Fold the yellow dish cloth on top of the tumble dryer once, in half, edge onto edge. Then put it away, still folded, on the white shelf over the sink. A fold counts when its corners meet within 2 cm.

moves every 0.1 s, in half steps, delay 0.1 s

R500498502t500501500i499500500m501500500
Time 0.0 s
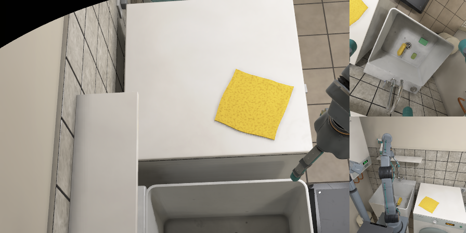C565 R553755345500600500502500400142t500418647i571541647m429541647e615735367

R497506508500506500500t500512500i490494500m510494500
R494518515500514500500
R487534530500528502500t500510499i491495499m509495499
R481550544502542502500t500507499i491495499m509495499
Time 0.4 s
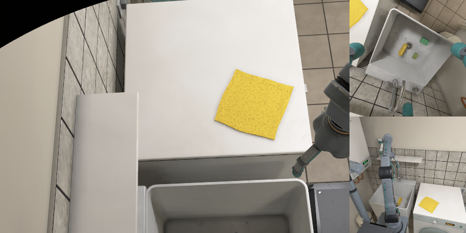C565 R552757347500600500497500400125t500429647i561535647m439535647e616735367

R476562553502552502500t500506500i490495500m510495500
R471572560502560502500t500505500i490494500m510494500
R468576564502564502500t500506500i489494500m511494500
R468578566502566502500t500507500i490494500m510494500
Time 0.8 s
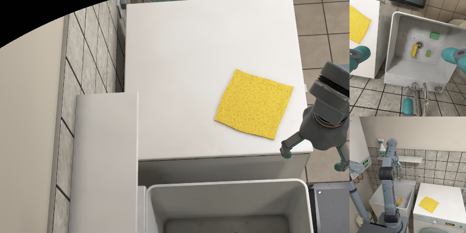C565 R548768356499600501467501406103t500437647i550529647m450529647e620734370

R470578566504566503500t500508500i490494500m510494500
R470580566503566505500t500509500i490494500m510494500
R470580566503566505500t500509500i490494500m510494500
R470578566501566504500t500509500i490494500m510494500
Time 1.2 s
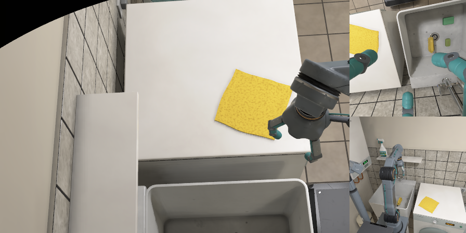C565 R543782367499600503433501426077t500448646i537522647m463522647e620734373

R468578566502566502500t500511500i491495500m509495500
R468578566502566502500t500512500i496497500m504497500
R468580566504564503500t500512500i497498500m503498500
R470580564504564503500t500501500i498499500m502499500
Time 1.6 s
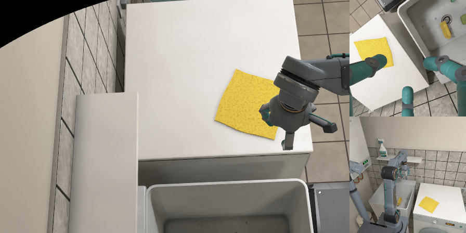C565 R537796378499600504410501457054t500461647i529516647m471516647e617735374

R470580564504566503500t500507498i487493496m513492496
R470580564502566502500t500505500i499500500m501500500
R468578566503566505500t500509498i492495497m508495497
R470578566503566505500t500501501i505503502m495503502
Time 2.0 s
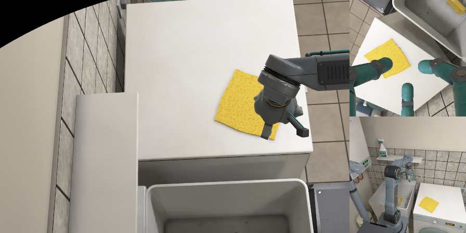C565 R532810389500600506400500495039t500469646i522513645m478513645e610736377

R468578566503566505500
R470580566502566502500
R470582566502564502500
R470584566504564503500
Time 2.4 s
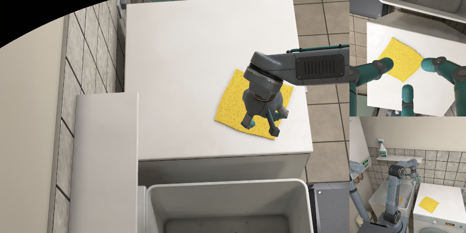C565 R526823400501600507406499533044t500469647i526515647m474515647e601740381

R470592568504564503500
R471602571503566505500i501500500
R477618571501560504500
R486630569502550502500
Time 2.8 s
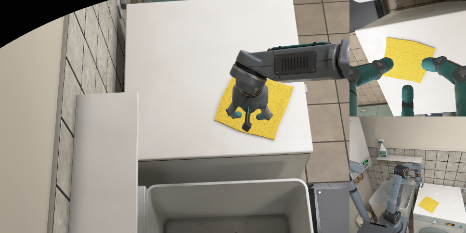C565 R521840412503600508425497566045t500469647i527515647m474515647e590746387

R496634556502532502500
R504628543502516502500
R510606530502506502500
R511582522
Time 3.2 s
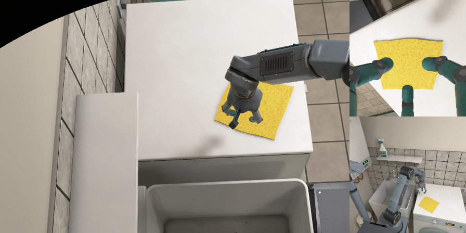C565 R520863422504600507439496579045t500469647i527515647m474515647e579754395

R508552513
hold
hold
hold
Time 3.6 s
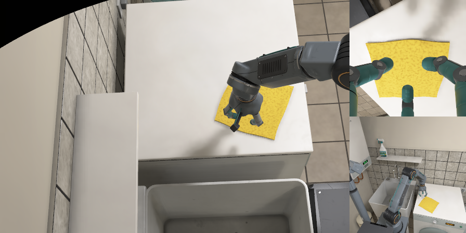C565 R521872424504600508440496580045t500469647i527515647m474515647e575758398

hold
hold
hold
R502496500
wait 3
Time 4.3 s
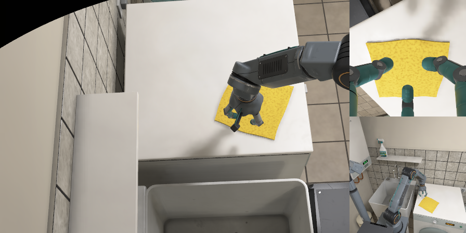C565 R521871424503600508439496579045t500469647i527515647m474515647e576758398

R500514500
R498532500
R496556497
R496570497
R496576497
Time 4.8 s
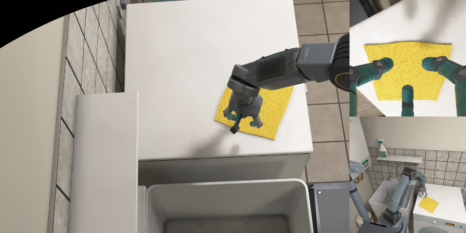C565 R521876424503600508439496579045t500469647i527515647m474515647e573760399

R496574499
R496560499
R498544500
R500524498
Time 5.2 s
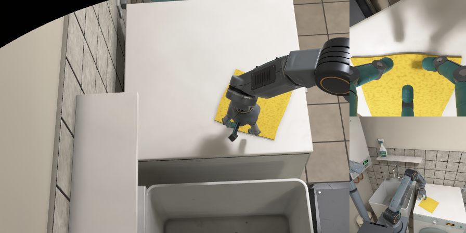C565 R520889424504600508439496580045t500469647i527515647m474515647e567768401

hold
R500502500
hold
hold
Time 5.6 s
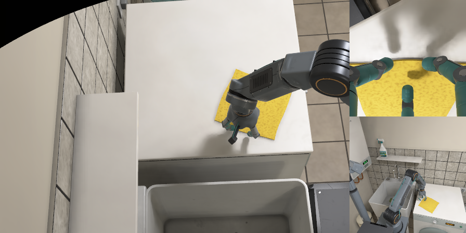C565 R520892423503600508439496579045t500469647i527515647m474515647e566769401

R502498500
R502502500
R502508500
R502512500
R500512500
R500512500
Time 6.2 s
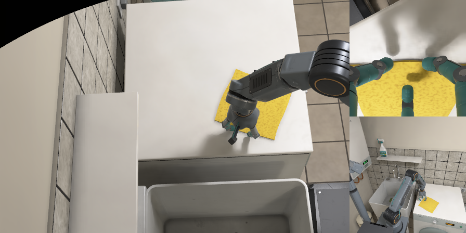C565 R520893424503600508439496579045t500469647i527515647m474515647e565770401

R500512500
R502514500
R502514500
R502514498
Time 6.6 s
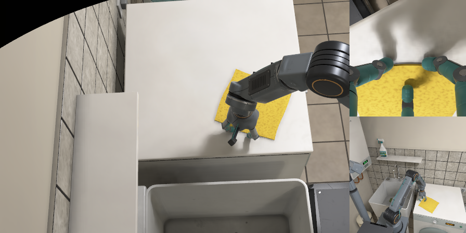C565 R519896424503600508439496579045t500469647i527515647m474515647e564772402

R502498500
hold
Rm499501499
hold
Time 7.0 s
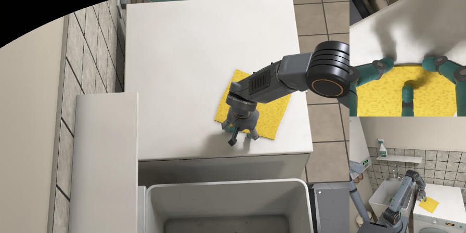C565 R519896424503600508439496579045t500469647i527515646m474515647e564772402

Rm499501500
hold
Rt500505500i495498500m503498500
R504500503
R503502505t500505500i495498500m504498500
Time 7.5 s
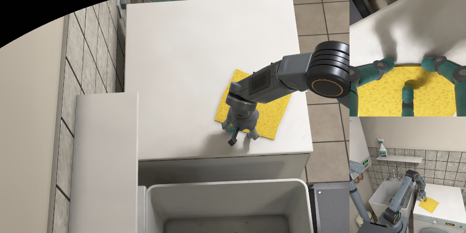C565 R519896424503600508439496579042t500472647i525514647m474515646e564772402

R505502507t500505500i496497500m504498500
R505502507t500505500i496497500m504498500
R505502507t500505500i496497500m504498500
R505502507t500505500i496498500m504498500
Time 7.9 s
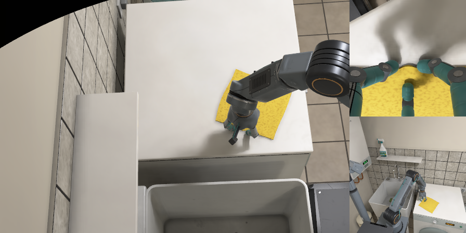C565 R520896425503600508439496579031t500478646i520511646m478513646e564772402

R505502509t500505500i496498500m504497500
R505502509t500505500i496498500m504497500
R505502509t500504500i496498500m504497500
R503502507t500504500i496498500m503498500
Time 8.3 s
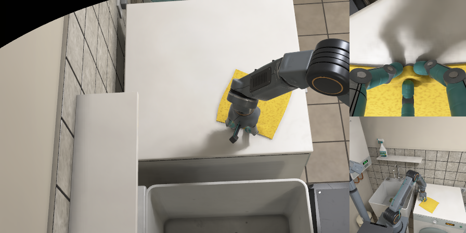C565 R521896426503600508439496579019t500484646i516508646m483510646e564772403

R505502507t500504500i496498500m503498500
R505502507t500504500i496498500m503498500
R505502509t500504500i496498500m503498500
Rt500504500i496498500m503498500
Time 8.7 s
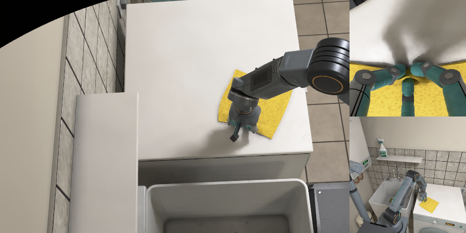C565 R521896427503600508439496579010t500489646i512506647m487508646e565772404

R503502505t500505500i495498500m503498500
Rt500505500i495498500m504498500
Rt500501499i494497499m500499500
Ri495498499
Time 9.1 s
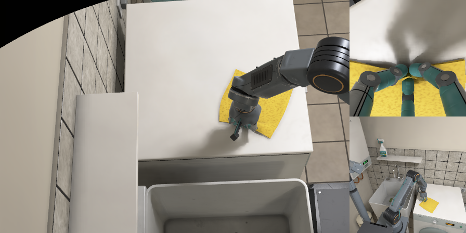C565 R521896428503600508439495579007t500491648i510505648m487508647e565772404

Rt500508496i491495495m508495496
Rt500514494i486492491m514492493
Rt500517492i481490487m519490489
hold
hold
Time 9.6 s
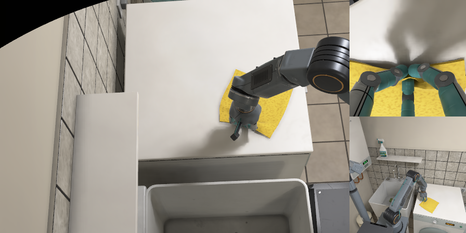C565 R521896428503600508440496580005t500492647i508505647m488507647e565772404

R502502500498500500500
R502500502489500504500
R503496505478500509500i482489488
R505492507468500513500
R505490509463500515500
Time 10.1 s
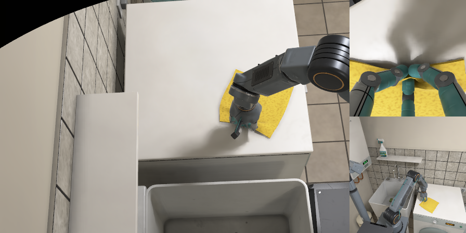C565 R522896428502600503440498580004t500492647i508505647m489508647e566771406

R505488509461500516500
R502488510461500516500
R502488510461500516500
R504490511461500516500
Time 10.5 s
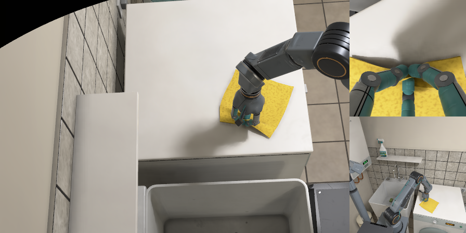C565 R522894429493598482439510579004t500492647i508505647m489507647e570772415

R504492511461500518500
R504492511461500518500
R504494511461500516500
R504494511461500516500
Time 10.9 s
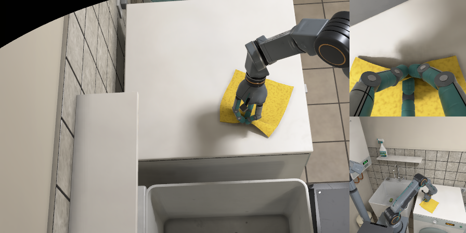C565 R522892430484590460438522575004t500492647i508505647m489507646e573776424

R506496511461500516500
R508496513461500516500
R509496520461500516500
R511498522461500516500
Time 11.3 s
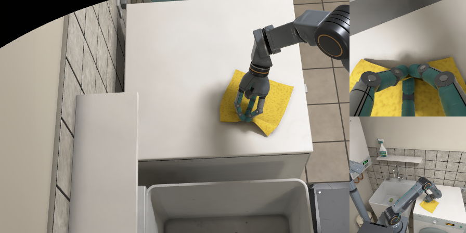C565 R523891431476577441435532569004t500492647i508505647m489507646e575783433

R512498528465500515500
R514500528472500514500
R511500522482500510500
hold
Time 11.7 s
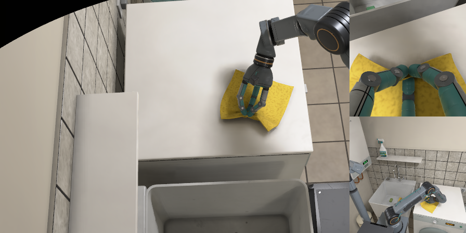C565 R524891436470561427432540561004t500492647i508505648m490507646e578793443

hold
hold
hold
hold
R505496509
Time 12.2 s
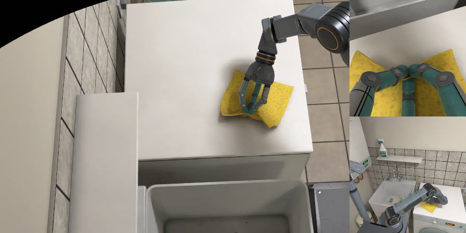C565 R525891437468557424431541560004t500492647i508505648m490507646e579795445

R508496517
R513496524
R513496524
R512496526
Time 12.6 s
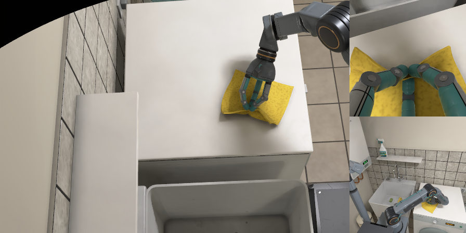C565 R526890440469558424431541560004t500492647i508505648m490507646e579796446

R512496526
R512496526
R511494524
R508496517
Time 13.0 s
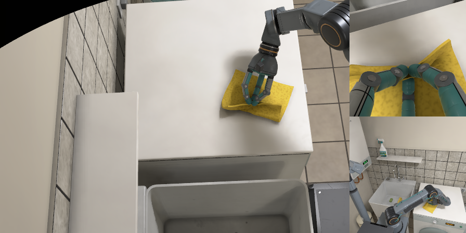C565 R528890445468558425431541560004t500492647i508505648m490507646e581797448

hold
hold
hold
R502498498
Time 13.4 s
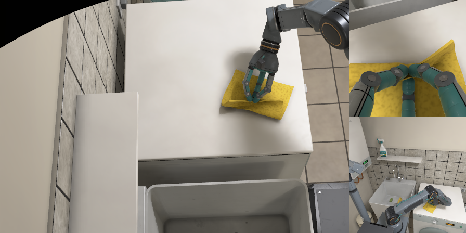C565 R529890446468557424431541560004t500492647i508505648m490507646e582798449

hold
R502498500500504500500
R505498505500512500500
R508496511500520500500
R512496516500526500500
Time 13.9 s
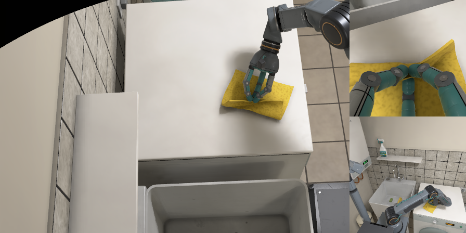C565 R529890447467558425432541561004t500492647i508505648m490507646e583797449

R511496518500530500500
R512498516500530500500
R512496516500530500500
R514496516500530500500
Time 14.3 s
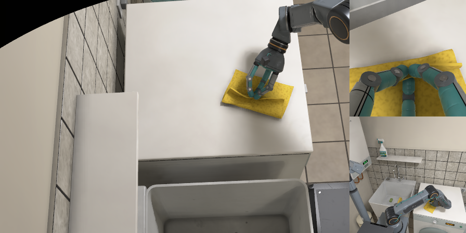C565 R531889450455557431443541571004t500492647i508505648m490508646e587793450

R512496514500526500500
R509496509500518500500
R503498505
hold
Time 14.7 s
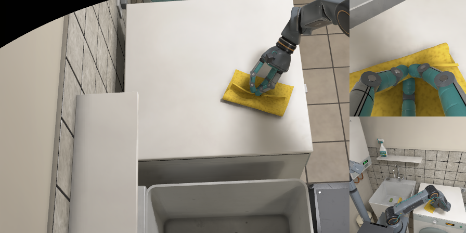C565 R532889453445557439455541579004t500493647i508505648m490508646e591790451

hold
R503494507502498498500
R506492515502496498500
R509488524505494495500
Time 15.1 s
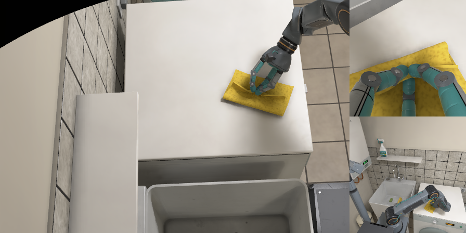C565 R532889453445558440456541580004t500493647i508505648m490508646e591789451

R510490526509494493500
R510490526514494488500
R511492524518494485500
R509494522523494481500
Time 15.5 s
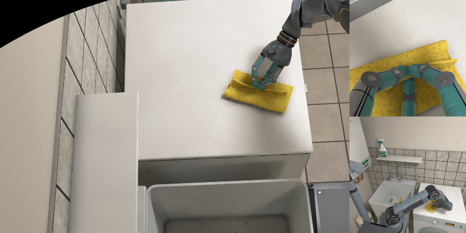C565 R534888457449562441455539580004t500493647i508505648m490508646e592788451

R507498519525494480500m516489490
R507500519525496480500
R507502519525496480500
R507504519525498480500
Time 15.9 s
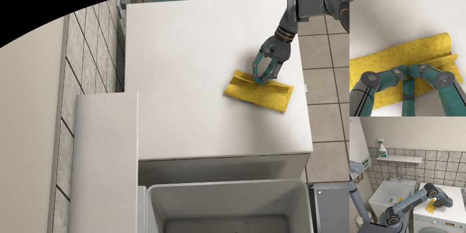C565 R536888461459575449456533584004t500493647i508505648m490508646e591784448

R506506517525498480500
R506506513525498480500
R504508513525498480500
R503506509525498480500
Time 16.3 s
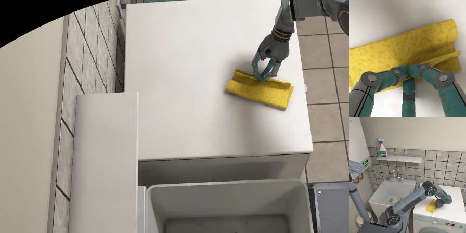C565 R537889465469586460458526587004t500493647i508505647m490508646e589781444

R503508507525500480500
R501508504525500481500
R501506504523500483500
R500504502516500488500
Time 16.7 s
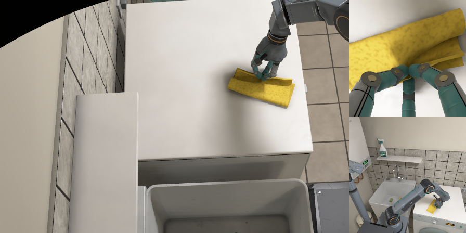C565 R538891467480594473460518590004t500493647i508505647m490508647e586778439

hold
hold
hold
hold
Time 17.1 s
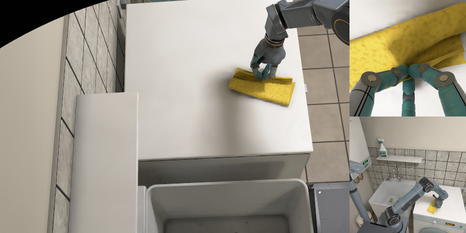C565 R538892468484597479461513591004t500493647i508505647m489508647e585777437

hold
hold
R502500498
hold
hold
R500498498
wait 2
Rt500513492i483490488m515489490
Rt500502496i494496493m506495494
Rt500486499i510505498m492503499
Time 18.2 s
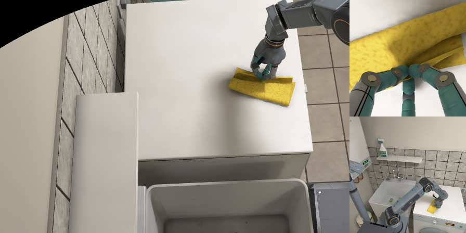C565 R538892467484597479461513591004t500493647i508505647m489508647e585777437

Rt500477500i518510500m484508500
Rt500477501i519511501m483509501
Rt500488500i512507501m489506501
Rt500497500m496502500
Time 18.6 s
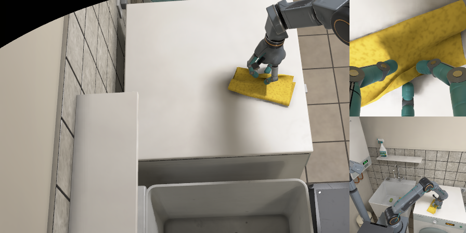C565 R538892467484597479461513591038t500472646i522513646m477514646e585777437

Ri501501500
hold
hold
hold
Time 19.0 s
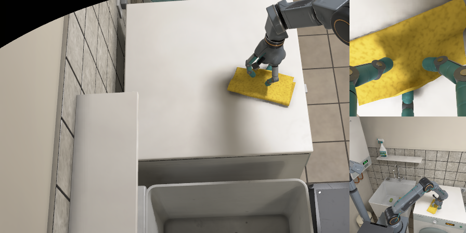C565 R538892467484597479461513591047t500469646i527516646m473516646e585777437

R502498500
hold
R502498502
R503498505
R503498507
R505498509
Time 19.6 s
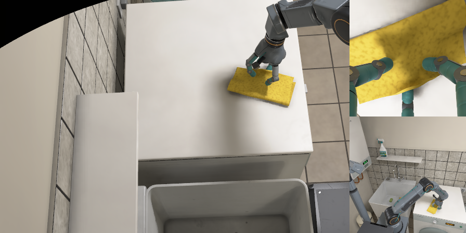C565 R538892468484597479461513591047t500469646i527516646m473516646e585777437

R506498511
R508500515
R508500517
R509498520
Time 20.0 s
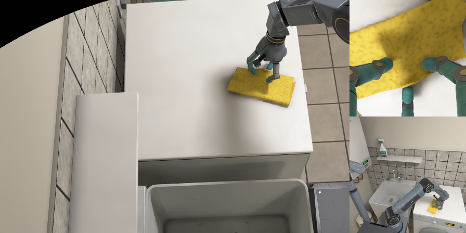C565 R539892470484597479461513591047t500469646i527516646m473516646e585777438

R513490524
R518480527502500498500
R523460522509500495500
R527444508514500490500
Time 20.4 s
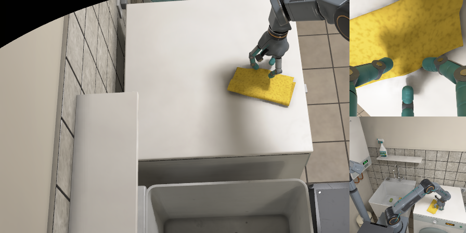C565 R542891474485597480461513591047t500469646i527516646m473516646e587778440

R530434486516500488500
R529436468516500486500
R528448450516500486500
R526458437516500486500
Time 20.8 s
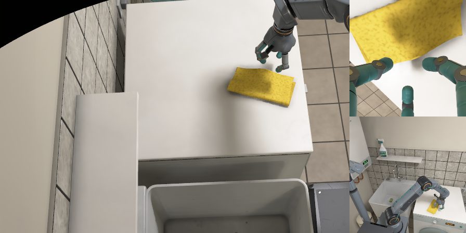C565 R547880473491599489462507592047t500469646i527516646m473516646e590769434

R525468429514500488500
R523472429512500490500
R520478436509500491500
R513482451507500493500
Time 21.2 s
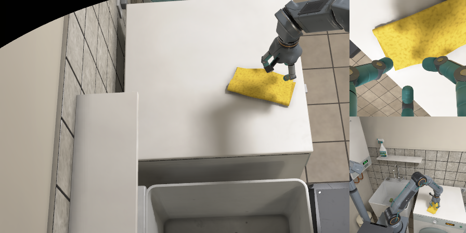C565 R551875461498600497462502593047t500469646i527516646m473516646e592759423

R508490471
hold
hold
R500498500
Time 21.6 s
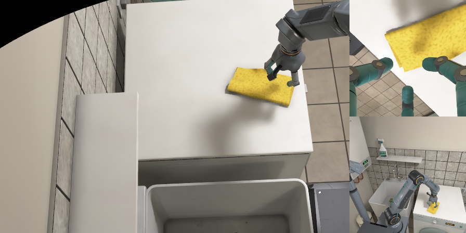C565 R553873457500600500462500593047t500469646i527516646m473516646e593755418

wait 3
R500498500
hold
hold
R483500506502492500500t500499500i501500500
R466502513502484500500
R442506522504474503500
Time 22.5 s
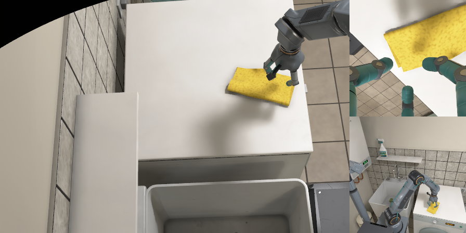C565 R551873457500600500460500592047t500468646i527516646m473516646e592755418

R425510527504468503500
R412510531505464505500
R406512532505460505500
R406512534505460505500
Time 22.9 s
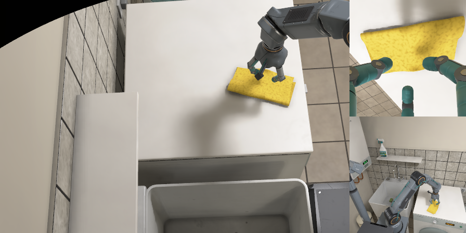C565 R538875462499600502444497583048t500468646i528516646m473516646e586761420

R406512534505460505500
R410510533505462505500
R416510532505464505500
R431508526503470505500
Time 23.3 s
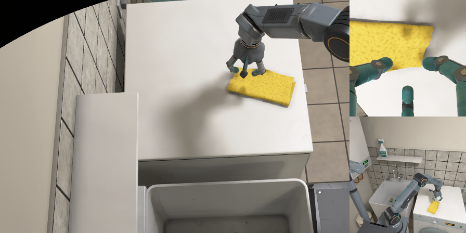C565 R522877468496600504426494567048t500468646i528516646m473516646e577771424

R449506519503476505500
R470502510
hold
hold
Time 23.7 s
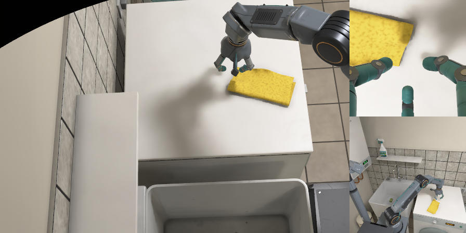C565 R513878471493600505418492557048t500468646i528516646m473516646e572778426

hold
R502498500500500500500
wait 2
R502514498502496502500
R505532497502492502500
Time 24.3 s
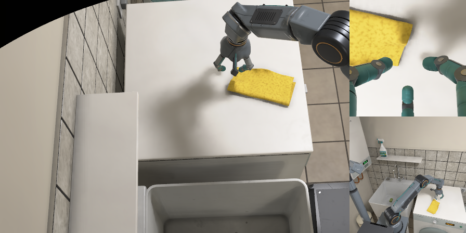C565 R513878471493600505418492557048t500468646i528516646m473516646e572778426

R507552493503488505500
R507560493503486507500
R507556493503488507500
R507544495503490505500
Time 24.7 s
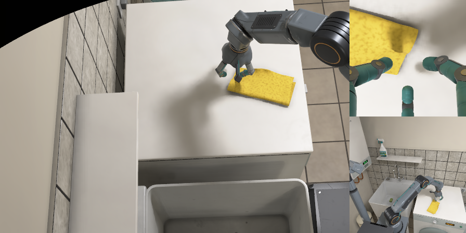C565 R514887470490599506415488551048t500468646i528516646m473516646e572780426

R505524497
hold
R502502498
hold
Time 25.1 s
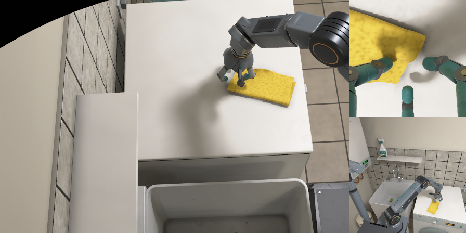C565 R514892470488599507413487548048t500468646i528516646m473516646e571781427

hold
hold
R500502500
R500508500
R500512500
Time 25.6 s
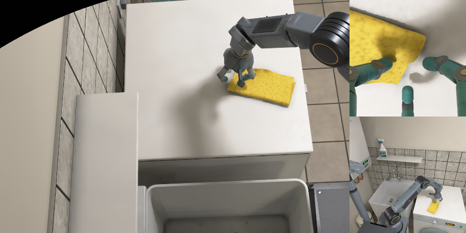C565 R515892470488599507413487548048t500468646i528516646m473516646e571782427

R502512498
R502512498
R502512498
R500514498
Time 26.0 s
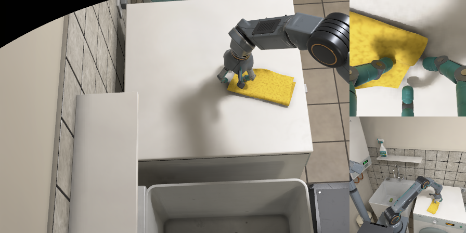C565 R515894470489599507413487548047t500469646i528516646m473516646e570783428

R500498500t500499501
hold
Rt500498502
Rt500498501
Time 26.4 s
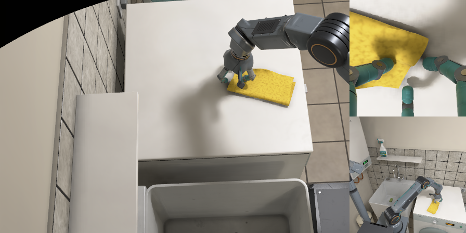C565 R515894470489599507413487548047t500469646i528516646m473516646e570783428

Rt500498501
hold
Rt500504500i496498500m503498500
R502502498500500502500t500505500
R505502497t500505500i496498500m503498500
R507502495501500504500t500504500i496498500m503498500
R507502495t500504500i496498500m503498500
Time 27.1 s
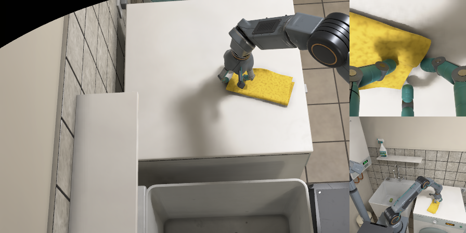C565 R515894470488599506413487548039t500474646i524514646m476514646e570783428

R507502495t500504500i496498500m503498500
R507502497500500500500t500503500i496498500m503498500
R507502497t500503501i496498500m504498500
R507502497t500503501i496498500
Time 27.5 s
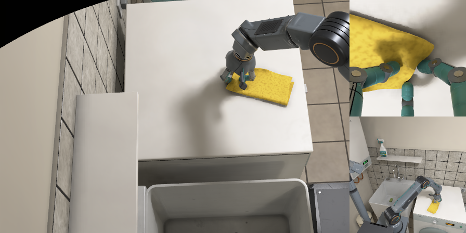C565 R516894469487599507413485548029t500479646i520512646m479512646e571781428

R507500495t500503501i496498500m504498500
R507500495t500503500i496497500m504498500
R507500495t500504500i496497500
R507500497t500503501i496497500m504498500
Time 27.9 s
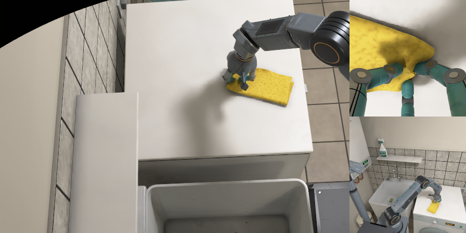C565 R517895469487599507413486548019t500485646i515509647m483510646e571781427

R507500497t500503501i496497500m504498500
R507500497t500504501i495497500m504498500
R507500495t500504500i495497500m504498500
R507500495t500505500i495497500m504497500
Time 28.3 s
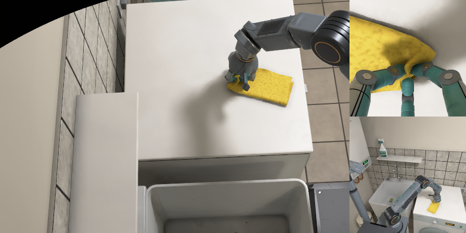C565 R518895468487599507413485548010t500489647i511507647m487508647e572780427

Rt500506500i494496499m505497500
Rt500506499i498498498m505497499
Rt500502499m506496499
Rt500503498i496495497m503497498
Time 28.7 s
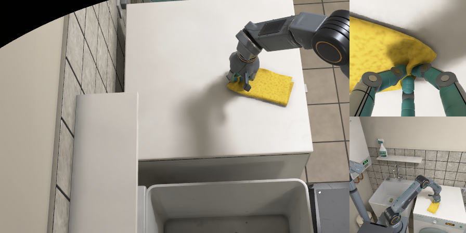C565 R519894468487599507413485548007t500492648i510508648m489507648e572779427

Rt500512494i485489492m513491492
Rt500520489i476484484m523486484
Rt500525484i471481477m528483477
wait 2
Rt500524485m527483479
hold
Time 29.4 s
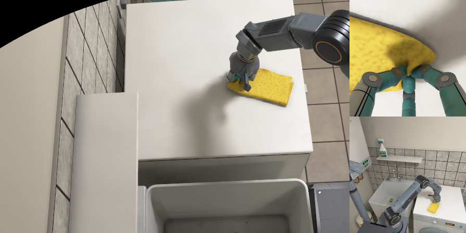C565 R519894468487599507413485548003t500493647i508507647m492507646e572779427

Rt500522486i474482479m520484483
Rt500508493i489490489m507492492
Rt500486498i510502498m487504500
Rt500479499i522509500m476511502
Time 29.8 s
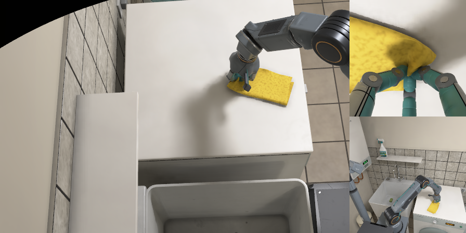C565 R519894468487599507413485548000t500493647i506508646m496505644e572779427

Rt500474501i525511502m474513504
Rt500478501i517508502m483509503
Rt500482501i506503501m494503501
Rt500487501i501500500
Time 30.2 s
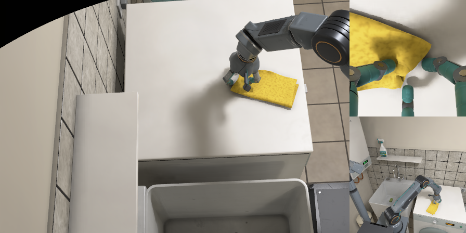C565 R519894468487599507413485548047t500470645i528516647m472516647e572779427

hold
R498504500
R496504501t500497502
R495504503t500498502
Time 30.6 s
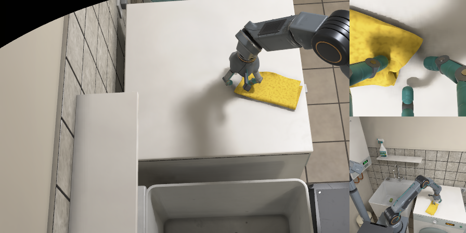C565 R519894468488599507413486548054t500461645i529516647m471517647e572779427

R495504503t500500502
R493504503t500502502
R493506503t500503501
R491506503t500504501
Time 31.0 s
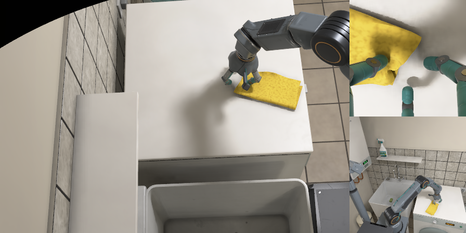C565 R518894468488599506413486548054t500461647i529516647m471517647e572780427

R493506503t500504500
R493506503t500503500
R493506503t500502500
R493504505
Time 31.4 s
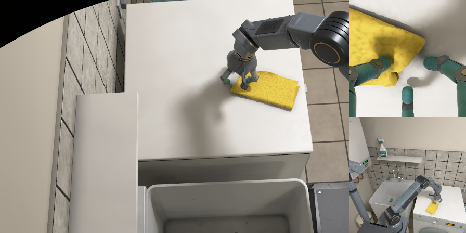C565 R517894469488599506413486548051t500467647i529516647m471517647e571781427

R493504505
R493504505
R493504503
R493504503
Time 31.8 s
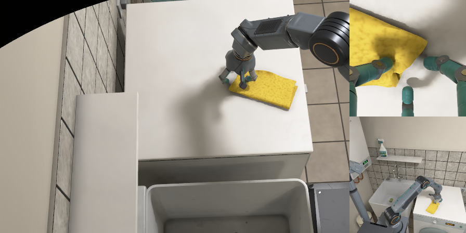C565 R516894469488599507413486548050t500468647i529516647m471517647e571782428

R493504503t500499501
hold
Rt500498501
Rt500498500
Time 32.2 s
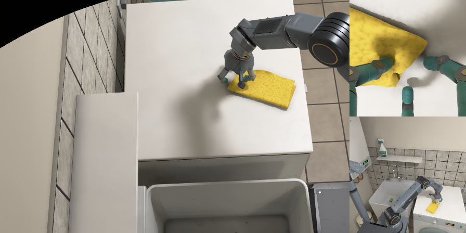C565 R515894470488599507413486548050t500468647i529516647m471517647e571783428

hold
Rt500498500
hold
Rt500498501
R500500500
R500490500498500498500
R500482500497500493500t500497501
R500480498492502487500
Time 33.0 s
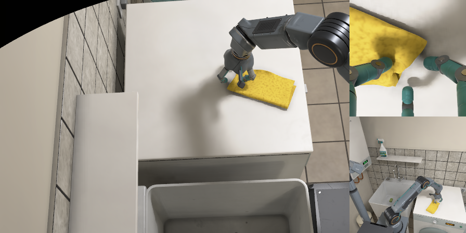C565 R515893470489599506413487548050t500467647i529516647m471517647e571783428

R502484498490502482500t500499500
R502488500487504480500t500501500
R502492500487504478500t500502500
R502494500487504478500
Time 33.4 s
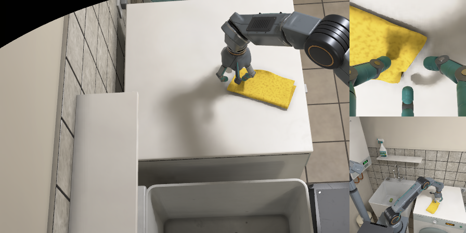C565 R515891470499600500413499550051t500466647i529516647m471517647e569785428

R500496498489502480500
R500496498492502487500
hold
hold
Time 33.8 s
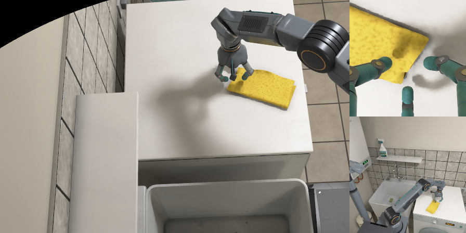C565 R515890470509599494414511551050t500467647i529516647m471517647e566793430

hold
hold
R500502500
R498506500
R498510500
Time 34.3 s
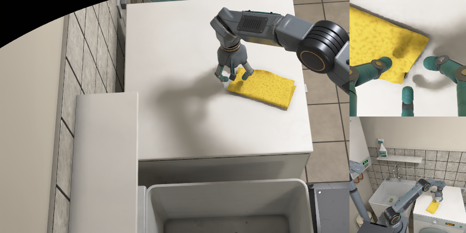C565 R515891470510599494415512551050t500467647i529516647m471517647e566794430

R498512498
R500512498
R500512498
R502512500
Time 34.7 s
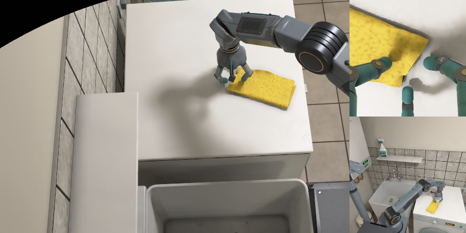C565 R515893470510599494415512551050t500467647i529516647m471517647e565796431

R500512500
R502514500
R500514498
R502512498
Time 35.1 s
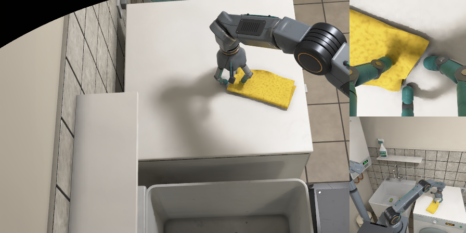C565 R515895470510599494415512551050t500467647i529516647m471516647e565797431

R502516498t500500499
R502498498m500501500
Ri499501500
hold
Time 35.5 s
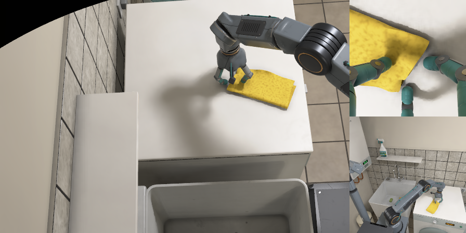C565 R515896470509599494415511551050t500467646i529516646m471516646e564797431

hold
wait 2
R502498498500500498500t500504500i496497500m504498500
R505500497
R507500495m504498500
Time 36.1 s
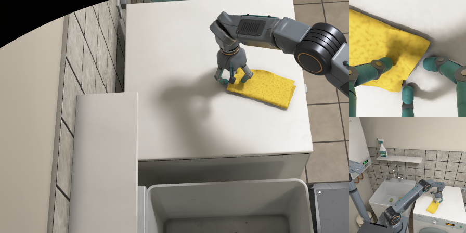C565 R515896470510599494415512551046t500469646i527516646m473516646e564797431

R507502495t500504500i496498500m504498500
R507502495i496498500m503498500
R507502495t500503500m503498500
R507500495t500504500i497498500m503498500
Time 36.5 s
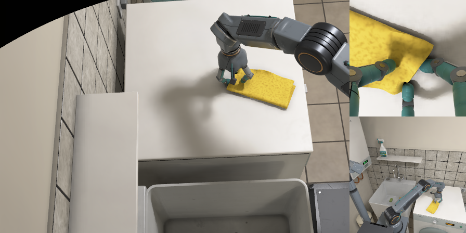C565 R516896469510599494415512551036t500473646i522513646m477514646e565796431

R507500495i497498501m503498501
R509500495t500503501i497498501m503498501
Rt500503500i496497500m504497500
R509502495t500504501i495497500m505497500
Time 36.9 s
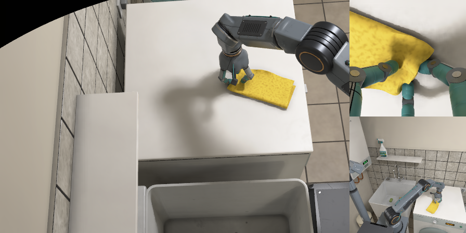C565 R517896468510599494415512551028t500478646i519511647m481512647e565795430

Rt500504501i495497500m505497500
R509500495t500504500i496497500m504497500
R507502495t500505500i495497500m505497500
R507502497t500505500i495497500m505497500
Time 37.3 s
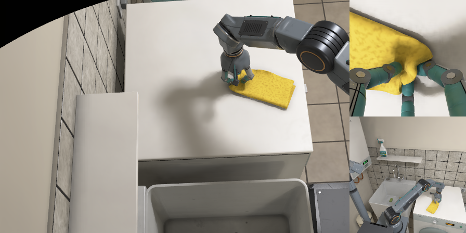C565 R518896468511599494415512551017t500483646i514508647m486508647e565794430

R507502497t500505500i495497499m505497499
Rt500503500i494496499m506497499
R504502499t500500499i494496499m505496500
Ri497498498m506496499
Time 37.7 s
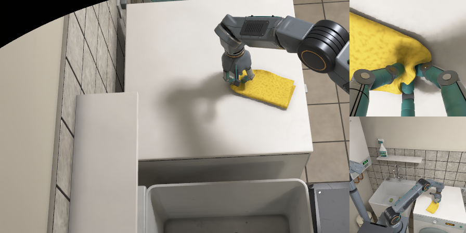C565 R519895467511599494415512551010t500486647i511507648m489507648e566793430

Rt500505498i492495496m507496496
Rt500514494i482490489m516491489
Rt500521489i473485481m525486481
Rt500523487i472484478m527485478
hold
Rm526485479
R500500498t500521488
R502492498
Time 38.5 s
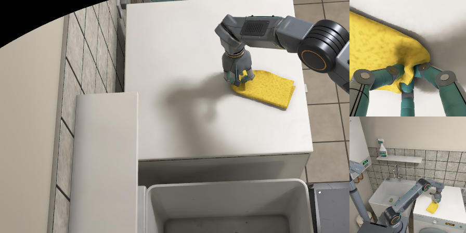C565 R519896467511599494415512551006t500487646i509505647m492505647e566793430

R502480498502500502500
R504464499
R505448497503500505500
R509438495
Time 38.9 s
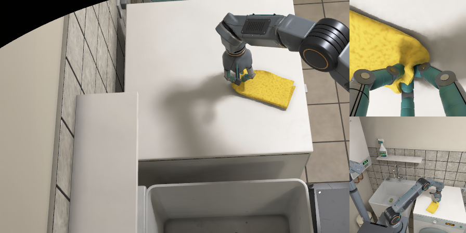C565 R519892467510599494415511551006t500487646i509505647m492505647e567790429

R511432494503500505500
R515430492501500504500
R515430492501500504500
R518430490501500504500
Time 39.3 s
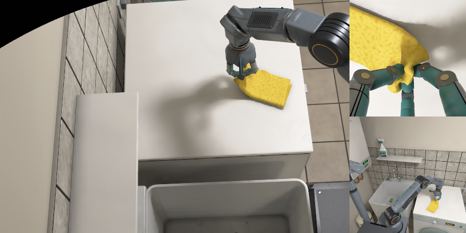C565 R521881466507600496414508551006t500488646i509505647m492505647e571781427

R520432489502502502500
R524434487502502502500
R526434488502504502500
R528436486500504500500
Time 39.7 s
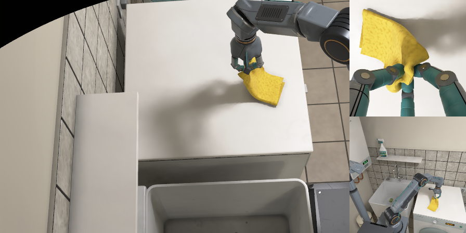C565 R524870464505600497414506552006t500488646i509505647m492505647e576772423

R528436486500506500500
R531438484500508500500
R531438484500510500500
R529436484500512500500
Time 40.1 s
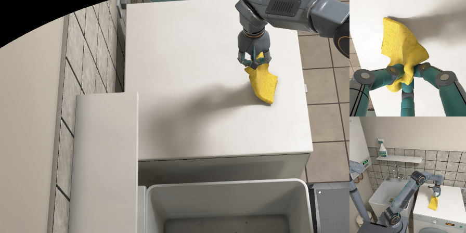C565 R529859462504600497416505555005t500488646i509505647m492505647e581764420

R527436484498514498500
R525434483498516498500
R525436483498516498500
R522438485498518498500
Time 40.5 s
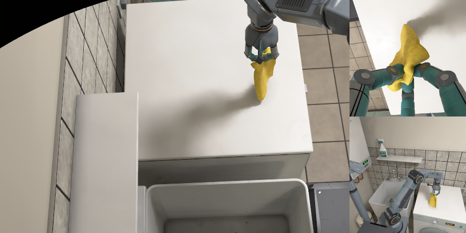C565 R534848459505600496421506562005t500488646i509504647m492505647e587757416

R520442487498518498500
R516450490498514498500
R511462492500510498500
R507476495500506500500
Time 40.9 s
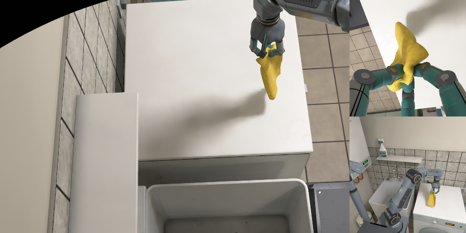C565 R537839457505600495428507569005t500488646i510504647m493505646e591753413

hold
hold
hold
hold
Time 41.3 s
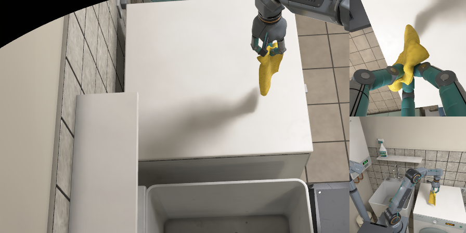C565 R537837457505600495429507570005t500488646i510504647m493505646e593752412

R500500498
R501496496500502500500
R499488494498506500500
R496478489496512497500
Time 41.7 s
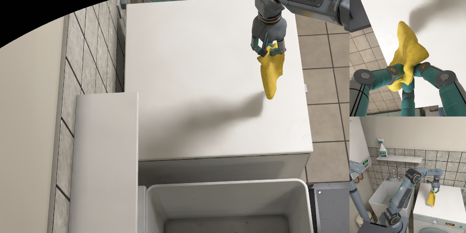C565 R537837457505600495429507570005t500488646i510504647m493505646e593752412

R492468483494516497500
R491460478494522497500
R488450474492526497500
R487442468490530497500
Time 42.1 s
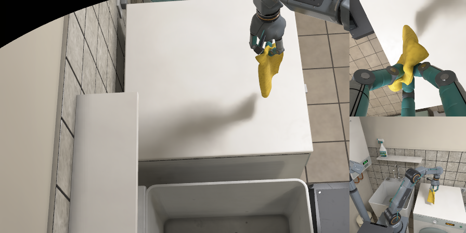C565 R536831454506600492437510577005t500488646i510504647m493505646e592751411

R483432463488536496500
R484426461488540496500
R482420459489542494500
R480418457487542494500
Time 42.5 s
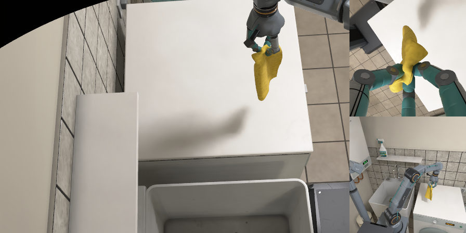C565 R533820448505599485455516588005t500488646i511503647m494505646e592751410

R479418452484542496500
R479418450484544498500
R477416448482542497500
R473414448480542497500
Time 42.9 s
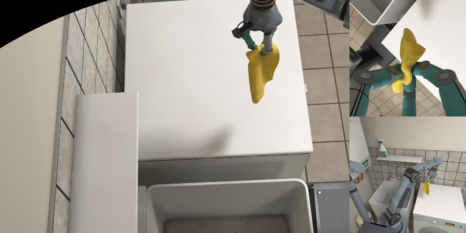C565 R529806439503597476479524595005t500487646i511502647m496506645e591751409

R470416443478540499500m521484482
R468416441478540501500
R465416436475538502500m518485483
R463416434473538504500m514485486
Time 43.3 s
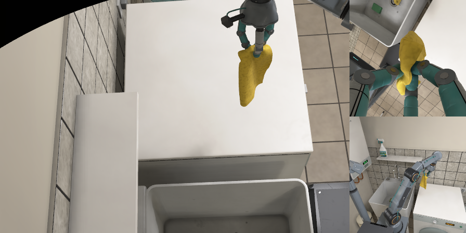C565 R524791429496593464502536593005t500488646i512501647m506504640e590752408

R460418431471536508500m510487489
R458418427470534510500
R457418425468532511500
R455418424468532511500i469489478
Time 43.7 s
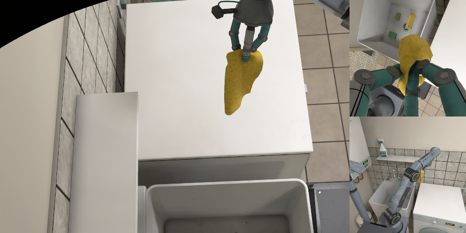C565 R517777417483586452519551584005t500488646i513501647m506504640e588752407

R455418424468532511500
R455418424468532513500
R453420422468532513500
R449424422467532515500
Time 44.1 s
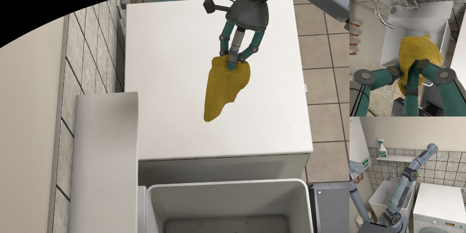C565 R508763403468575441529566569005t500488646i513500647m506504640e589751404

R445428421467530517500
R443432419469530520500
R439436418468528522500
R437440418468528524500
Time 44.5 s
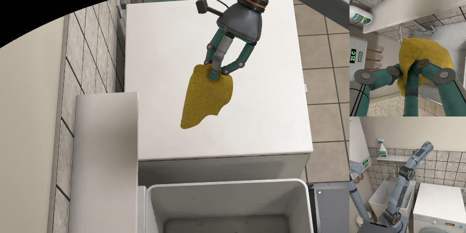C565 R498751389452560436533580550005t500488646i513500647m506503640e592747398

R433446417468526528500
R429452419470526528500
R427456418471524530500
R423460418471524532500
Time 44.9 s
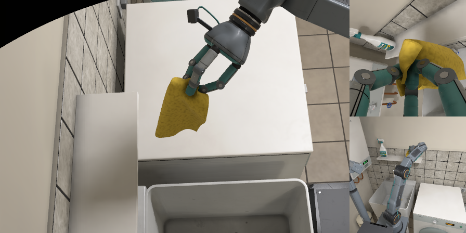C565 R486741375435539435526592529005t500488646i513500647m506503640e596743391

R421466417473522532500
R419470419473522532500
R415476419473520532500
R409482420473520534500
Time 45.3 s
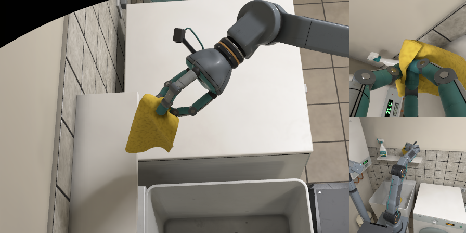C565 R473734361422516439512599511005t500488646i513499647m506503639e597742384

R404490423475518533500
R401496429477516533500
R403504435479514529500
R405510443484512528500
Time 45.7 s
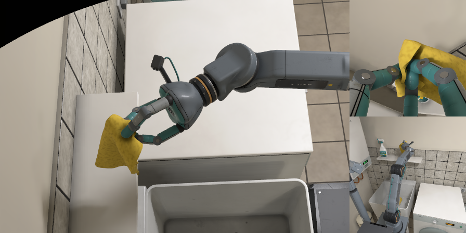C565 R456731348416492446494600496005t500488646i514499647m506503639e588746378

R414514451486510524500
R425514459489508523500
R438512467489506519500
R452510473492504515500
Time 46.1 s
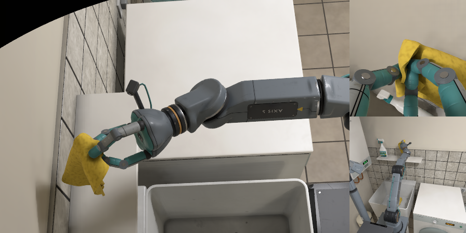C565 R442733339416477451480597488005t500488646i514499647m506503639e574755373

R464506481494504511500
R476504486497502510500
R489500494497502506500
hold
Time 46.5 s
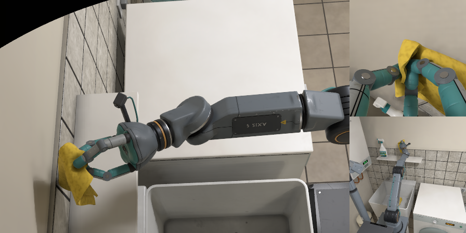C565 R436735335417470453474595485005t500488646i513499647m506503639e566763370

hold
hold
hold
hold
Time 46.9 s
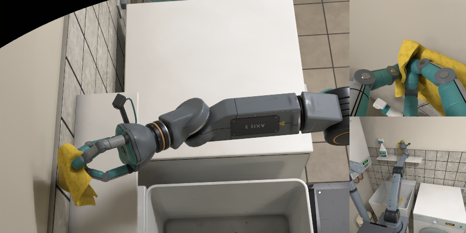C565 R435734335417469454473595485005t500488646i513499647m506503639e565764370

hold
R502496502
R503496505
hold
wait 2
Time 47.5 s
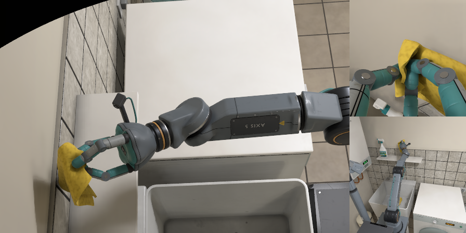C565 R435734336417469454473595485005t500488646i513499647m506503639e565764370

hold
hold
R508510503496492501500
R514524504492486501500
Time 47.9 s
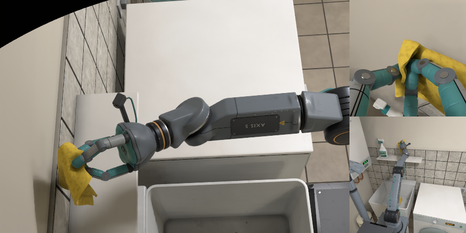C565 R435734336417469454473595485005t500488646i513499647m506503639e566764370

R517536509490480501500
R519536509488478500500
R519536511488476498500
R519536511488476498500
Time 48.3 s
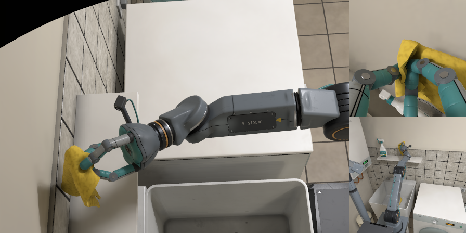C565 R438740337422466447475594476006t500488646i514499647m506503639e566764372

R518536515488476498500
R518536515488476496500
R516534517488476496500
R516532517489476494500
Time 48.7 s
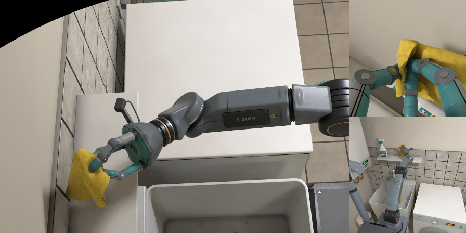C565 R441747338429464439481592467006t500488646i514499647m506503639e564765375

R518532517489474494500
R517532519489472492500
R519530523489470490500
R518528527489468490500
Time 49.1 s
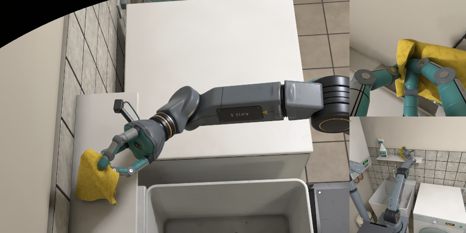C565 R444753341438462432491590458006t500488646i514499647m506502639e562769379

R518528531490468488500
R517528533490470488500
R517528537490472488500
R515528537491476491500
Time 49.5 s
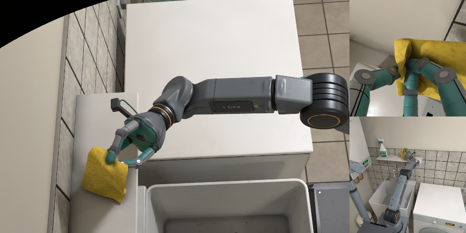C565 R446758346448462424505588453006t500488646i514498647m506502639e558774384

R512526540493480493500
R509526538495486495500
R506516527
hold
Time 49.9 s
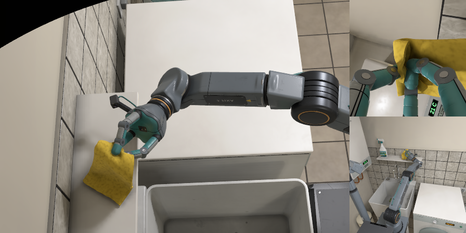C565 R448763352455461420514585450006t500488646i514498647m506502639e554780389

R504500503500498500500
hold
hold
hold
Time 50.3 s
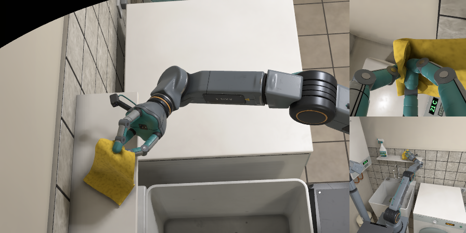C565 R448764353455461419515585450006t500488646i514498647m506502639e554782390

hold
R502498512502502500500
R502500525506504501500
R503502535510506499500
R503504537510506499500
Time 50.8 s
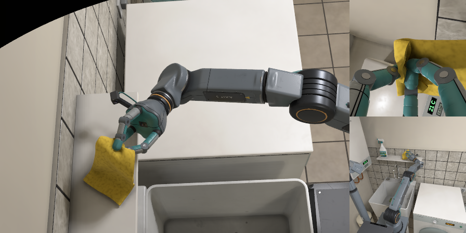C565 R448764355454462419514586452006t500488646i514498647m506502639e554782391

R501506536512508500500
R498506538512508500500
R498506540512510500500
R500508540512510498500
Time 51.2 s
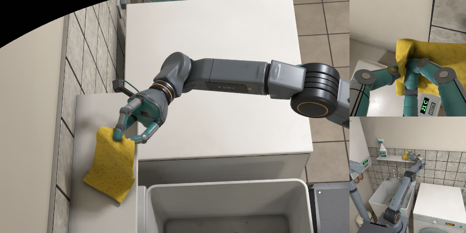C565 R448765362451468419513590457006t500488646i514498647m506502639e555781394

R498510540514510498500
R498510542516510498500
R493512544516512498500
R492514543519512497500
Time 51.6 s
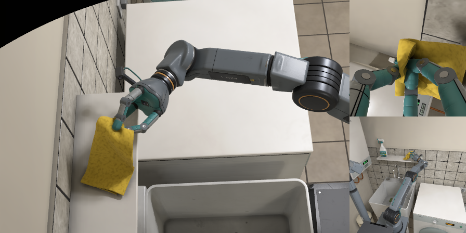C565 R447768369446476420511593464006t500488646i514499647m506502639e557780397

R491514545519514497500
R489516545521514495500t500521488
R490516543521514495500
R490516541521514495500
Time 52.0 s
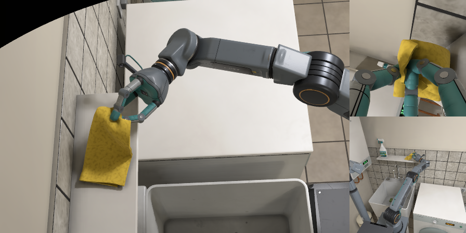C565 R444771377439486422511596474005t500489646i513500647m507503639e558780401

R490518539523514495500
R491518535525516494500
R491518531527516492500
R490518529527516492500
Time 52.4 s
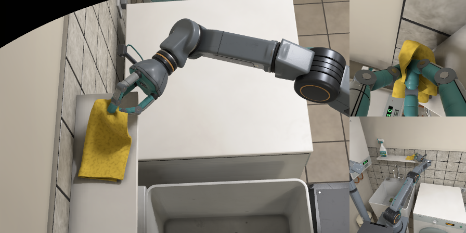C565 R442775383432498426512598487005t500489646i513500647m507503639e559780403

R490518529530516490500i468489478
R490520527532514491500
R490518525532514489500
R489518523530514488500
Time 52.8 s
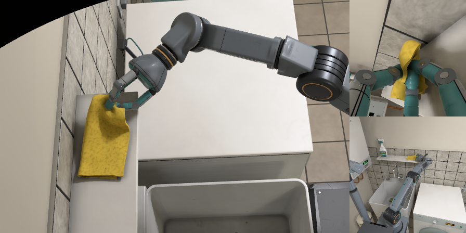C565 R440779388426515434517598503005t500489646i513500647m507503639e560778403

R492512515522510491500
R497506508513506494500
hold
hold
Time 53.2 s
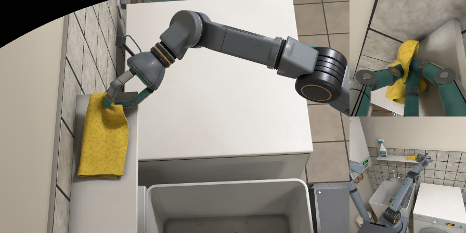C565 R438782391424526440523597513005t500490646i513501648m507503639e559779403

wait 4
R503498496
hold
hold
hold
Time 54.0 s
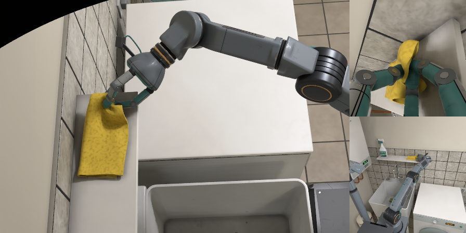C565 R438782391424526441523596514005t500490646i513501648m507503639e559778402

hold
R508496501499494504500
R514496502499490508500
R518498503499486510500
R518498503499486510500
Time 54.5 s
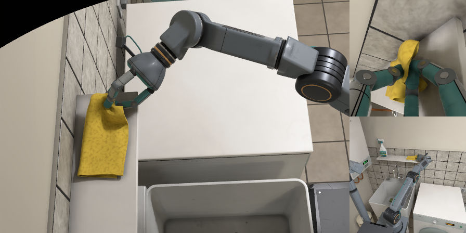C565 R439782390425525439521597514005t500490646i513501648m507503639e559779403

R514498502499488508500
hold
hold
hold
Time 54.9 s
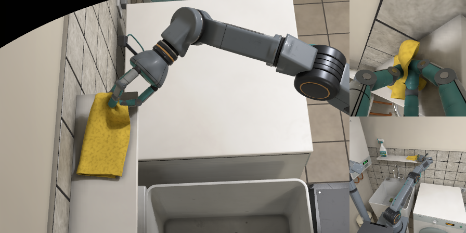C565 R441782391428521433515598514005t500489646i513501648m507503639e559780405

Ri469487477m510489489
Rt500513491i475490483m504491494
Rt500490499i499504496m481505505
Rt500469502i526519500m459520509
Rt500464502i532525500m455523509
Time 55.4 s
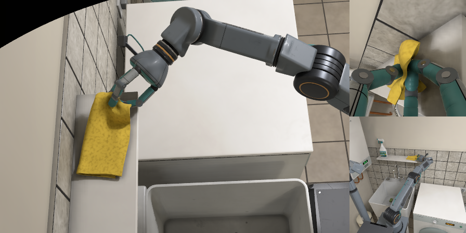C565 R441782391429521433515598514007t500484645i514502646m499505641e559781405

Rt500468500i530522500m461519502
Rt500484499i515512499m479509499
Ri506504499m490503499
Rt500499500
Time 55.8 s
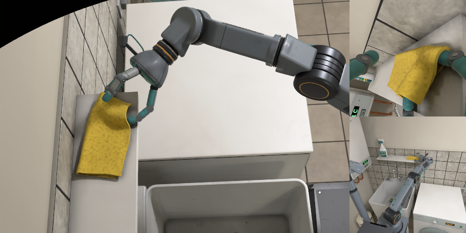C565 R441782391429521433515598514088t500447647i545526647m456526647e559781405

R502498500500502500500
R500498502
R501498504500504500500
R503498509
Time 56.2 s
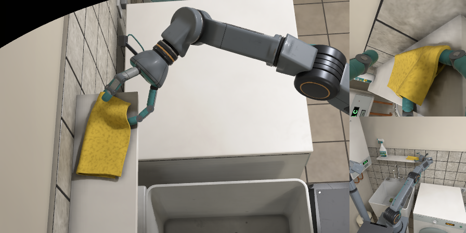C565 R441782391428521434515598514090t500447647i546526646m454526647e559780405

R506498513500504500500
R509500520
R511500524500504500500
R514500526
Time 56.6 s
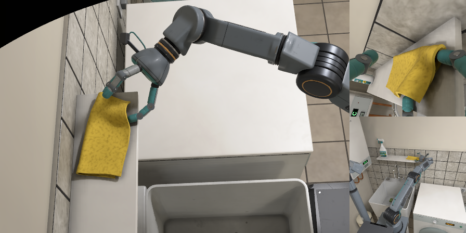C565 R442782393427521435516598514090t500447647i546526646m454526647e560779405

R518500529500504500500
R522500532500504500500
R524500532
R525500534500504500500
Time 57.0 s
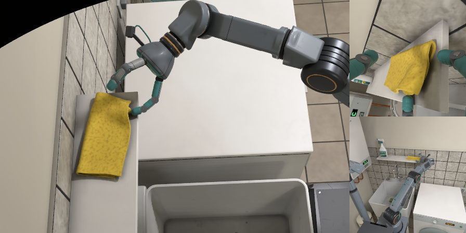C565 R444783398425521437516598513090t500447647i546526646m454526647e563776407

R527500536
R529500537500504500500
R536492532502508498500
R545484523503514494500
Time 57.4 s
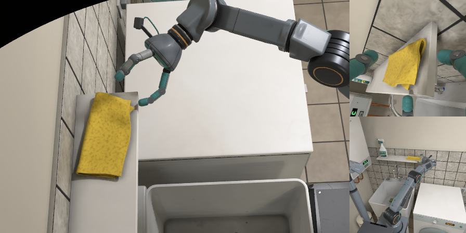C565 R448783405424521438516598513090t500447647i546526646m454526647e566772409

R553476510505522493500
R559472501508528489500
R556470488508532487500
R552470477508532485500
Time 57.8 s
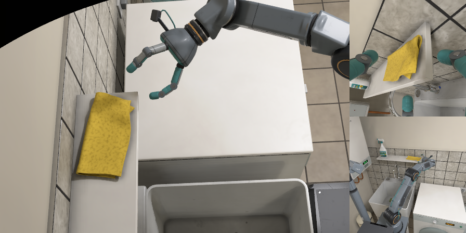C565 R457779407418526449522597513090t500447647i546526646m454526647e577760405

R543472468506532485500
R538472461506532485500
R534474459506530485500
R531474458506528485500
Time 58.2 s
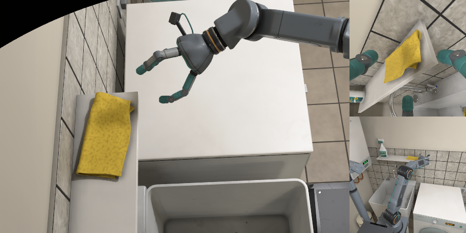C565 R464775402412534467532594511090t500447647i546526646m454526647e590747395

R526478463506526487500
R521482471503522490500
R515486480503514494500
hold
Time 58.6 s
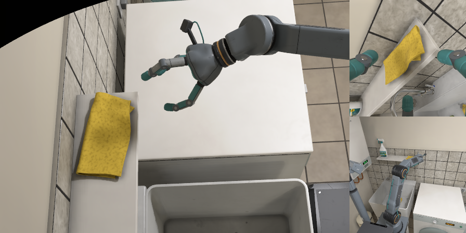C565 R468772397411541481540591508090t500447647i546526646m454526647e598741387

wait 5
R500500502
hold
hold
hold
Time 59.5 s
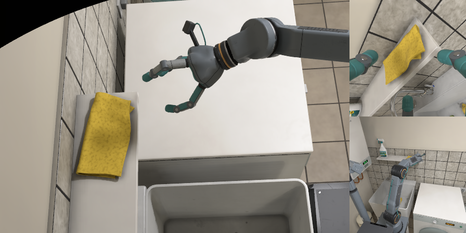C565 R468772396411542482541591508090t500447647i546526646m454526647e600741386

R493514495501506490500
R485530490501510482500
R476544482502514472500
R471552479503514468500
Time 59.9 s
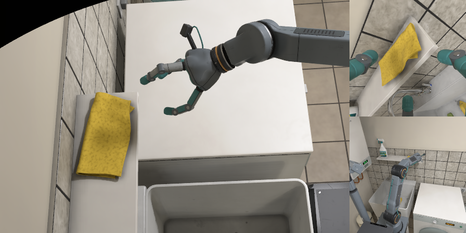C565 R467775395413548485547588507090t500447647i546526646m454526647e598741385

R471554479505516466500
R470556481505518466500
R474550484504518470500
R479540489504514476500
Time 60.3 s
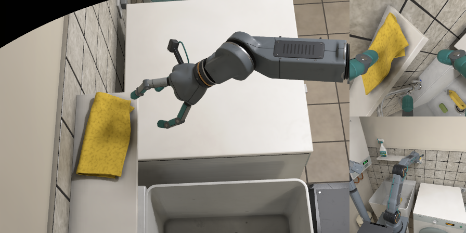C565 R462785392423564494564577504090t500447647i546526646m454526647e589746383

R487524494502510484500
hold
R500502500
hold
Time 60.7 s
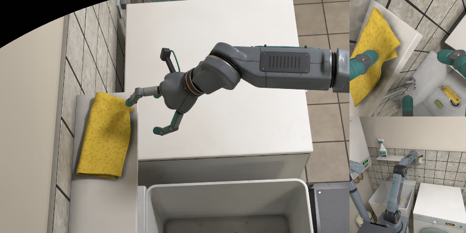C565 R460790391429571499571571501090t500447647i546526646m454526647e582750382

hold
R502508500
R504518501
R506526503
R506526503
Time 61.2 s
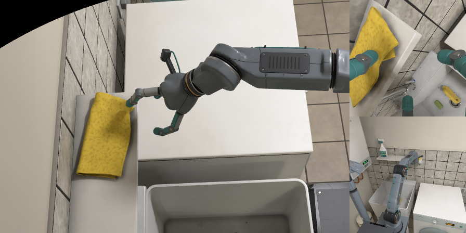C565 R460791391429571499571571501090t500447647i546526646m454526647e582750381

R504516503
hold
hold
hold
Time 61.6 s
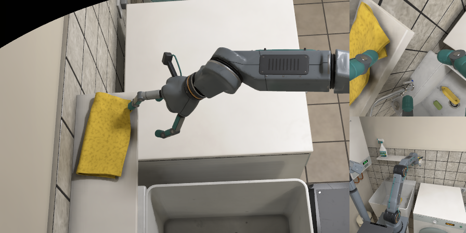C565 R460795391429571499571571501090t500447647i546526646m454526647e583749382

hold
R500500498
R500504498
R499506496
R498506498
R500506498
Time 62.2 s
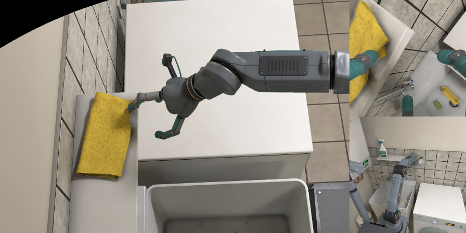C565 R460795390429571499571571501090t500447647i546526646m454526647e583750381

R500506500
R502506500
R502506500
R502508500
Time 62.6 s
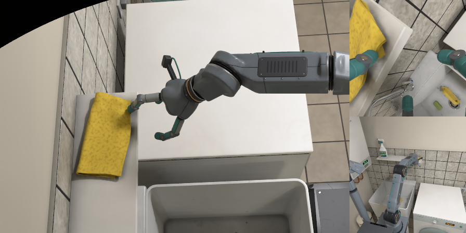C565 R460797390429571499571571501090t500447647i546526646m454526647e582750381

R502508500
R502508500
R500508500
R500510500t500502500
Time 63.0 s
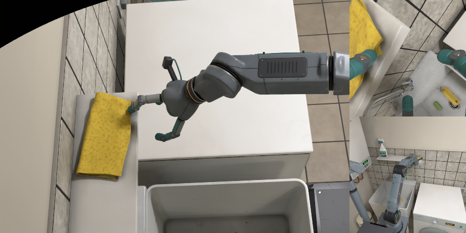C565 R460798390429571499571571501091t500445646i546526646m454526647e582750381

R500498500t500503500
hold
Rt500505501
Rt500505500
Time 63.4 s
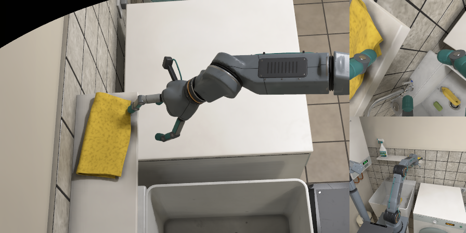C565 R460798390429570499570571501091t500445646i546526646m454526647e583750381

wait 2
R501502504t500504500
R503502507
R503502509
R503502509
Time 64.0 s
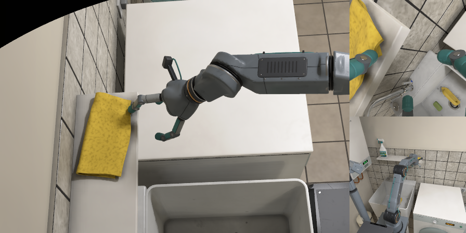C565 R460798391429570499570571501090t500446646i546526646m454526647e582750381

R502502510
R502502510
R502502510t500505500
R503502509
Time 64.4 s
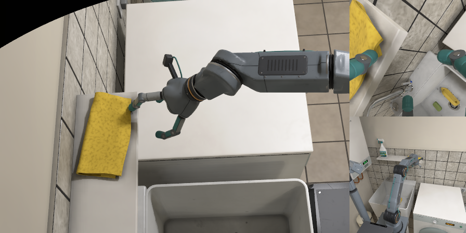C565 R460798392429570499570571501090t500446646i546526646m454526647e583750382

R503502507
hold
hold
hold
R502488502
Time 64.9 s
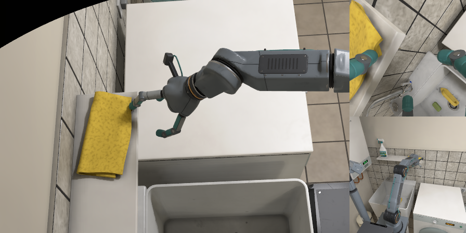C565 R460798393429570499570571501090t500446646i546526646m454526647e583749382

R504474501502498498500t500505501
R501464494512492498500
R498462486525486496500t500501500
R495466477533482495500t500497499
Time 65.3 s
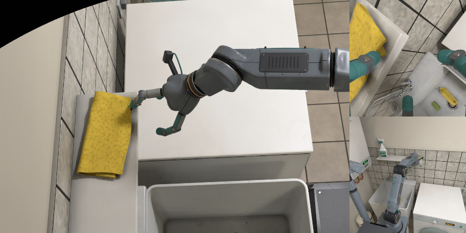C565 R461795393429571500571570504087t500451647i546526646m454526647e583749382

R491472476537482493500t500496499
R492478474537480493500t500497500
R491480476537480493500
R492480474537480493500
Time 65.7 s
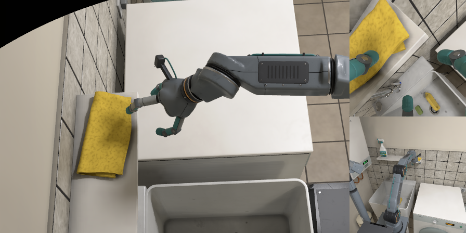C565 R459790389432573507572565526090t500448646i546526646m454526647e581751379

R491478476537480493500
R492480474537480493500
R489482476537480493500
R485486476537480495500
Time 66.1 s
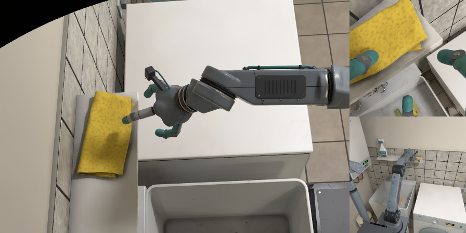C565 R458787385433573515570554547090t500447647i546526646m454526647e577753375

R481494477535482495500
R476506484525488496500
R477514492
R484514500
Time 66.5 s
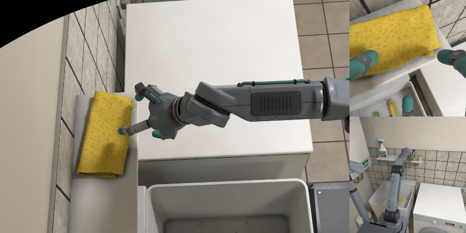C565 R455786381434571522565540564090t500447647i546526646m454526647e573756371

hold
R500500502500498502500
hold
hold
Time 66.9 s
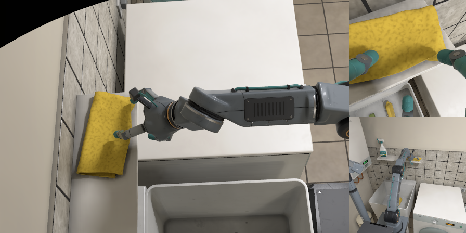C565 R452788381434571523565539566090t500447647i546526646m454526647e571758371

R502498500500500500500
hold
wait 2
R501502504
R499506506
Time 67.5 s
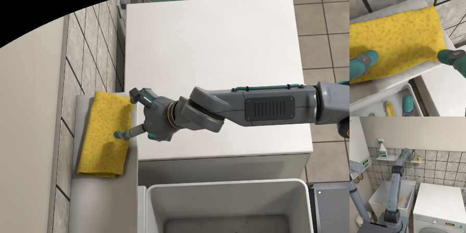C565 R452788381433571523564539566090t500447647i546526646m454526647e571758371

R499510506
R499512504
R502512502
R502508500
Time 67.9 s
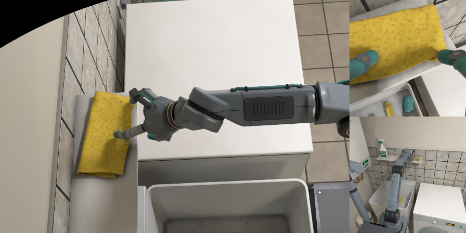C565 R452790381433571523564539566090t500447647i546526646m454526647e571758371

R502508500
R502506500
R502508500
R502506500
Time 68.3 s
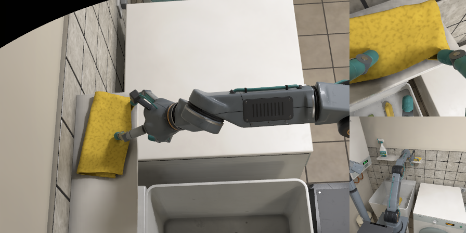C565 R452791381433571523564539566090t500447647i546526646m454526647e572758371

R502506500
R502506500
R502508502i499500500
R502508502
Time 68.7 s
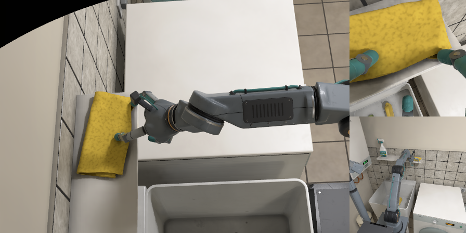C565 R452793381433571523564539566090t500447647i547526646m454526647e572758371

R502498500i499501500
hold
Ri498502501
hold
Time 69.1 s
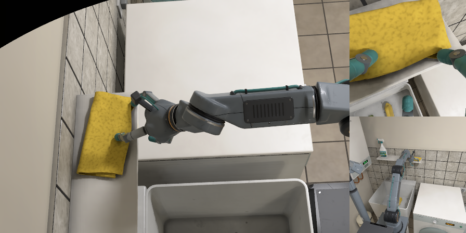C565 R452793381433571523564539566090t500447647i547526646m454526647e572758371

hold
Ri498501500
hold
R502502502
R502502502498500500500
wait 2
Rt500501499
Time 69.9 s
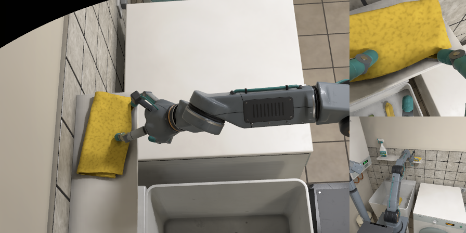C565 R452793381433571523564539566090t500447646i547526647m454526647e572758371

Ri497502499
hold
Rt500501500
Ri497502500
R502502500t500497501i501504501m496502500
R502502498500498500500t500493501i504506501m494503500
R503504496500496500500t500493501i504506501m495503500
R503504496500494500500t500494500i504505500
R505504497i502504500
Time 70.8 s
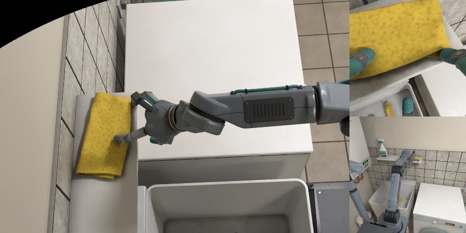C565 R452793381433571522563539567101t500441647i550529647m449529647e572757371

R505504497500496500500
Ri500503500
R502502498
Rt500501500i498502500
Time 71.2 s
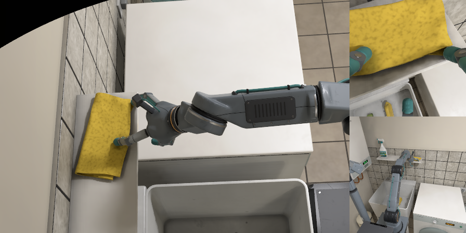C565 R453793380432570521562539568106t500438647i554531647m449529647e574756371

Ri499502500m501500500
Rt500506500i494497500m506497500
Rt500510500i489494501m510494500
Rt500513500i485492501m513492500
Ri488494500
Rm505497499
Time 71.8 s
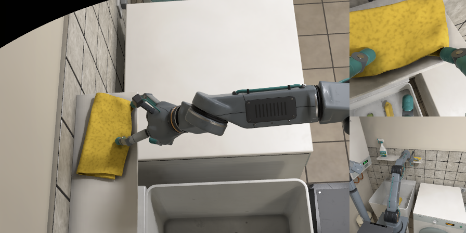C565 R453793380432570521561540568090t500445647i549526647m458524647e574756371

Rt500507499i492498499m503498499
Rt500508499
hold
Rt500506500
Ri495500500m500501500
Ri496500500m499501500
R500498502500500500500t500504500
hold
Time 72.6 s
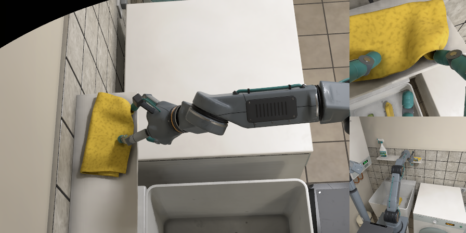C565 R453793380431570520561540568077t500451646i543523646m463521646e574756371

hold
R502502502
Rt500503500
R502498500500500500500
hold
Rt500503500i497500500
Rt500503500m501500500
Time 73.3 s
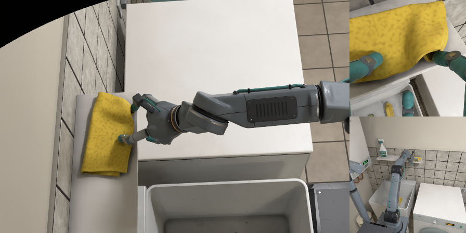C565 R453792379431570520561540568074t500454646i541523646m463522646e574756371

R502500502
Rt500499500i501501500m497501501
Rt500488501i509506501m488507502
Rt500479501i517511501m479512501
Rt500480500i517511500m481511500
Rt500485499
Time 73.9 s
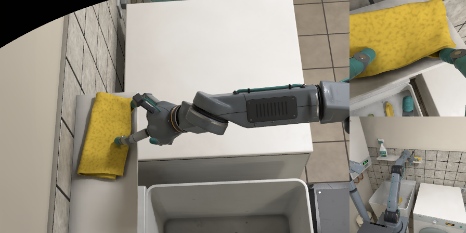C565 R453792380431570520561540568105t500439648i553530648m448530648e574756371

Rt500495499m495503499
hold
Rt500501500
hold
hold
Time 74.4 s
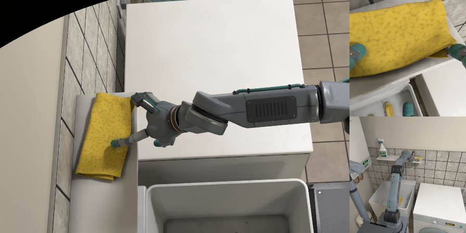C565 R452792380431570520561540568122t500430647i560535647m440535647e574756371

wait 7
R504496503501500496500
R506490503
R508480501
R512472502
R516468500
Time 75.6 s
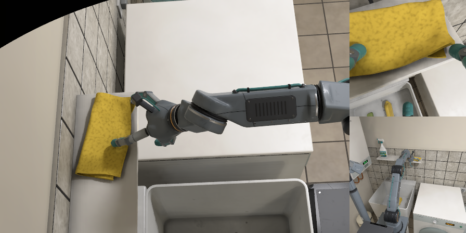C565 R453791380433571521562539569122t500430647i560535647m440535647e573756371

R518472501
R516478500
R512486502
hold
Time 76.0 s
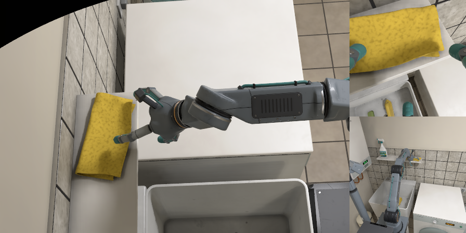C565 R455787380432571521562539569122t500430647i560535647m440535647e576755371

hold
hold
R513488496497496506500t500498500i502501500m497501500
R527476492496492512500t500490501i511506500m489506500
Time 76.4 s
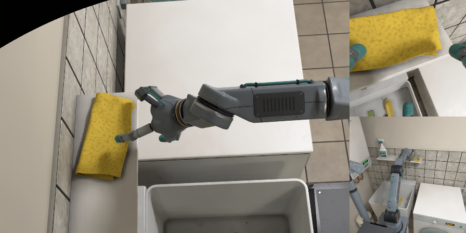C565 R456786380432571521562539569123t500430647i560535647m440535647e576754371

R544460486493488519500m489506500
R557450482490484525500t500492499
R562446479490482527500t500496499
R562446481490484527500
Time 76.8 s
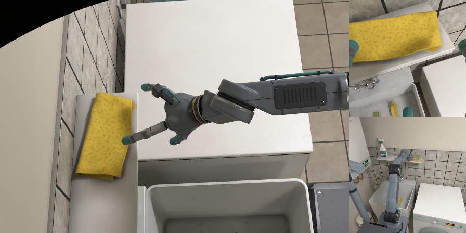C565 R463780377424563512551548571142t500420647i571541647m429541647e587746372

R551454483491486523500
R538466488493490517500
R523480493
R510490498497496504500
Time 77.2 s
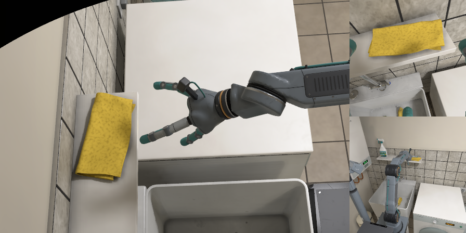C565 R471772374415553504539557572142t500418647i571541647m429541647e602739374

hold
hold
R500498502500500500500
hold
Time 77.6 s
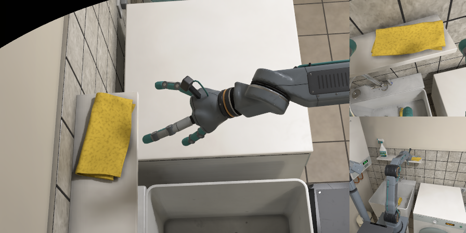C565 R472772374415552502538558572142t500418647i571541647m429541647e604738374

hold
hold
hold
hold
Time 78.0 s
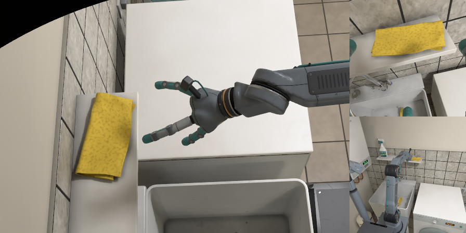C565 R471772374415552502538558572142t500418647i571541647m429541647e604738374

hold
hold
hold
hold
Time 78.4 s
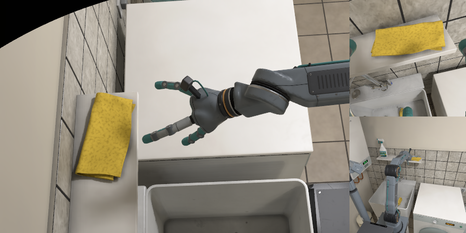C565 R471772374415552502538558572142t500418647i571541647m429541647e604738374

done
